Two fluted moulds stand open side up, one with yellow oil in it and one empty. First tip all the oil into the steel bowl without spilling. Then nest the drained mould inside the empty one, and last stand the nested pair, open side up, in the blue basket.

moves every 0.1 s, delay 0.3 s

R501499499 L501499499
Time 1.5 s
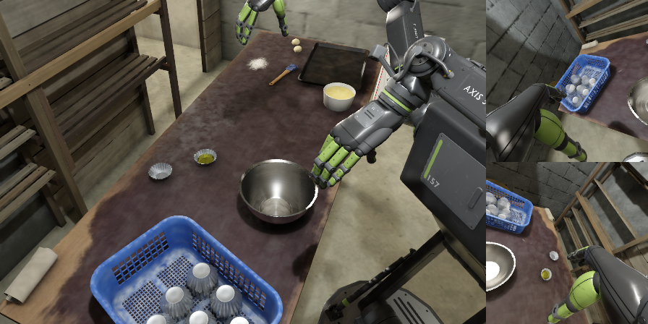C543 R512609485500600499407500464096t515488623i521606624m504606625r487607622l472604602e602589509 L547622376501600499593500536096t515512623i521394624m504394625r487393622l472396602e598577314

hold
R498502501
R494507504500501500500e493508505
R490513507501502499500e488513508
R485519509501503499500e485517510
R481525510501504500500e482522511
R477530511501505500500e478526511
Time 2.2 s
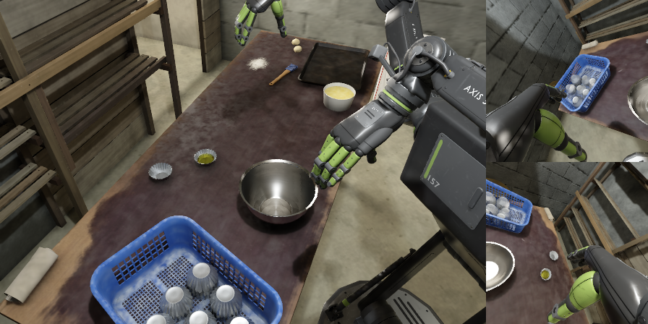C543 R511610486500600499407500465096t515488623i521606624m504606625r487607622l472604602e601590510 L547622376501600499593500536096t515512623i521394624m504394625r487393622l472396602e598577314

R475534511501506499500e475532511
R473539511501506499500e472536510
R471544509501507500500e473542509
R470548507501507501500e472545506
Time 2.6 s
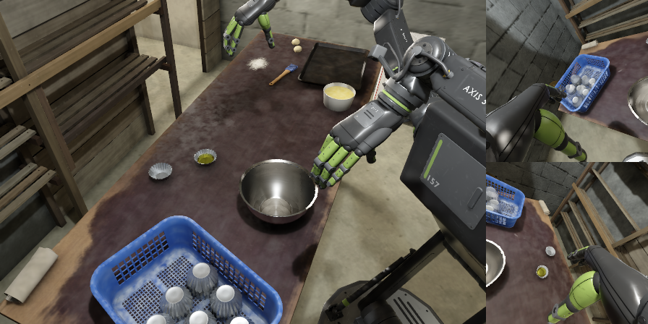C543 R502621490501600500405501470096t515488623i521606624m504606625r487607622l472604602e593599514 L547622376501600499593500536096t515512623i521394624m504394625r487393622l472396602e598577314

R469551504501508501500e471549502
R470552500501508501500e473549498
R473553497501509501500e475550494
R475553494500509501500e478551491
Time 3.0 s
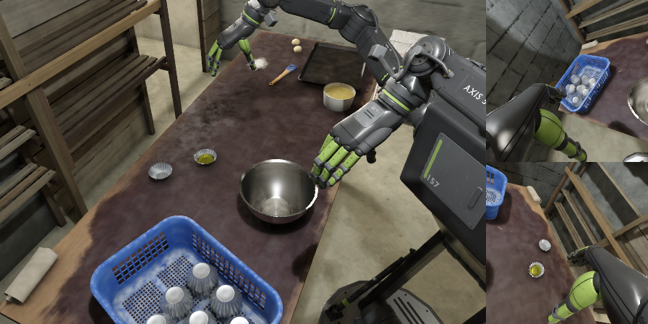C543 R490641494502600501402503480096t515488623i521606624m504606625r487607622l472604602e581617517 L547622376501600499593500536096t515512623i521394624m504394625r487393622l472396602e598577314

R477551491500508501500e480550487
R480548489500508502500e483546485
R484545487500508502500e487542484
R488541486501507501500e491539483
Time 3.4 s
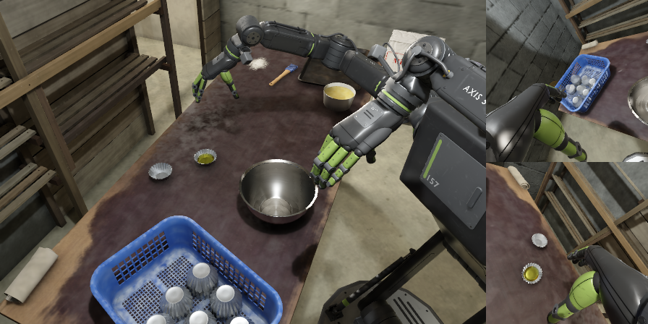C543 R477665494502600500400502493096t515488623i521606624m504606625r487607622l472604602e570639515 L547622376501600499593500536096t515512623i521394624m504394625r487393622l472396602e598577313

R491536486501507501500e491535482
R493530487500506501500e494529484
R496525488500504501500e496524486
R498518491500503501500e497518488
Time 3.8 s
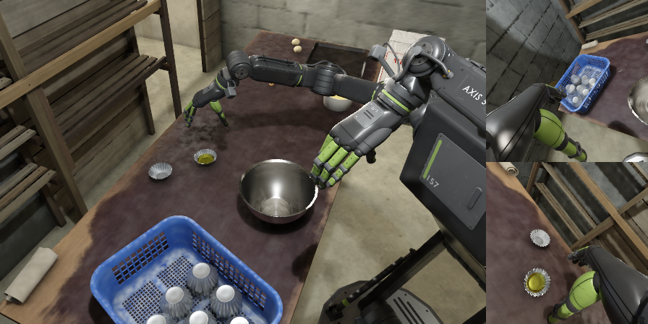C543 R469686488501600500400501504096t515488623i521606624m504606625r487607622l472604602e564657508 L547622376501600499593500536096t515512623i521394624m504394625r487393622l472396602e598577313

R499512494500503500500e498512491
R500505496
hold
R501498499
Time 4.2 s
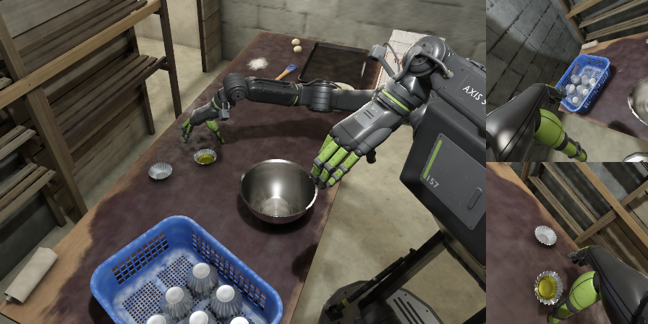C543 R467697483500600500401500511096t515488623i521606624m504606625r487607622l472604602e562668502 L547622376501600499593500536096t515512623i521394624m504394625r487393622l472396602e598577314

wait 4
R502497499
R503497499
hold
hold
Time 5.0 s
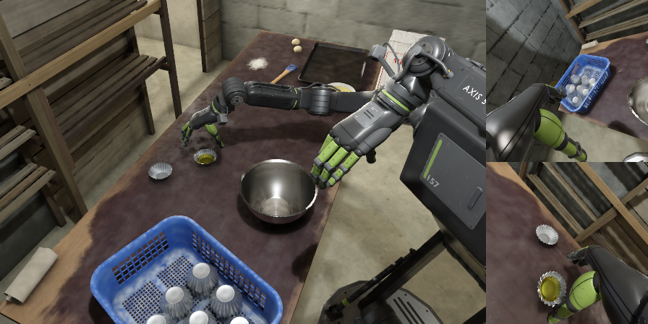C543 R466699482501600500401501513096t515488623i521606624m504606625r487607622l472604602e561669501 L547622376501600499593500536096t515512623i521394624m504394625r487393622l472396602e598577314

Rt500501500i500499500m500499500r500499500l500499500
R501502500t500504501i500498501r500495500l500497502
R502507500t500520504i500489503m500492500r500496500
R504516501t500502501i500497501m500496500
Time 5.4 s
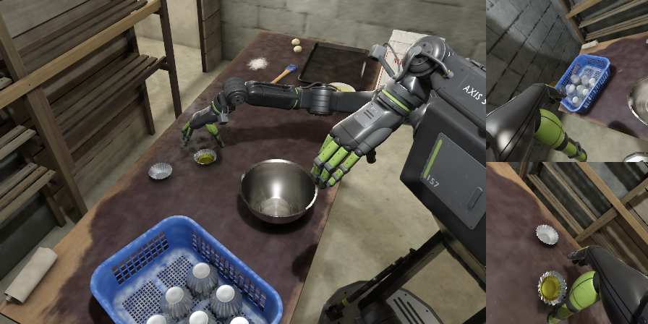C543 R467699482501600500401501513096t515488623i521606624m504606625r487607622l472604602e562669501 L547622376501600499593500536096t515512623i521394624m504394625r487393622l472396602e598577314

R504522501
R503523500
R501521500
R501515500
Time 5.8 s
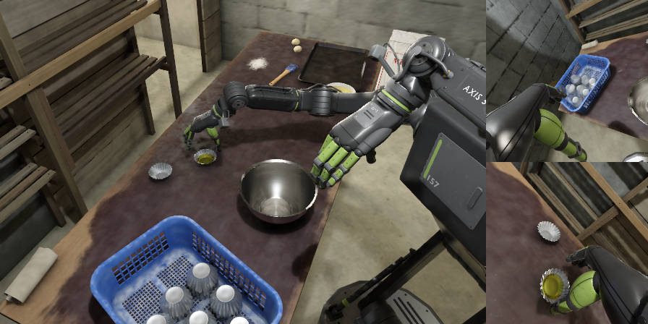C543 R468704483501600500401501513088t515497626i521599626m504601625r488602622l472601604e563671501 L547622376501600499593500536096t515512623i521394624m504394625r487393622l472396602e598577314

R501510499
R501504499
hold
hold
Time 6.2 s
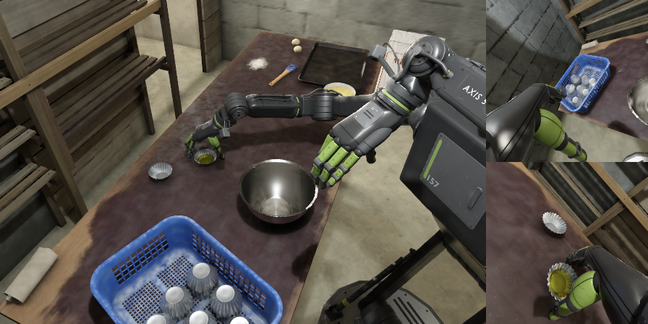C543 R468713483501600500401501513094t515492624i521601626m504601625r488602622l472601604e565674500 L547622376501600499593500536096t515512623i521394624m504394625r487393622l472396602e598577314

hold
Rt500512500i500489500m500488500r500488500l501491504
hold
Rt500510499i500491499m500488500r500489500l500491504
Rt500509499i500491499m500488500r500488500l500491502
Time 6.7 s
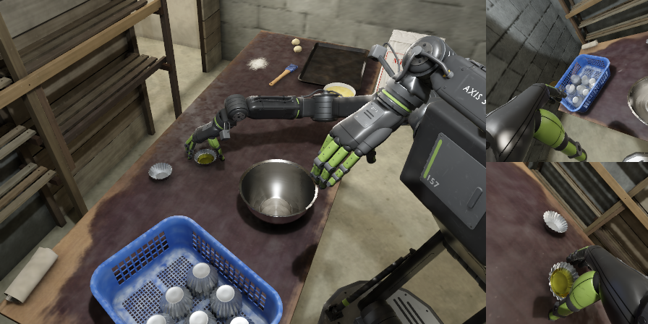C543 R468714483501600500401501513093t515493624i521601626m504601625r488602622l472601604e565675500 L547622376501600499593500536096t515512623i521394624m504394625r487393622l472396602e598577314

Rt500512500i500489500m500488500r500488500
Rt500504500i500500501m500501500r500496500
Rt500507500i500502500m500503499
Rm500502499
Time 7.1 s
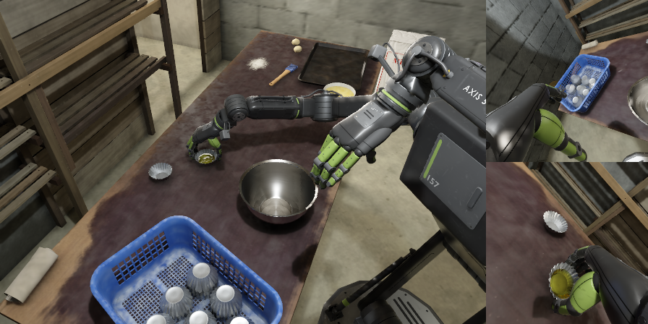C543 R468714483501600500401501513066t515505624i521587625m504585626r488584622l473587609e565675500 L547622376501600499593500536096t515512623i521394624m504394625r487393622l472396602e598577314

Ri500497499m500497499r500499500l500498500
Rt500505500i500495500m500495500r500498500l500497500
Rr500497500
Rm500495500
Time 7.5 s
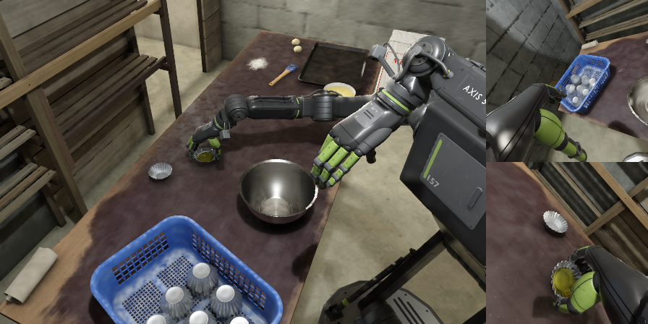C543 R468714483501600500401501513063t515510624i521588625m504587625r488583622l473585609e565675500 L547622376501600499593500536096t515512623i521394624m504394625r487393622l472396602e598577314

Rt500506500
Rm501497500
hold
hold
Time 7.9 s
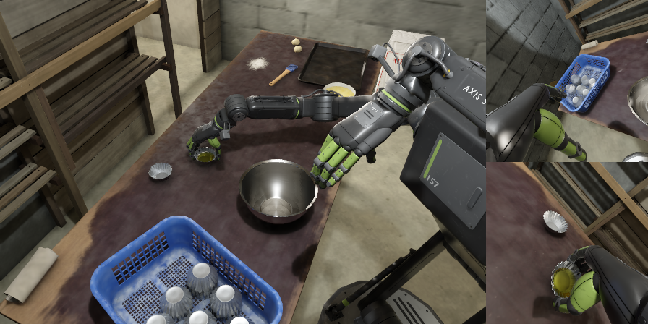C543 R468714483501600500401501513061t515509624i521585625m504585625r487581622l473582609e565675500 L547622376501600499593500536096t515512623i521394624m504394625r487393622l472396602e598577314

hold
hold
hold
hold
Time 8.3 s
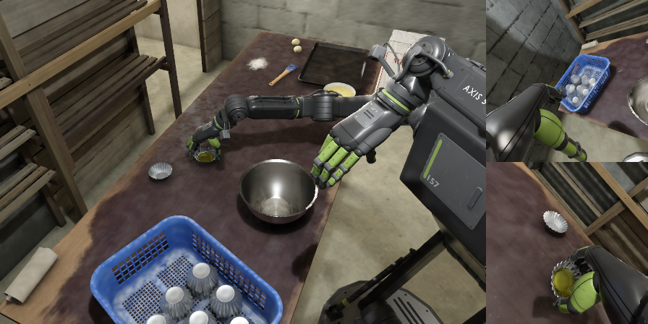C543 R468714483501600500401501513062t515509624i521585625m504585625r487581622l473582609e565675500 L547622376501600499593500536096t515512623i521394624m504394625r487393622l472396602e598577314

hold
hold
R502494499
R502488499
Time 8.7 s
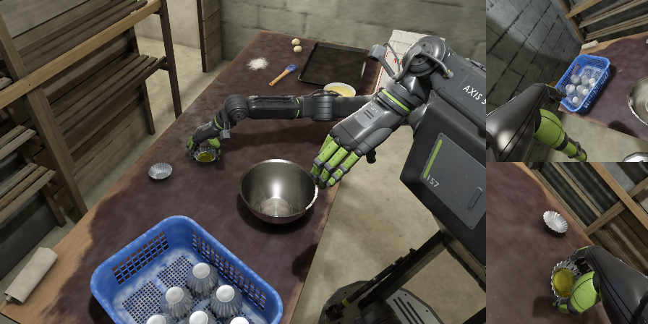C543 R468714483501600500401501513062t515509624i521585625m504585625r487581622l473582609e565675500 L547622376501600499593500536096t515512623i521394624m504394625r487393622l472396602e598577314

R501478499
R502469499
R504460497500498500500
R507454494500497500500
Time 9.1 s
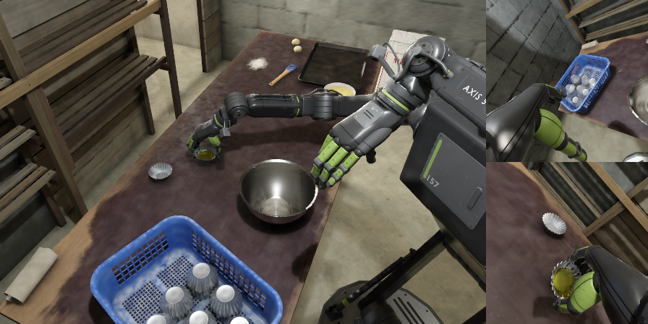C543 R468711483501600500401501513062t515509624i521585625m504585625r487581622l473582609e565674500 L547622376501600499593500536096t515512623i521394624m504394625r487393622l472396602e598577314

R511453488500494500500
R516456483500491500500
R522463477500488500500
R526471472500485500500
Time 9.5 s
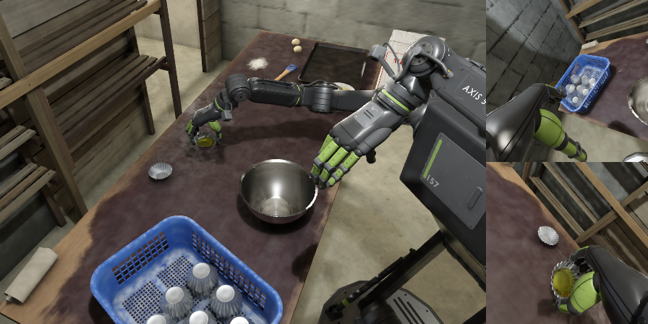C543 R469693481500600500400500510062t515509624i521585625m504585625r487581622l473582609e563668502 L547622376501600499593500536096t515512623i521394624m504394625r487393622l472396602e598577314

R529482468500483500500
R530490467500482499500
R530496467500482499500
R530500467500482499500
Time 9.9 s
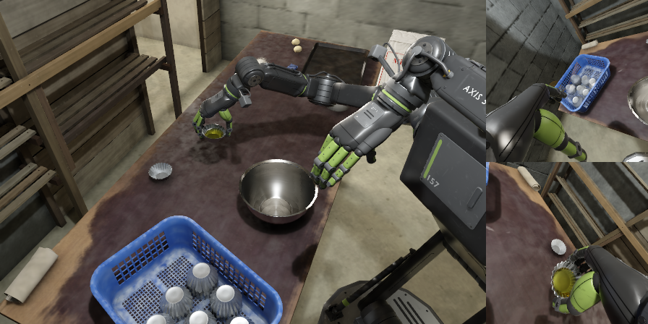C543 R479679471499600500400499490062t515509624i521585625m504585625r487581622l473582609e563663505 L547622376501600499593500536096t515512623i521394624m504394625r487393622l472396602e598577314

R530502466500483499500
R530502466499483500500
R531502467499482500500
R531502467500482499500
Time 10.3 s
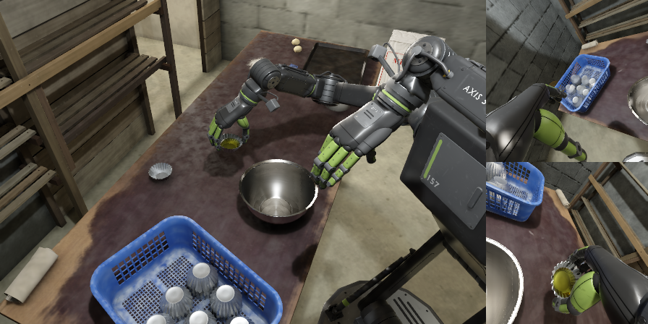C543 R490678459500600501406500467062t515509624i522585625m504585625r487581622l473582609e566664507 L547622376501600499593500536096t515512623i521394624m504394625r487393622l472396602e598577314

R530501467500483499500
R529501467500482499500
R529501468500483500500
R529501470500484500500
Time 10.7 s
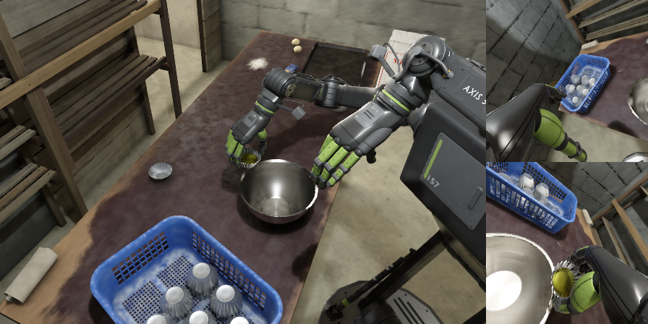C543 R505679443500600500419500441062t515509624i522585625m504585625r487581622l473582609e568666507 L547622376501600499593500536096t515512623i521394624m504394625r487393622l472396602e598577314

R525501474499486499500
R520501478499488499500
R514500484500492500500
R509499491500495500500
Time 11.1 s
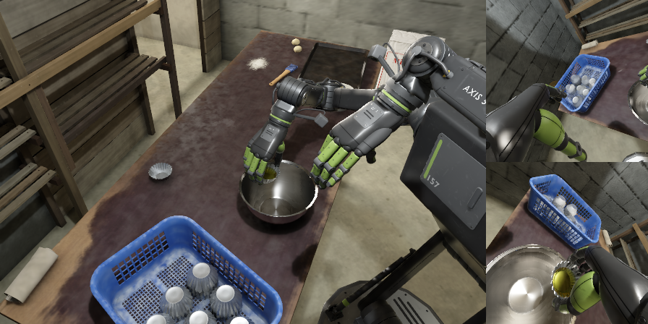C543 R517680429500600501437500423062t515509624i522585625m504585625r487581622l473582609e566668505 L547622376501600499593500536096t515512623i521394624m504394625r487393622l472396602e598577314

R505499496
R502499498
hold
hold
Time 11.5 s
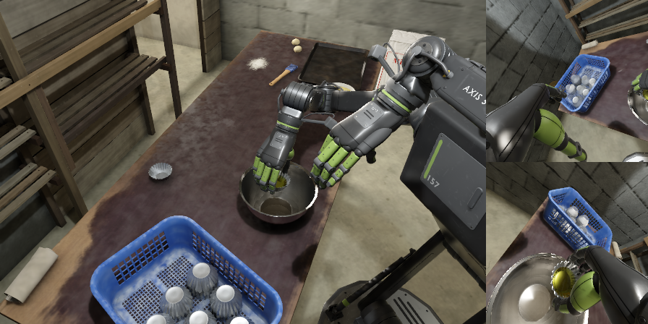C543 R522680424500600500446500416062t515509624i522585625m504585625r487581622l473582609e563669502 L547622376501600499593500536096t515512623i521394624m504394625r487393622l472396602e598577314

hold
hold
hold
hold
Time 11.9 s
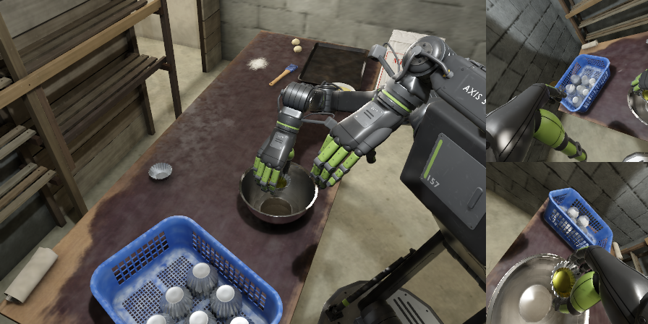C543 R522680424500600500446500416062t515509624i522585625m504585625r487581622l473582609e563669502 L547622376501600499593500536096t515512623i521394624m504394625r487393622l472396602e598577314

hold
hold
hold
hold
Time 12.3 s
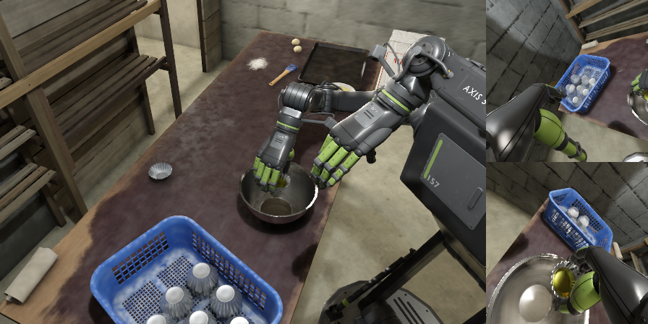C543 R522680424500600500446500416062t515509624i522585625m504585625r487581622l473582609e563669502 L547622376501600499593500536096t515512623i521394624m504394625r487393622l472396602e598577314

R503499500499500499500
R504498500497500496500
R505497501495500492500
R506497501493500489500
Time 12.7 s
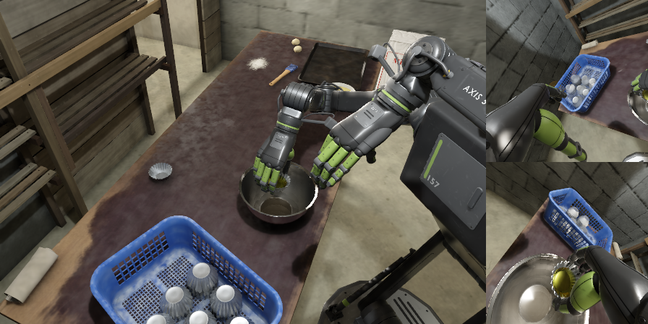C543 R522680424501600500446500416062t515509624i522585625m504585625r487581622l473582609e563669502 L547622376501600499593500536096t515512623i521394624m504394625r487393622l472396602e598577314

R507498502491500487500e505509498
R506498502490500485500
R505498502490500485500
R505497502491500487500
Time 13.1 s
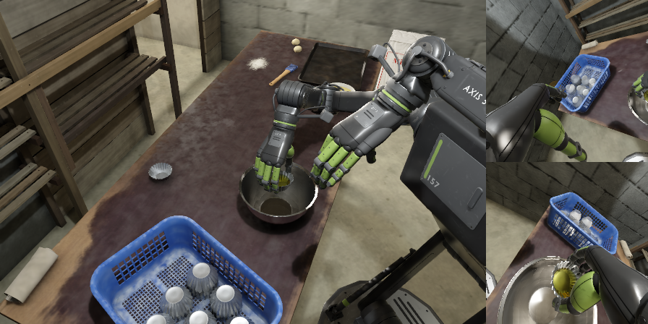C543 R524680424514599491446500416062t515509624i522585625m504585625r487581622l473582609e565670503 L547622376501600499593500536096t515512623i521394624m504394625r487393622l472396602e598577314

R504498502492500488500
R503499502493500488500
R502499502493500488500
R502499502492500488500
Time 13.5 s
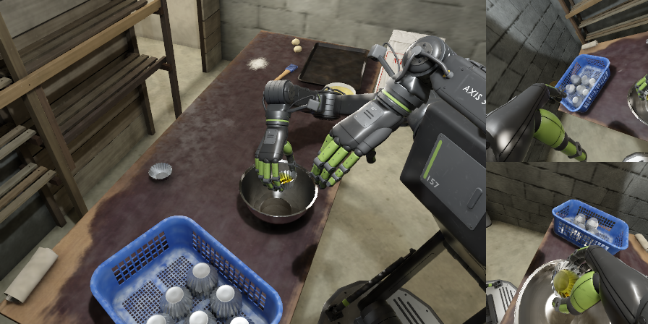C543 R527679425532592479446500416062t515509624i522585625m504585625r487581622l473582609e567674502 L547622376501600499593500536096t515512623i521394624m504394625r487393622l472396602e598577314

R501498502492500489500
R501498502493500489500
R500497502493500488500
R500497502492500488500
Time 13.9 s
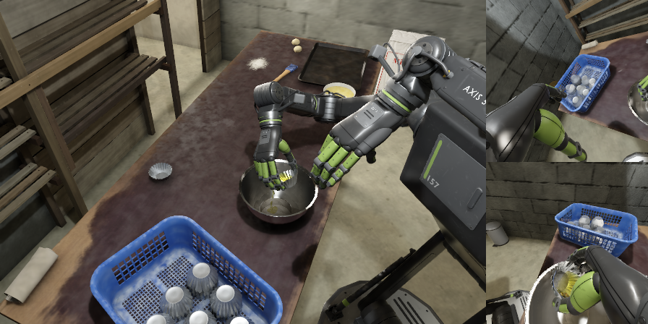C543 R528679426550580467446500416062t515509624i522585625m504585625r487581622l473582609e568677501 L547622376501600499593500536096t515512623i521394624m504394625r487393622l472396602e598577314

R499497502492500489500
R499497502493500489500
R498497502492500488500
R498498502492500487500
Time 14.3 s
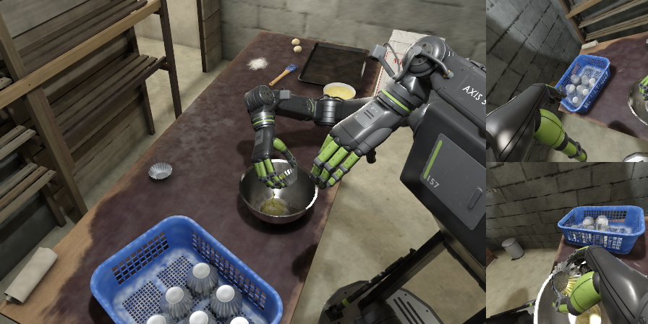C543 R528678426562568460446500416062t515509624i522585625m504585625r487581622l473582609e568680499 L547622376501600499593500536096t515512623i521394624m504394625r487393622l472396602e598577314

R497498502491500486500
R496498502490500485500
R496498503490500485500
R496499503490500485500
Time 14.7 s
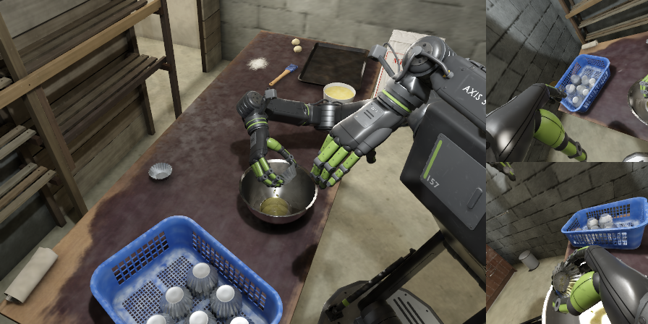C543 R527676427574547452446500416062t515509624i522585625m504585625r487581622l473582609e568682496 L547622376501600499593500536096t515512623i521394624m504394625r487393622l472396602e598577314

R497499503491500486500
R498499502492500488500
R499499501494500491500
R500500500497500494500
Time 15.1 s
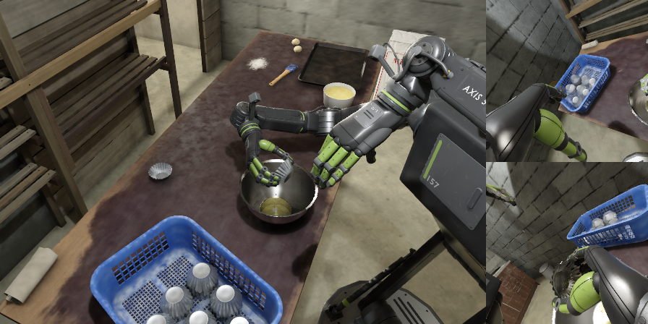C543 R525675429582521447446500416062t515509624i522585625m504585625r487581622l473582609e568686493 L547622376501600499593500536096t515512623i521394624m504394625r487393622l472396602e598577314

R500499500
hold
hold
R502499499
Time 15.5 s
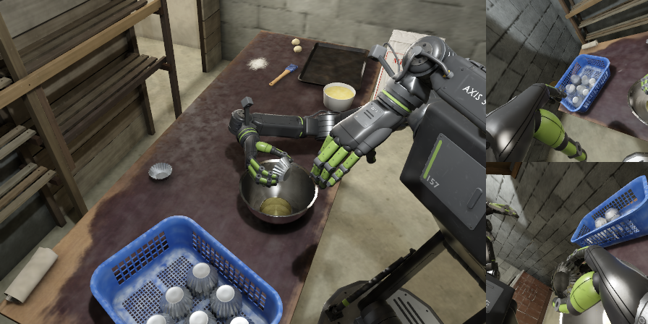C543 R524675429584508446445500416062t515509624i522585625m504585625r487581622l473582609e568688490 L547622376501600499593500536096t515512623i521394624m504394625r487393622l472396602e598577314

hold
R502499499499500500500
hold
R501499500
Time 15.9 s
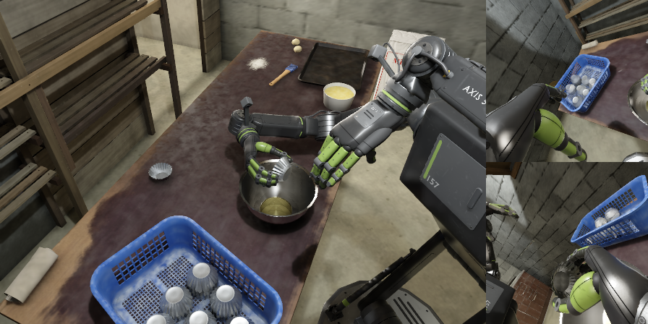C543 R524675429584507446446501416062t515509624i522585625m504585625r487581622l473582609e568688490 L547622376501600499593500536096t515512623i521394624m504394625r487393622l472396602e598577314

hold
hold
hold
hold
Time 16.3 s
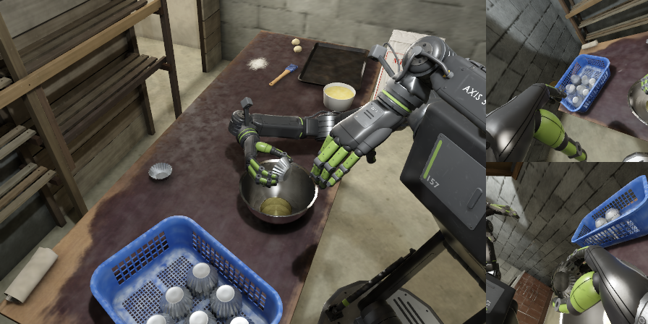C543 R524675429584506446445500416062t515509624i522585625m504585625r487581622l473582609e568688490 L547622376501600499593500536096t515512623i521394624m504394625r487393622l472396602e598577314

hold
hold
hold
R502498499502500502500
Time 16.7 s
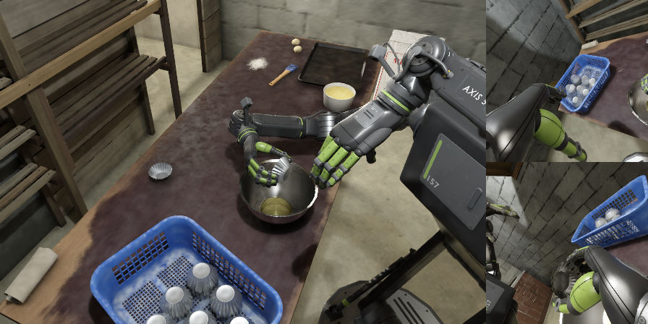C543 R524675429584507446446500416062t515509624i522585625m504585625r487581622l473582609e568688490 L547622376501600499593500536096t515512623i521394624m504394625r487393622l472396602e598577314

R503498498503500504500
R504498497505500508500
R505498497507500511500
R506498497509500514500
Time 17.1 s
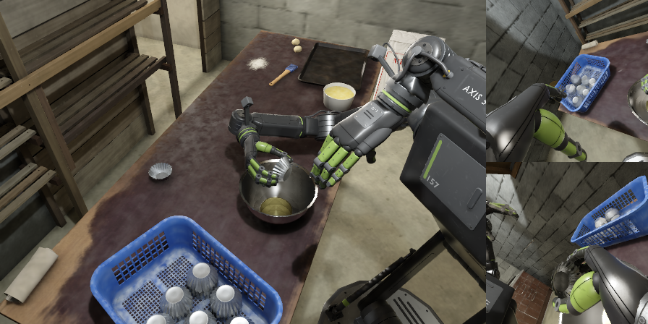C543 R524675429584508446446500416062t515509624i522585625m504585625r487581622l473582609e568688490 L547622376501600499593500536096t515512623i521394624m504394625r487393622l472396602e598577314

R506499496510500515500
R507499496510500516500
R507499496510500516500
R506500496510500515500
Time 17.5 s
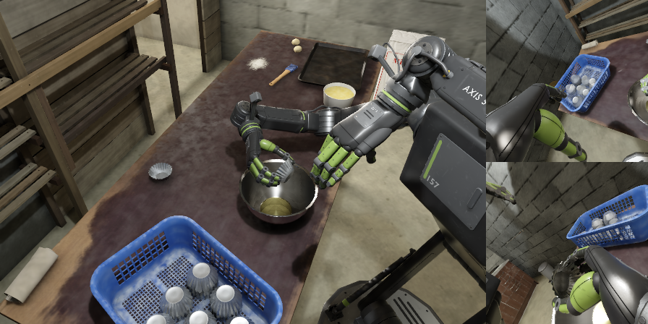C543 R525675428580529448446500416062t515509624i522585625m504585625r487581622l473582609e568686493 L547622376501600499593500536096t515512623i521394624m504394625r487393622l472396602e598577314

R505501496510500515500
R502501497510501515500
R498500499510502515500
R490499503510505514500
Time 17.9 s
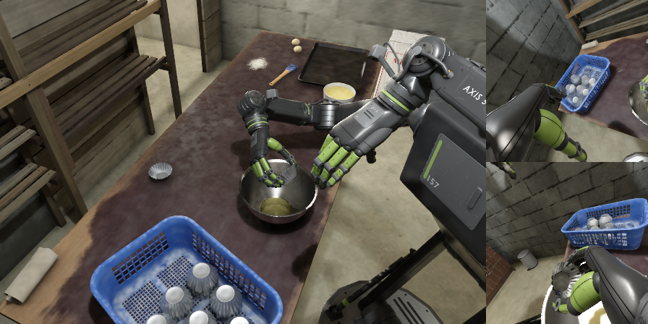C543 R527677427570555455446500416062t515509624i522585625m504585625r487581622l473582609e568682496 L547622376501600499593500536096t515512623i521394624m504394625r487393622l472396602e598577314

R482498507510508513500
R474498511509511511500
R467497515508514510500
R462496517507515508500
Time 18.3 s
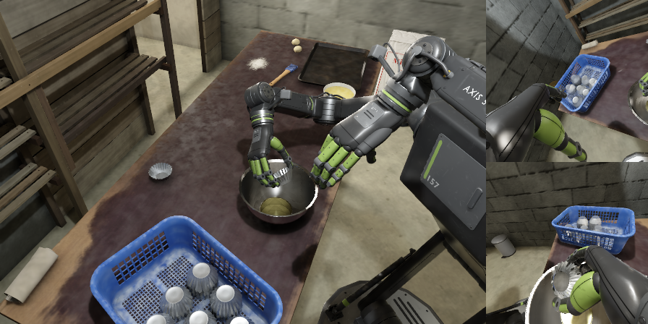C543 R523678428554575461441500419062t515509624i522585625m504585625r487581622l473582609e568678500 L547622376501600499593500536096t515512623i521394624m504394625r487393622l472396602e598577314

R460496518507516507500
R460495518507516507500
R459495518507516506500
R459496518508517505500
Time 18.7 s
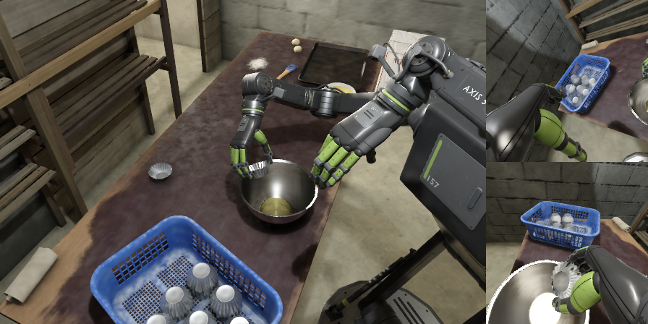C543 R507678435535585462426500433062t515509624i522585625m504585625r487581622l473582609e566673502 L547622376501600499593500536096t515512623i521394624m504394625r487393622l472396602e598577314

R459496518508517505500
R460496518509516505500
R459496518509516504500
R459496517509516504500
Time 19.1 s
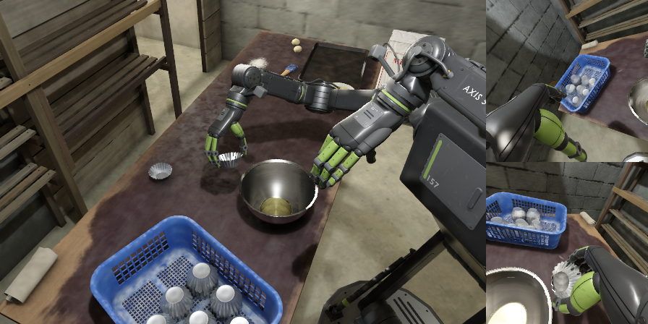C543 R490677442521591464413501450062t515509624i522585625m504585625r487581622l473582609e561667501 L547622376501600499593500536096t515512623i521394624m504394625r487393622l472396602e598577314

R459496517509517503500
R459497517509517502500
R458498517509516502500
R458501517510516502500
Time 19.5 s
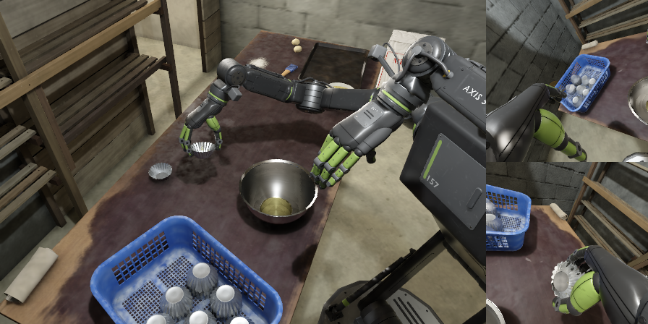C543 R471676450508596473404501472062t515509624i522585625m504585625r487581622l473582609e553663497 L547622376501600499593500536096t515512623i521394624m504394625r487393622l472396602e598577314

R458506516510516501500
R459515515509516500500
R463524514508515500500
R473531510507511500500
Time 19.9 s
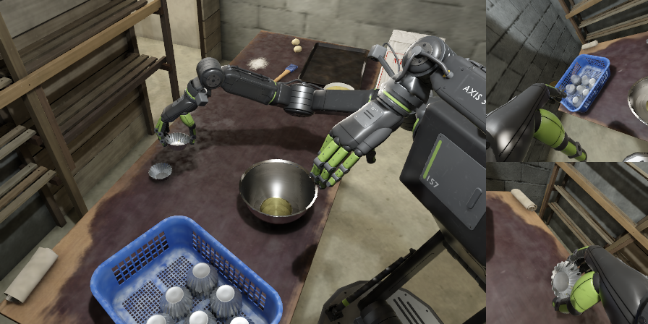C543 R449676459501599488400501499062t515509624i522585625m504585625r487581622l473582609e542659486 L547622376501600499593500536096t515512623i521394624m504394625r487393622l472396602e598577314

R483534506505506500500t501507500i499497500m499496499r501499500
R493528502503503501500
R499518500
R501509498
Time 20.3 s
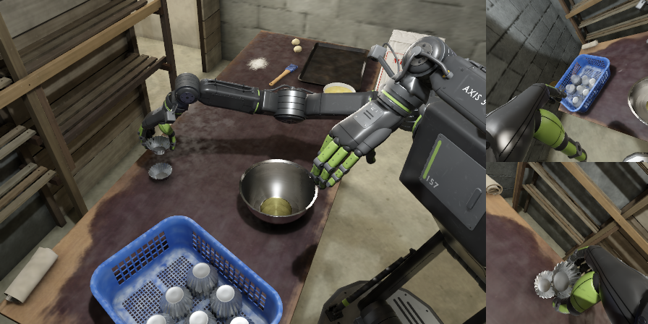C543 R435688465501600498402501518062t515509624i521585625m504585625r487581622l473582609e534654473 L547622376501600499593500536096t515512623i521394624m504394625r487393622l472396602e598577314

hold
hold
hold
Rt499507500m501497500
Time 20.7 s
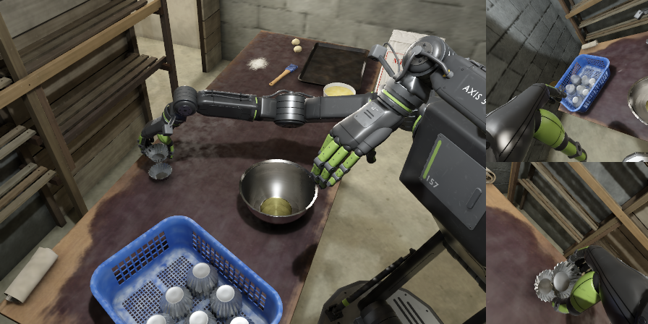C543 R433695466500600500402500519061t516509624i521585625m503585625r488580622l473582609e533656470 L547622376501600499593500536096t515512623i521394624m504394625r487393622l472396602e598577314

hold
hold
hold
hold
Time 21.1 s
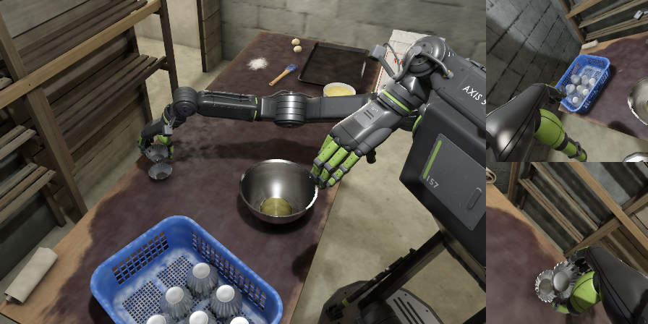C543 R433695465500600500402500519061t516509624i521585625m503585625r488580622l473582609e533656470 L547622376501600499593500536096t515512623i521394624m504394625r487393622l472396602e598577314

hold
hold
hold
hold
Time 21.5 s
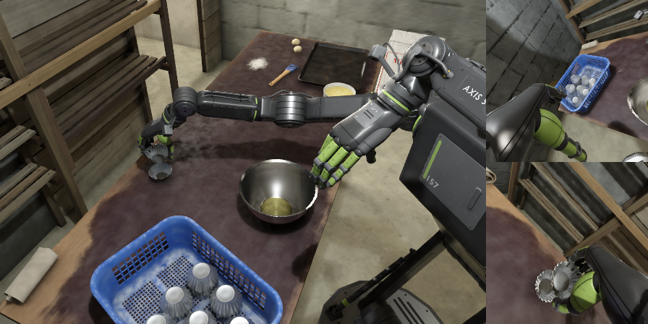C543 R433695465500600500402500519061t516509624i521585625m504585625r488580622l473582609e533656470 L547622376501600499593500536096t515512623i521394624m504394625r487393622l472396602e598577314

hold
R501502499
R501508499t498507500
R500516498
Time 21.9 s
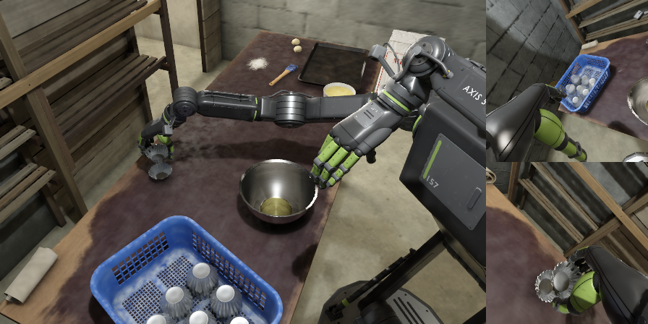C543 R433695465500600500402500519061t516509624i521585625m504585625r488580622l473582609e533656470 L547622376501600499593500536096t515512623i521394624m504394625r487393622l472396602e598577314

R500521498
R501521499
R501518499
R501512499
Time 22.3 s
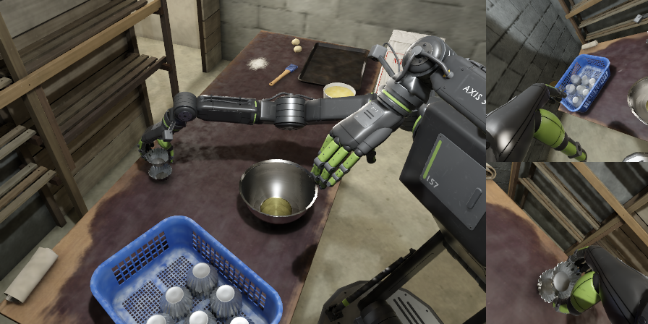C543 R433701465500600500402500519061t514509624i521585625m504585625r488581622l473582609e533657469 L547622376501600499593500536096t515512623i521394624m504394625r487393622l472396602e598577314

R502508499
R502504500
Rt501507500r499499499
R502498499
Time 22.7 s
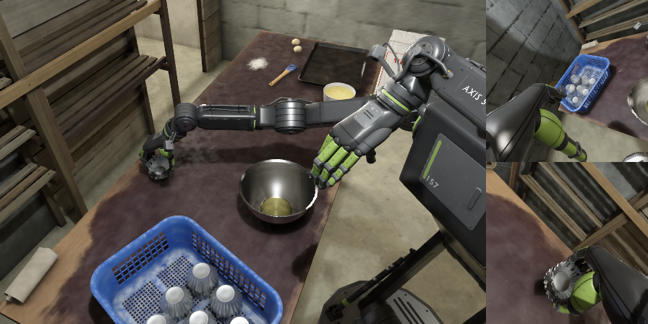C543 R432708465500600500402500519061t514509624i521585625m504585625r488581622l473582609e533660467 L547622376501600499593500536096t515512623i521394624m504394625r487393622l472396602e598577314

hold
hold
hold
hold
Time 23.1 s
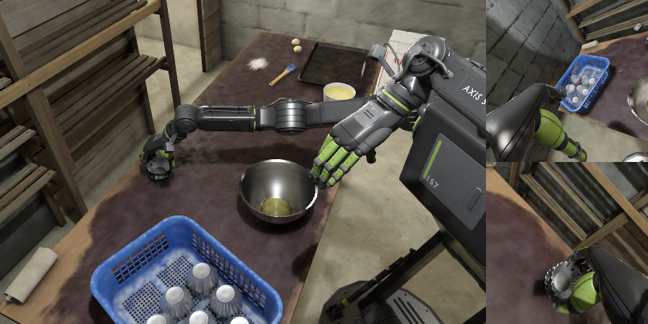C543 R432709465500600500402500519061t515509624i521585625m504585625r487580621l473582609e533660466 L547622376501600499593500536096t515512623i521394624m504394625r487393622l472396602e598577314

Ri500498500m500497500
Rt500503500i500499500m500499500
Rt500499500i500501500m500501500r500501500
Rt500497500i500503500m500503500r500503500l500503500
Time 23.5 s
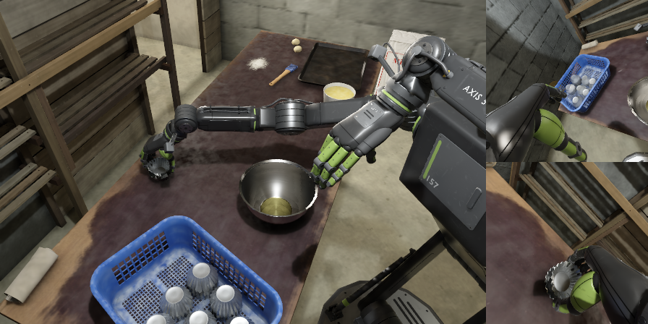C543 R433709465500600500402500519061t515509624i521585625m504585625r487580621l473582609e533660466 L547622376501600499593500536096t515512623i521394624m504394625r487393622l472396602e598577314

Rt500495500i500505500m500505500r500505500l500504500
Rt500488500i500512500m500512500r500517500l500515496
Rl500514496
Rr500511500
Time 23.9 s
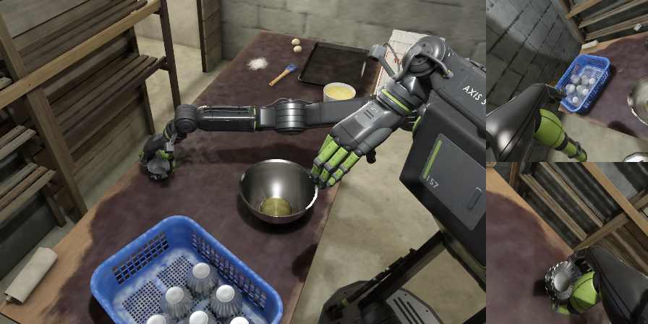C543 R433709465500600500402500519066t515506624i521587625m504587625r487582621l472584609e533660466 L547622376501600499593500536096t515512623i521394624m504394625r487393622l472396602e598577314

hold
R502501499
R502505500
R502507500
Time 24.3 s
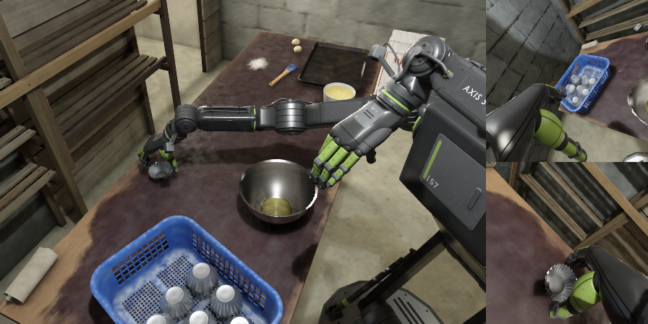C543 R433709465500600500402500519088t515495624i521598625m504598625r487599621l472599605e533660466 L547622376501600499593500536096t515512623i521394624m504394625r487393622l472396602e598577314

R502507499
R502504499
R503501500
hold
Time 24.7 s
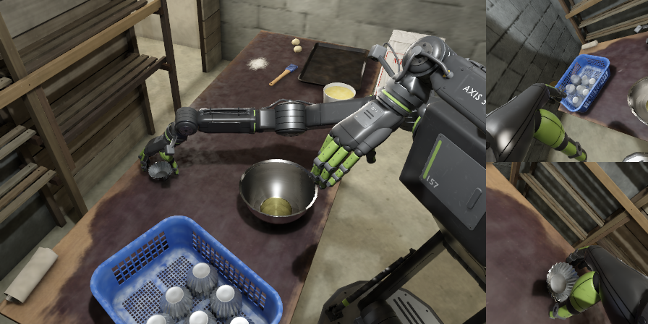C543 R433712465500600500402500519089t515495624i521598625m504598625r487599622l472599605e533661466 L547622376501600499593500536096t515512623i521394624m504394625r487393622l472396602e598577314

hold
hold
hold
Rt500509500i500491500m500492500r500491500l500493503
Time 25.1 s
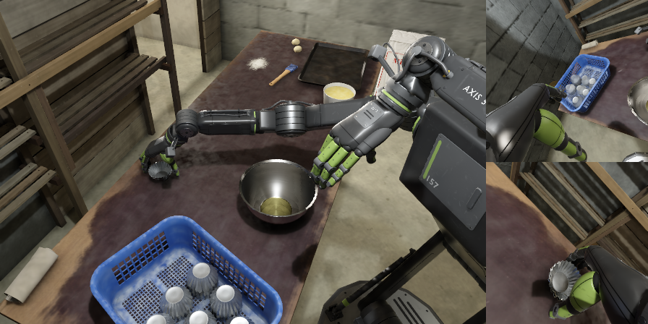C543 R433714465500600500402500519089t515495624i521598625m504598625r487599622l472599605e533661466 L547622376501600499593500536096t515512623i521394624m504394625r487393622l472396602e598577314

Rt500512500i500487500m500488500r500488500l500490504
Rt500511500i500488500m500488500r500488500l500491503
Rt500511500i500488500m500488500r500488500l500491501
Rt500502500i500499500m500501500r500495500l500495500
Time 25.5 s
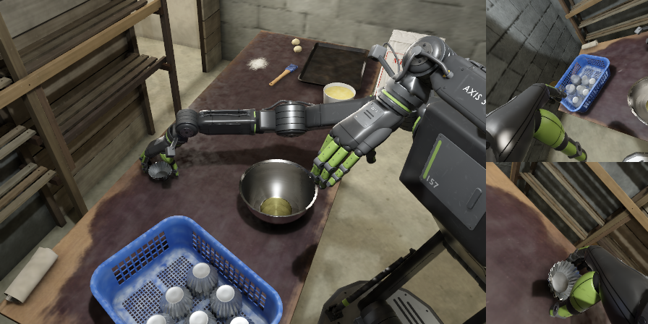C543 R433713465500600500402500519078t515500625i521593625m504594625r487594622l472595607e533661466 L547622376501600499593500536096t515512623i521394624m504394625r487393622l472396602e598577314

Rt500505500i500498500
Rt500506500i500499500
Rt500507500i500496500m500498499r500499500l500499500
Ri500495500l500498500
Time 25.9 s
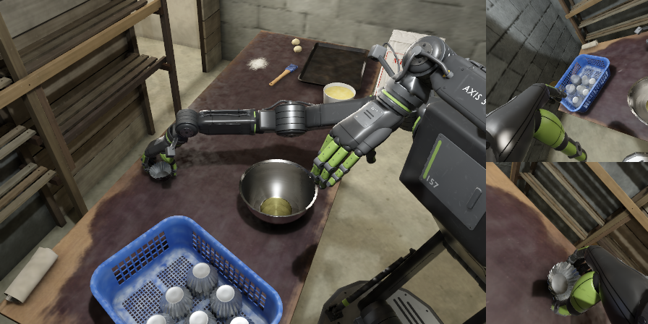C543 R433713465500600500402500519067t515504624i521587625m504586626r487582622l472585609e533661466 L547622376501600499593500536096t515512623i521394624m504394625r487393622l472396602e598577314

hold
hold
hold
hold
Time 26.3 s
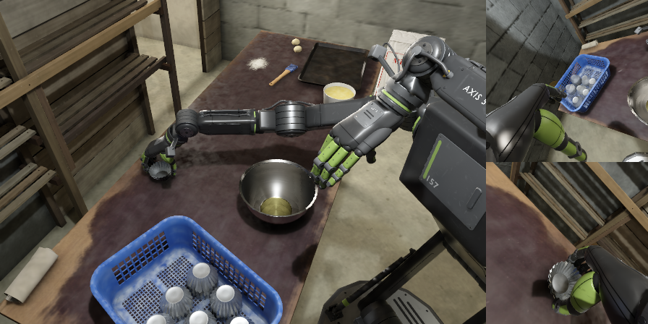C543 R433713465500600500402500519066t515506624i521587625m504587625r487581622l472583609e533661466 L547622376501600499593500536096t515512623i521394624m504394625r487393622l472396602e598577314

hold
hold
hold
R502493499
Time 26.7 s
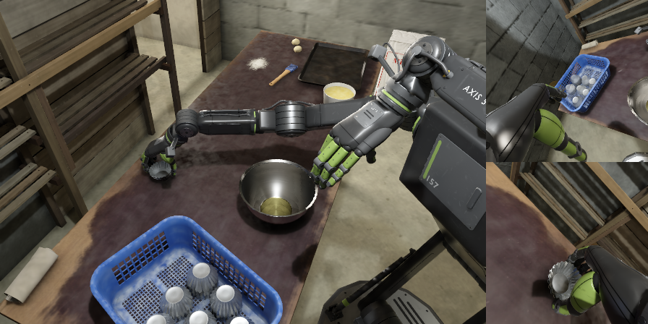C543 R433713465500600500402500519066t515506624i521587625m504587625r487581622l472583609e533661466 L547622376501600499593500536096t515512623i521394624m504394625r487393622l472396602e598577314

R502486499t502506500i499495500m500499500
R502475499
R503466498
R504458495500499500500
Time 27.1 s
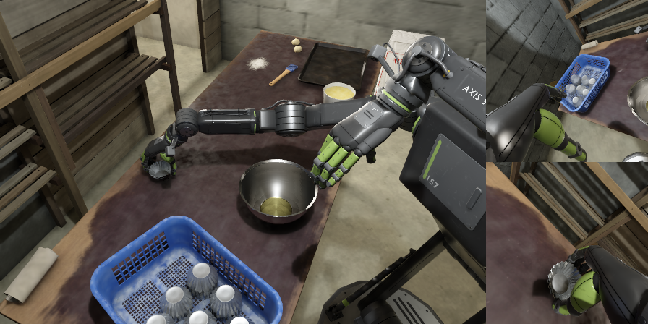C543 R433712465500600500402500519066t515506624i521587625m504587625r487581622l472583609e533661466 L547622376501600499593500536096t515512623i521394624m504394625r487393622l472396602e598577314

R505454492500497500500
R505454485500495500500t499506500
R506458479500493499500
R507466474500491499500
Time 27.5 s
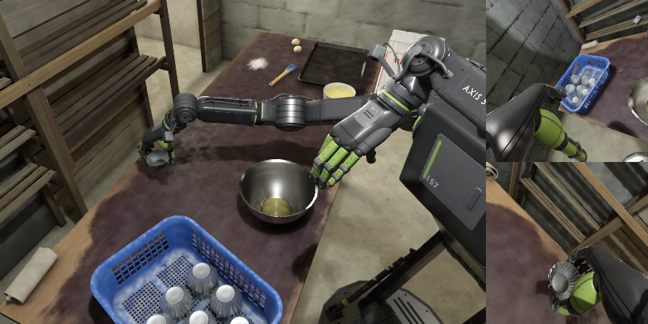C543 R433697464500600500402500518066t516506624i521587625m504587625r487581622l472583609e533658469 L547622376501600499593500536096t515512623i521394624m504394625r487393622l472396602e598577314

R508474473500491500500
R507483479500493500500e499495499
R505490487500495500500
R503495494
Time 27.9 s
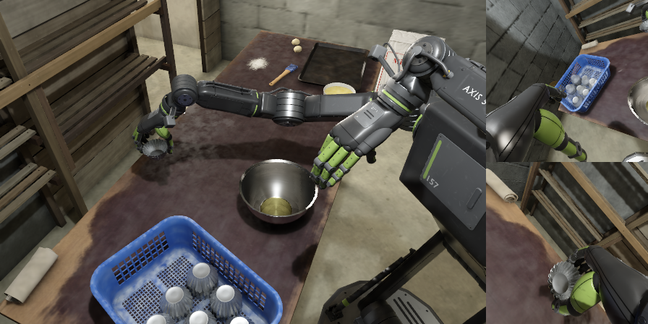C543 R435682456500600500400500509066t515506624i521587625m504587625r487581622l472583609e532653468 L547622376501600499593500536096t515512623i521394624m504394625r487393622l472396602e598577314

hold
hold
hold
hold
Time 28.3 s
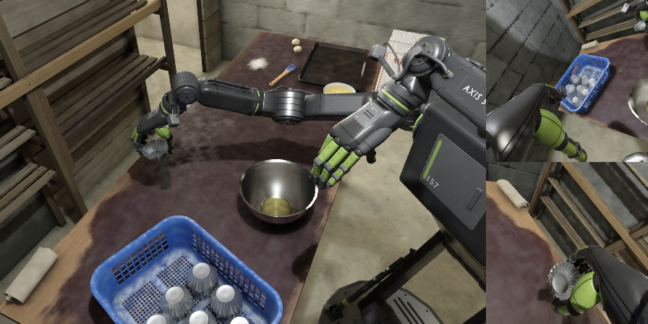C543 R437678450500600500400500501066t515506624i521587625m504587625r487581622l472583609e532652468 L547622376501600499593500536096t515512623i521394624m504394625r487393622l472396602e598577314

hold
hold
hold
hold
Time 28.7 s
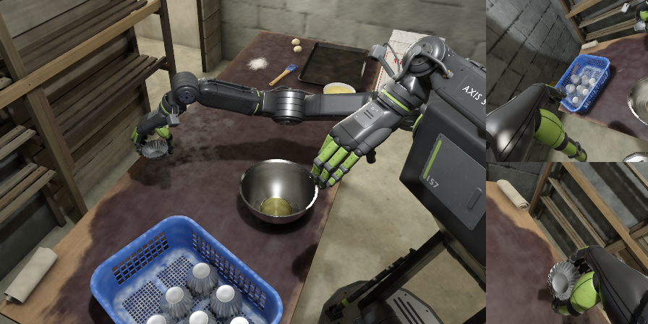C543 R437678450500600500400500501066t515506624i521587625m504587625r487581622l472583609e532652468 L547622376501600499593500536096t515512623i521394624m504394625r487393622l472396602e598577314

hold
R503495494500498500500
R504492486500495500500
R507492472500491500500
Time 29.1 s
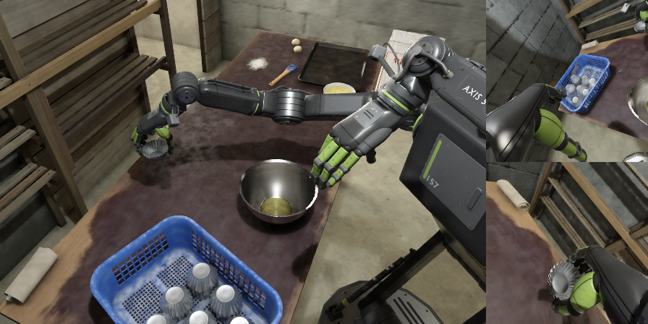C543 R437678450500600500400500501066t515506624i521587625m504587625r487581622l472583609e532652468 L547622376501600499593500536096t515512623i521394624m504394625r487393622l472396602e598577314

R511494459500487500500
R513496450500483500500
R513496447500481500500
R513497445500481500500
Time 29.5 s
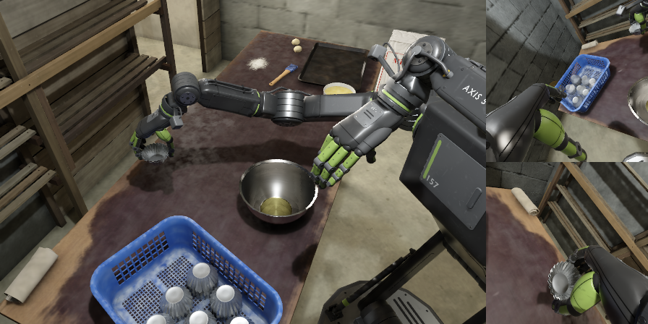C543 R439676441500600500400500491066t515506624i521587625m504587625r487581622l472583609e531652467 L547622376501600499593500536096t515512623i521394624m504394625r487393622l472396602e598577314

R513498445500481500500
R514499445499481500500
R514500446499481500500
R514500445500481500500
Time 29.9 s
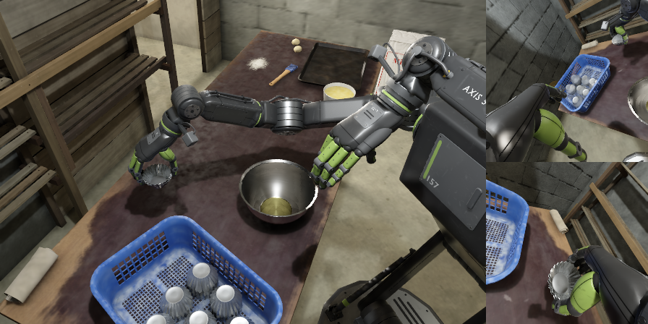C543 R444675418500600500407500464066t515506624i521587625m504587625r487581622l472583609e530655460 L547622376501600499593500536096t515512623i521394624m504394625r487393622l472396602e598577314

R513499446500481500500
R513499449500483500500
R512499455500485500500
R509499467499489500500
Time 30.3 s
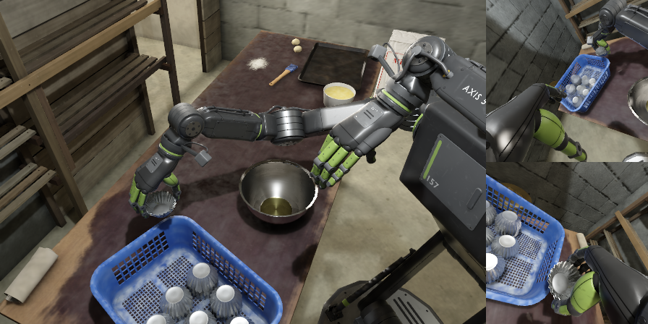C543 R449675398500600500419500442066t515506624i521587625m504587625r487581622l472583609e528654449 L547622376501600499593500536096t515512623i521394624m504394625r487393622l472396602e598577314

R506498480499493500500
R503498491
R502498497500499501500
hold
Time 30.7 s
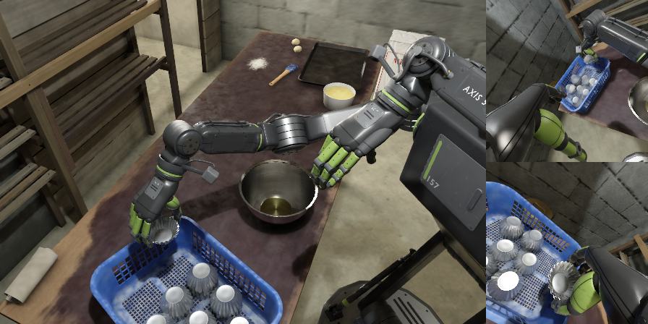C543 R454676378501600500435500424066t515506624i521587625m504587625r487581622l472583609e528651437 L547622376501600499593500536096t515512623i521394624m504394625r487393622l472396602e598577314

hold
hold
hold
R501499500
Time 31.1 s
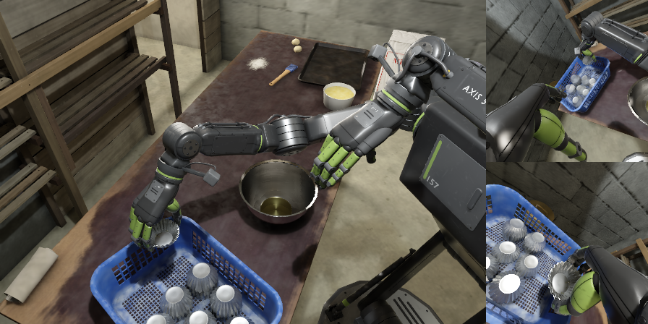C543 R454675376500600500436500423066t515506624i521587625m504587625r487581622l472583609e528651435 L547622376501600499593500536096t515512623i521394624m504394625r487393622l472396602e598577314

hold
hold
hold
hold
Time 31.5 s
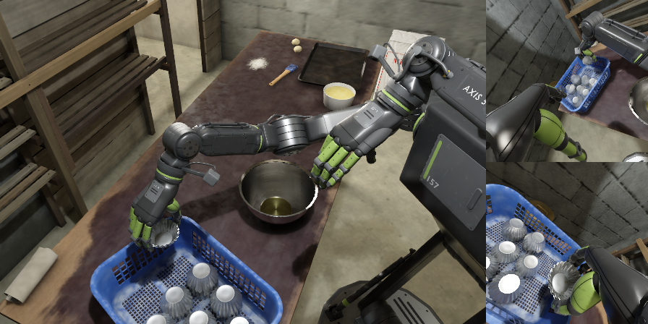C543 R454676376500600500436500423066t515506624i521587625m504587625r487581622l472583609e528651435 L547622376501600499593500536096t515512623i521394624m504394625r487393622l472396602e598577314

hold
R502499500
hold
hold
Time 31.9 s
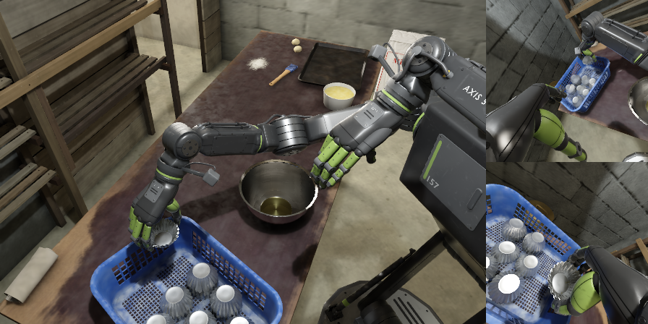C543 R454676376500600500436500423066t515506624i521587625m504587625r487581622l472583609e528651435 L547622376501600499593500536096t515512623i521394624m504394625r487393622l472396602e598577314

hold
hold
hold
hold
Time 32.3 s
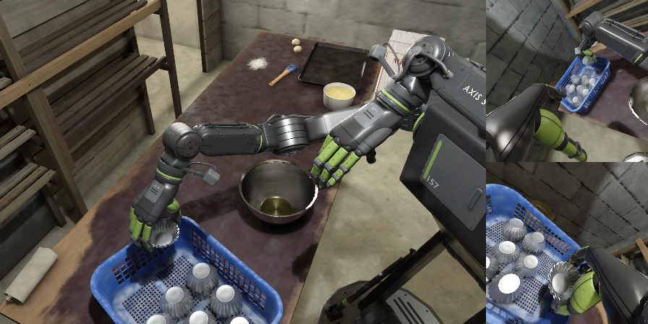C543 R454676377500600500436500423066t515506624i521587625m504587625r487581622l472583609e528651436 L547622376501600499593500536096t515512623i521394624m504394625r487393622l472396602e598577314

hold
R502504499
R503511499
R504523499
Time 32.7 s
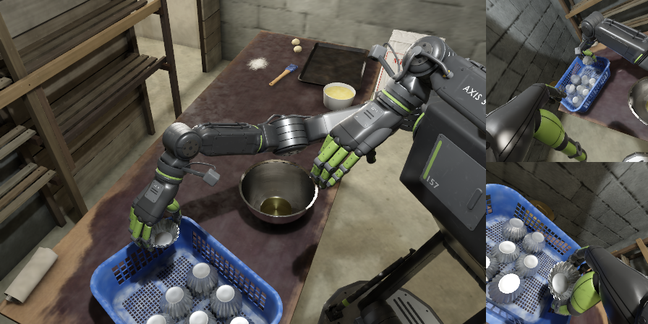C543 R454676377500600500436500423066t515506624i521587625m504587625r487581622l472583609e528651436 L547622376501600499593500536096t515512623i521394624m504394625r487393622l472396602e598577314

R504534499500501500500e504518505
R503539499
R503540500
R502539500
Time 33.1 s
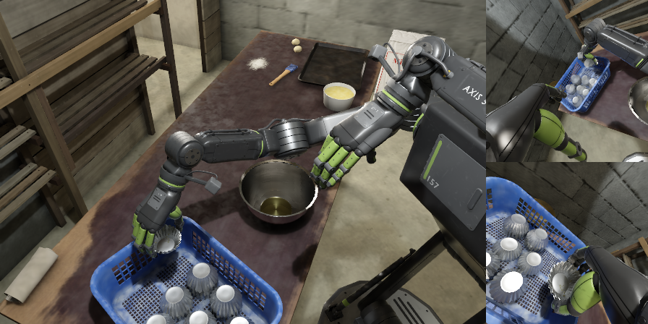C543 R455683376500600500436500423066t515506624i521587625m504587625r487581622l472583609e529655436 L547622376501600499593500536096t515512623i521394624m504394625r487393622l472396602e598577314

R501537499
R501530499
R502522500
R502515500
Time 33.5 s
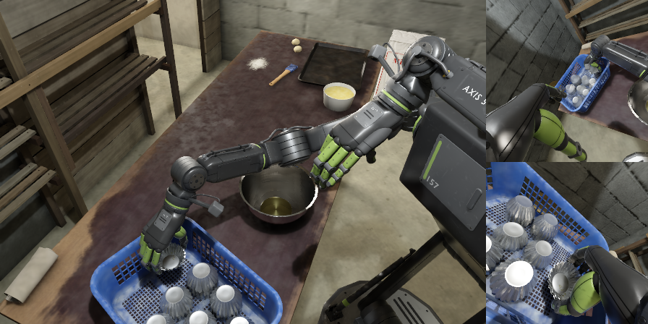C543 R455701376500600500436500423066t515506624i521587625m504587625r487581622l472583609e531663438 L547622376501600499593500536096t515512623i521394624m504394625r487393622l472396602e598577314

R502512500
R501505499
hold
hold
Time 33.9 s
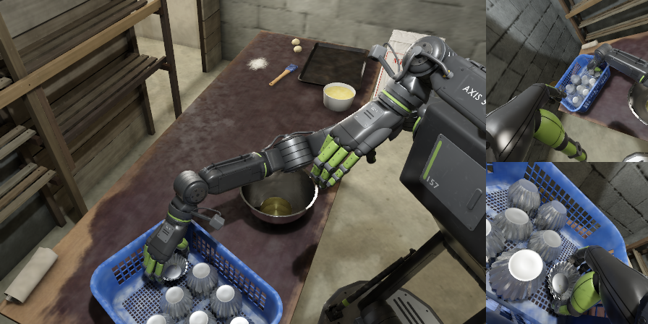C543 R455711376500600500436500423066t515506624i521587625m504587625r487581622l472583609e533667437 L547622376501600499593500536096t515512623i521394624m504394625r487393622l472396602e598577314

R502498500
hold
hold
hold
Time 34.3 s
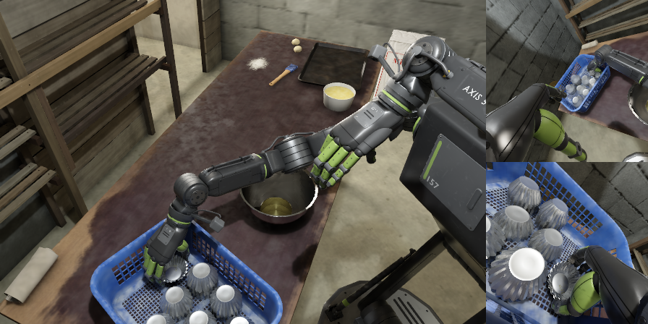C543 R455712376500600500436500423066t515506624i521587625m504587625r487581622l472583609e533668436 L547622376501600499593500536096t515512623i521394624m504394625r487393622l472396602e598577314

Rt500505500i501496500
Rt500502500i500498500
Rt500499500i500501500m500501500r500501500l500501500
Rt500497500i499503500m500503500r500503500l500503500
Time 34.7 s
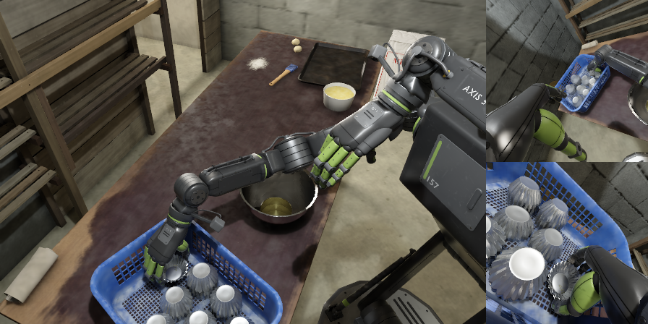C543 R455712376500600500436500423066t515506624i521587625m504587625r487581622l472583609e533668436 L547622376501600499593500536096t515512623i521394624m504394625r487393622l472396602e598577314

Rt500496500i500505500m500505500r500505500
Rt500491500i500510500m500509500r500515500l501512498
Rt500493500i500507500
Rt500496500
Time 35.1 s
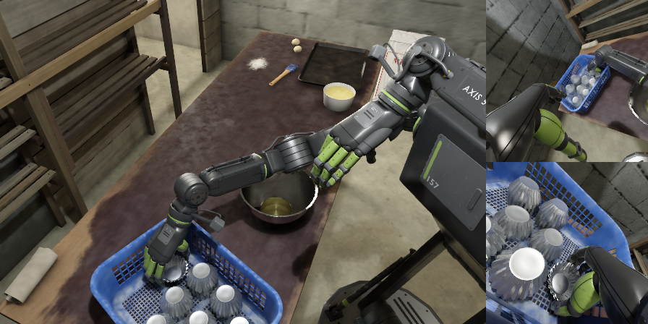C543 R455712376500600500436500423071t515503624i521589625m504589625r487583622l472585609e533668436 L547622376501600499593500536096t515512623i521394624m504394625r487393622l472396602e598577314

Rl500503499
R501495500
R502489500t500501500
R502481500
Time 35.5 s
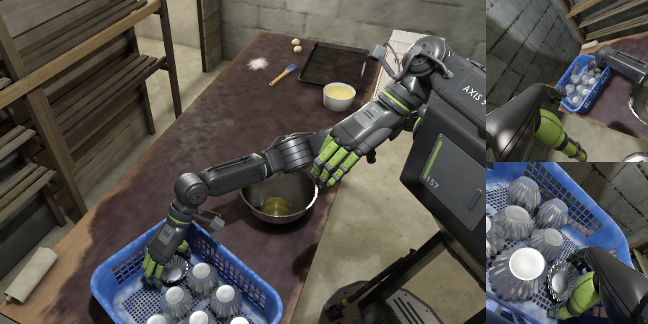C543 R455712376500600500436500423086t515496624i521597625m504597625r487597622l473595607e533668436 L547622376501600499593500536096t515512623i521394624m504394625r487393622l472396602e598577314

R502474499
R501464499
R501457500
R502452500
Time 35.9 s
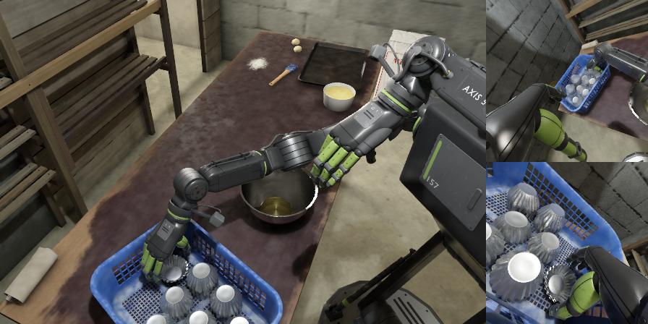C543 R455707376500600500436500423085t515497624i521597625m504597625r487597622l473598606e533667437 L547622376501600499593500536096t515512623i521394624m504394625r487393622l472396602e598577314

R503450500
R506450501
R511452503
R516459506
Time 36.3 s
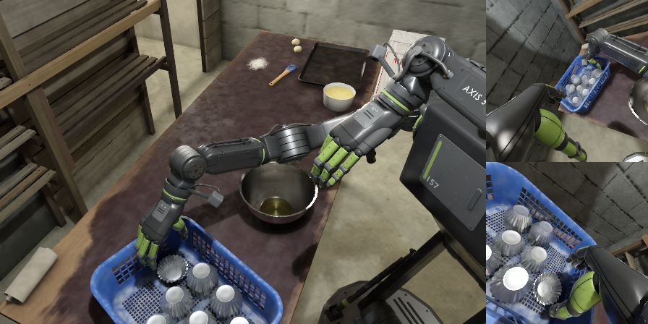C543 R455688376500600500436500423085t515497624i521597625m504597625r487597622l473598606e530660438 L547622376501600499593500536096t515512623i521394624m504394625r487393622l472396602e598577314

R520467508e498493514
R519477508
R514486505
R507494501
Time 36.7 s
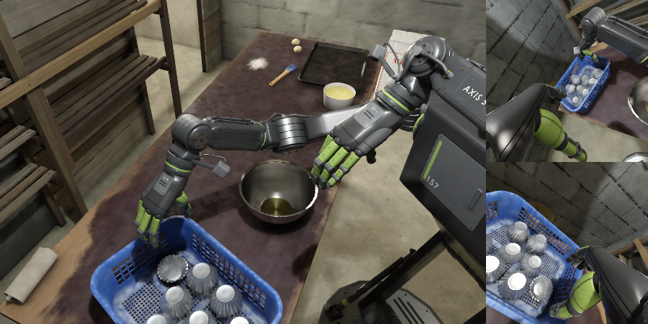C543 R460670378500600500436500424085t515497624i521597625m504597625r487597622l473598606e528653439 L547622376501600499593500536096t515512623i521394624m504394625r487393622l472396602e598577314

R503498500
hold
hold
hold
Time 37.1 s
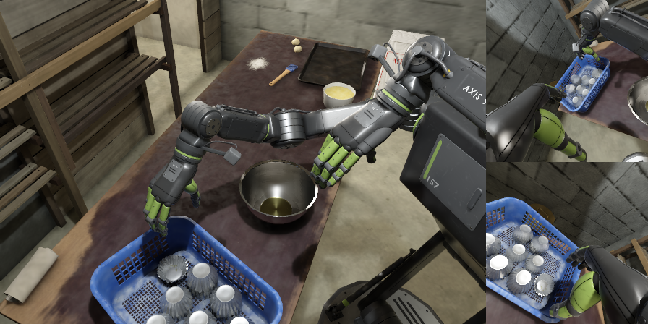C543 R464665380500600500436500424085t515497624i521597625m504597625r487597622l473598606e528653444 L547622376501600499593500536096t515512623i521394624m504394625r487393622l472396602e598577314

hold
hold
hold
R501498499
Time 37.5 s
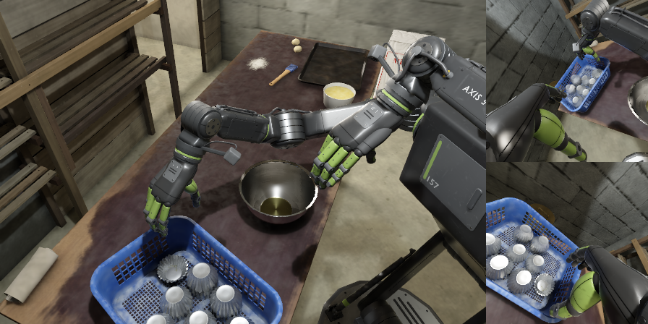C543 R465665380500600500436500423085t515497624i521597625m504597625r487597622l473598606e528653444 L547622376501600499593500536096t515512623i521394624m504394625r487393622l472396602e598577314

hold
hold
hold
hold
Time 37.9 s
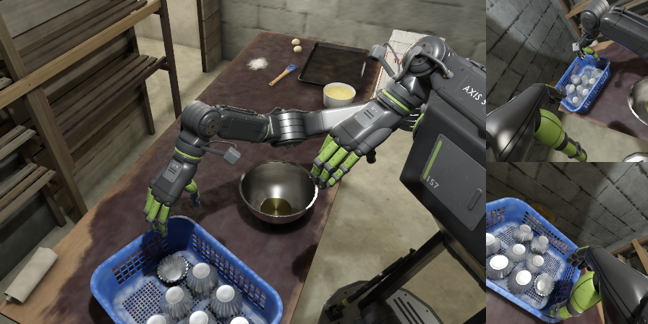C543 R464665380500600500436500423085t515497624i521597625m504597625r487597622l473598606e528653444 L547622376501600499593500536096t515512623i521394624m504394625r487393622l472396602e598577314

hold
hold
hold
hold
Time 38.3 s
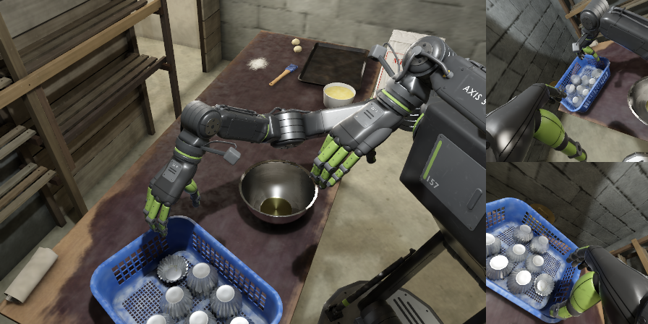C543 R464665380500600500436500423085t515497624i521597625m504597625r487597622l473598606e528653444 L547622376501600499593500536096t515512623i521394624m504394625r487393622l472396602e598577314

hold
hold
hold
hold
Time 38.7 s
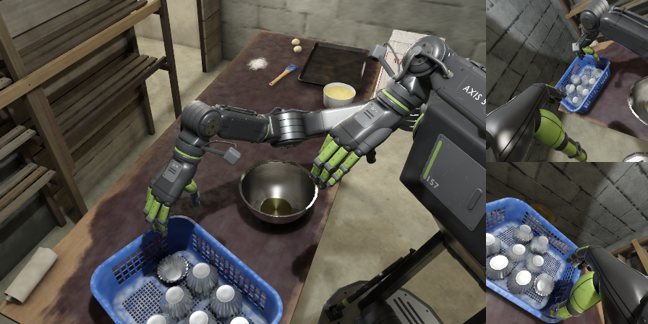C543 R464665380500600500436500423085t515497624i521597625m504597625r487597622l473598606e528653444 L547622376501600499593500536096t515512623i521394624m504394625r487393622l472396602e598577314

done
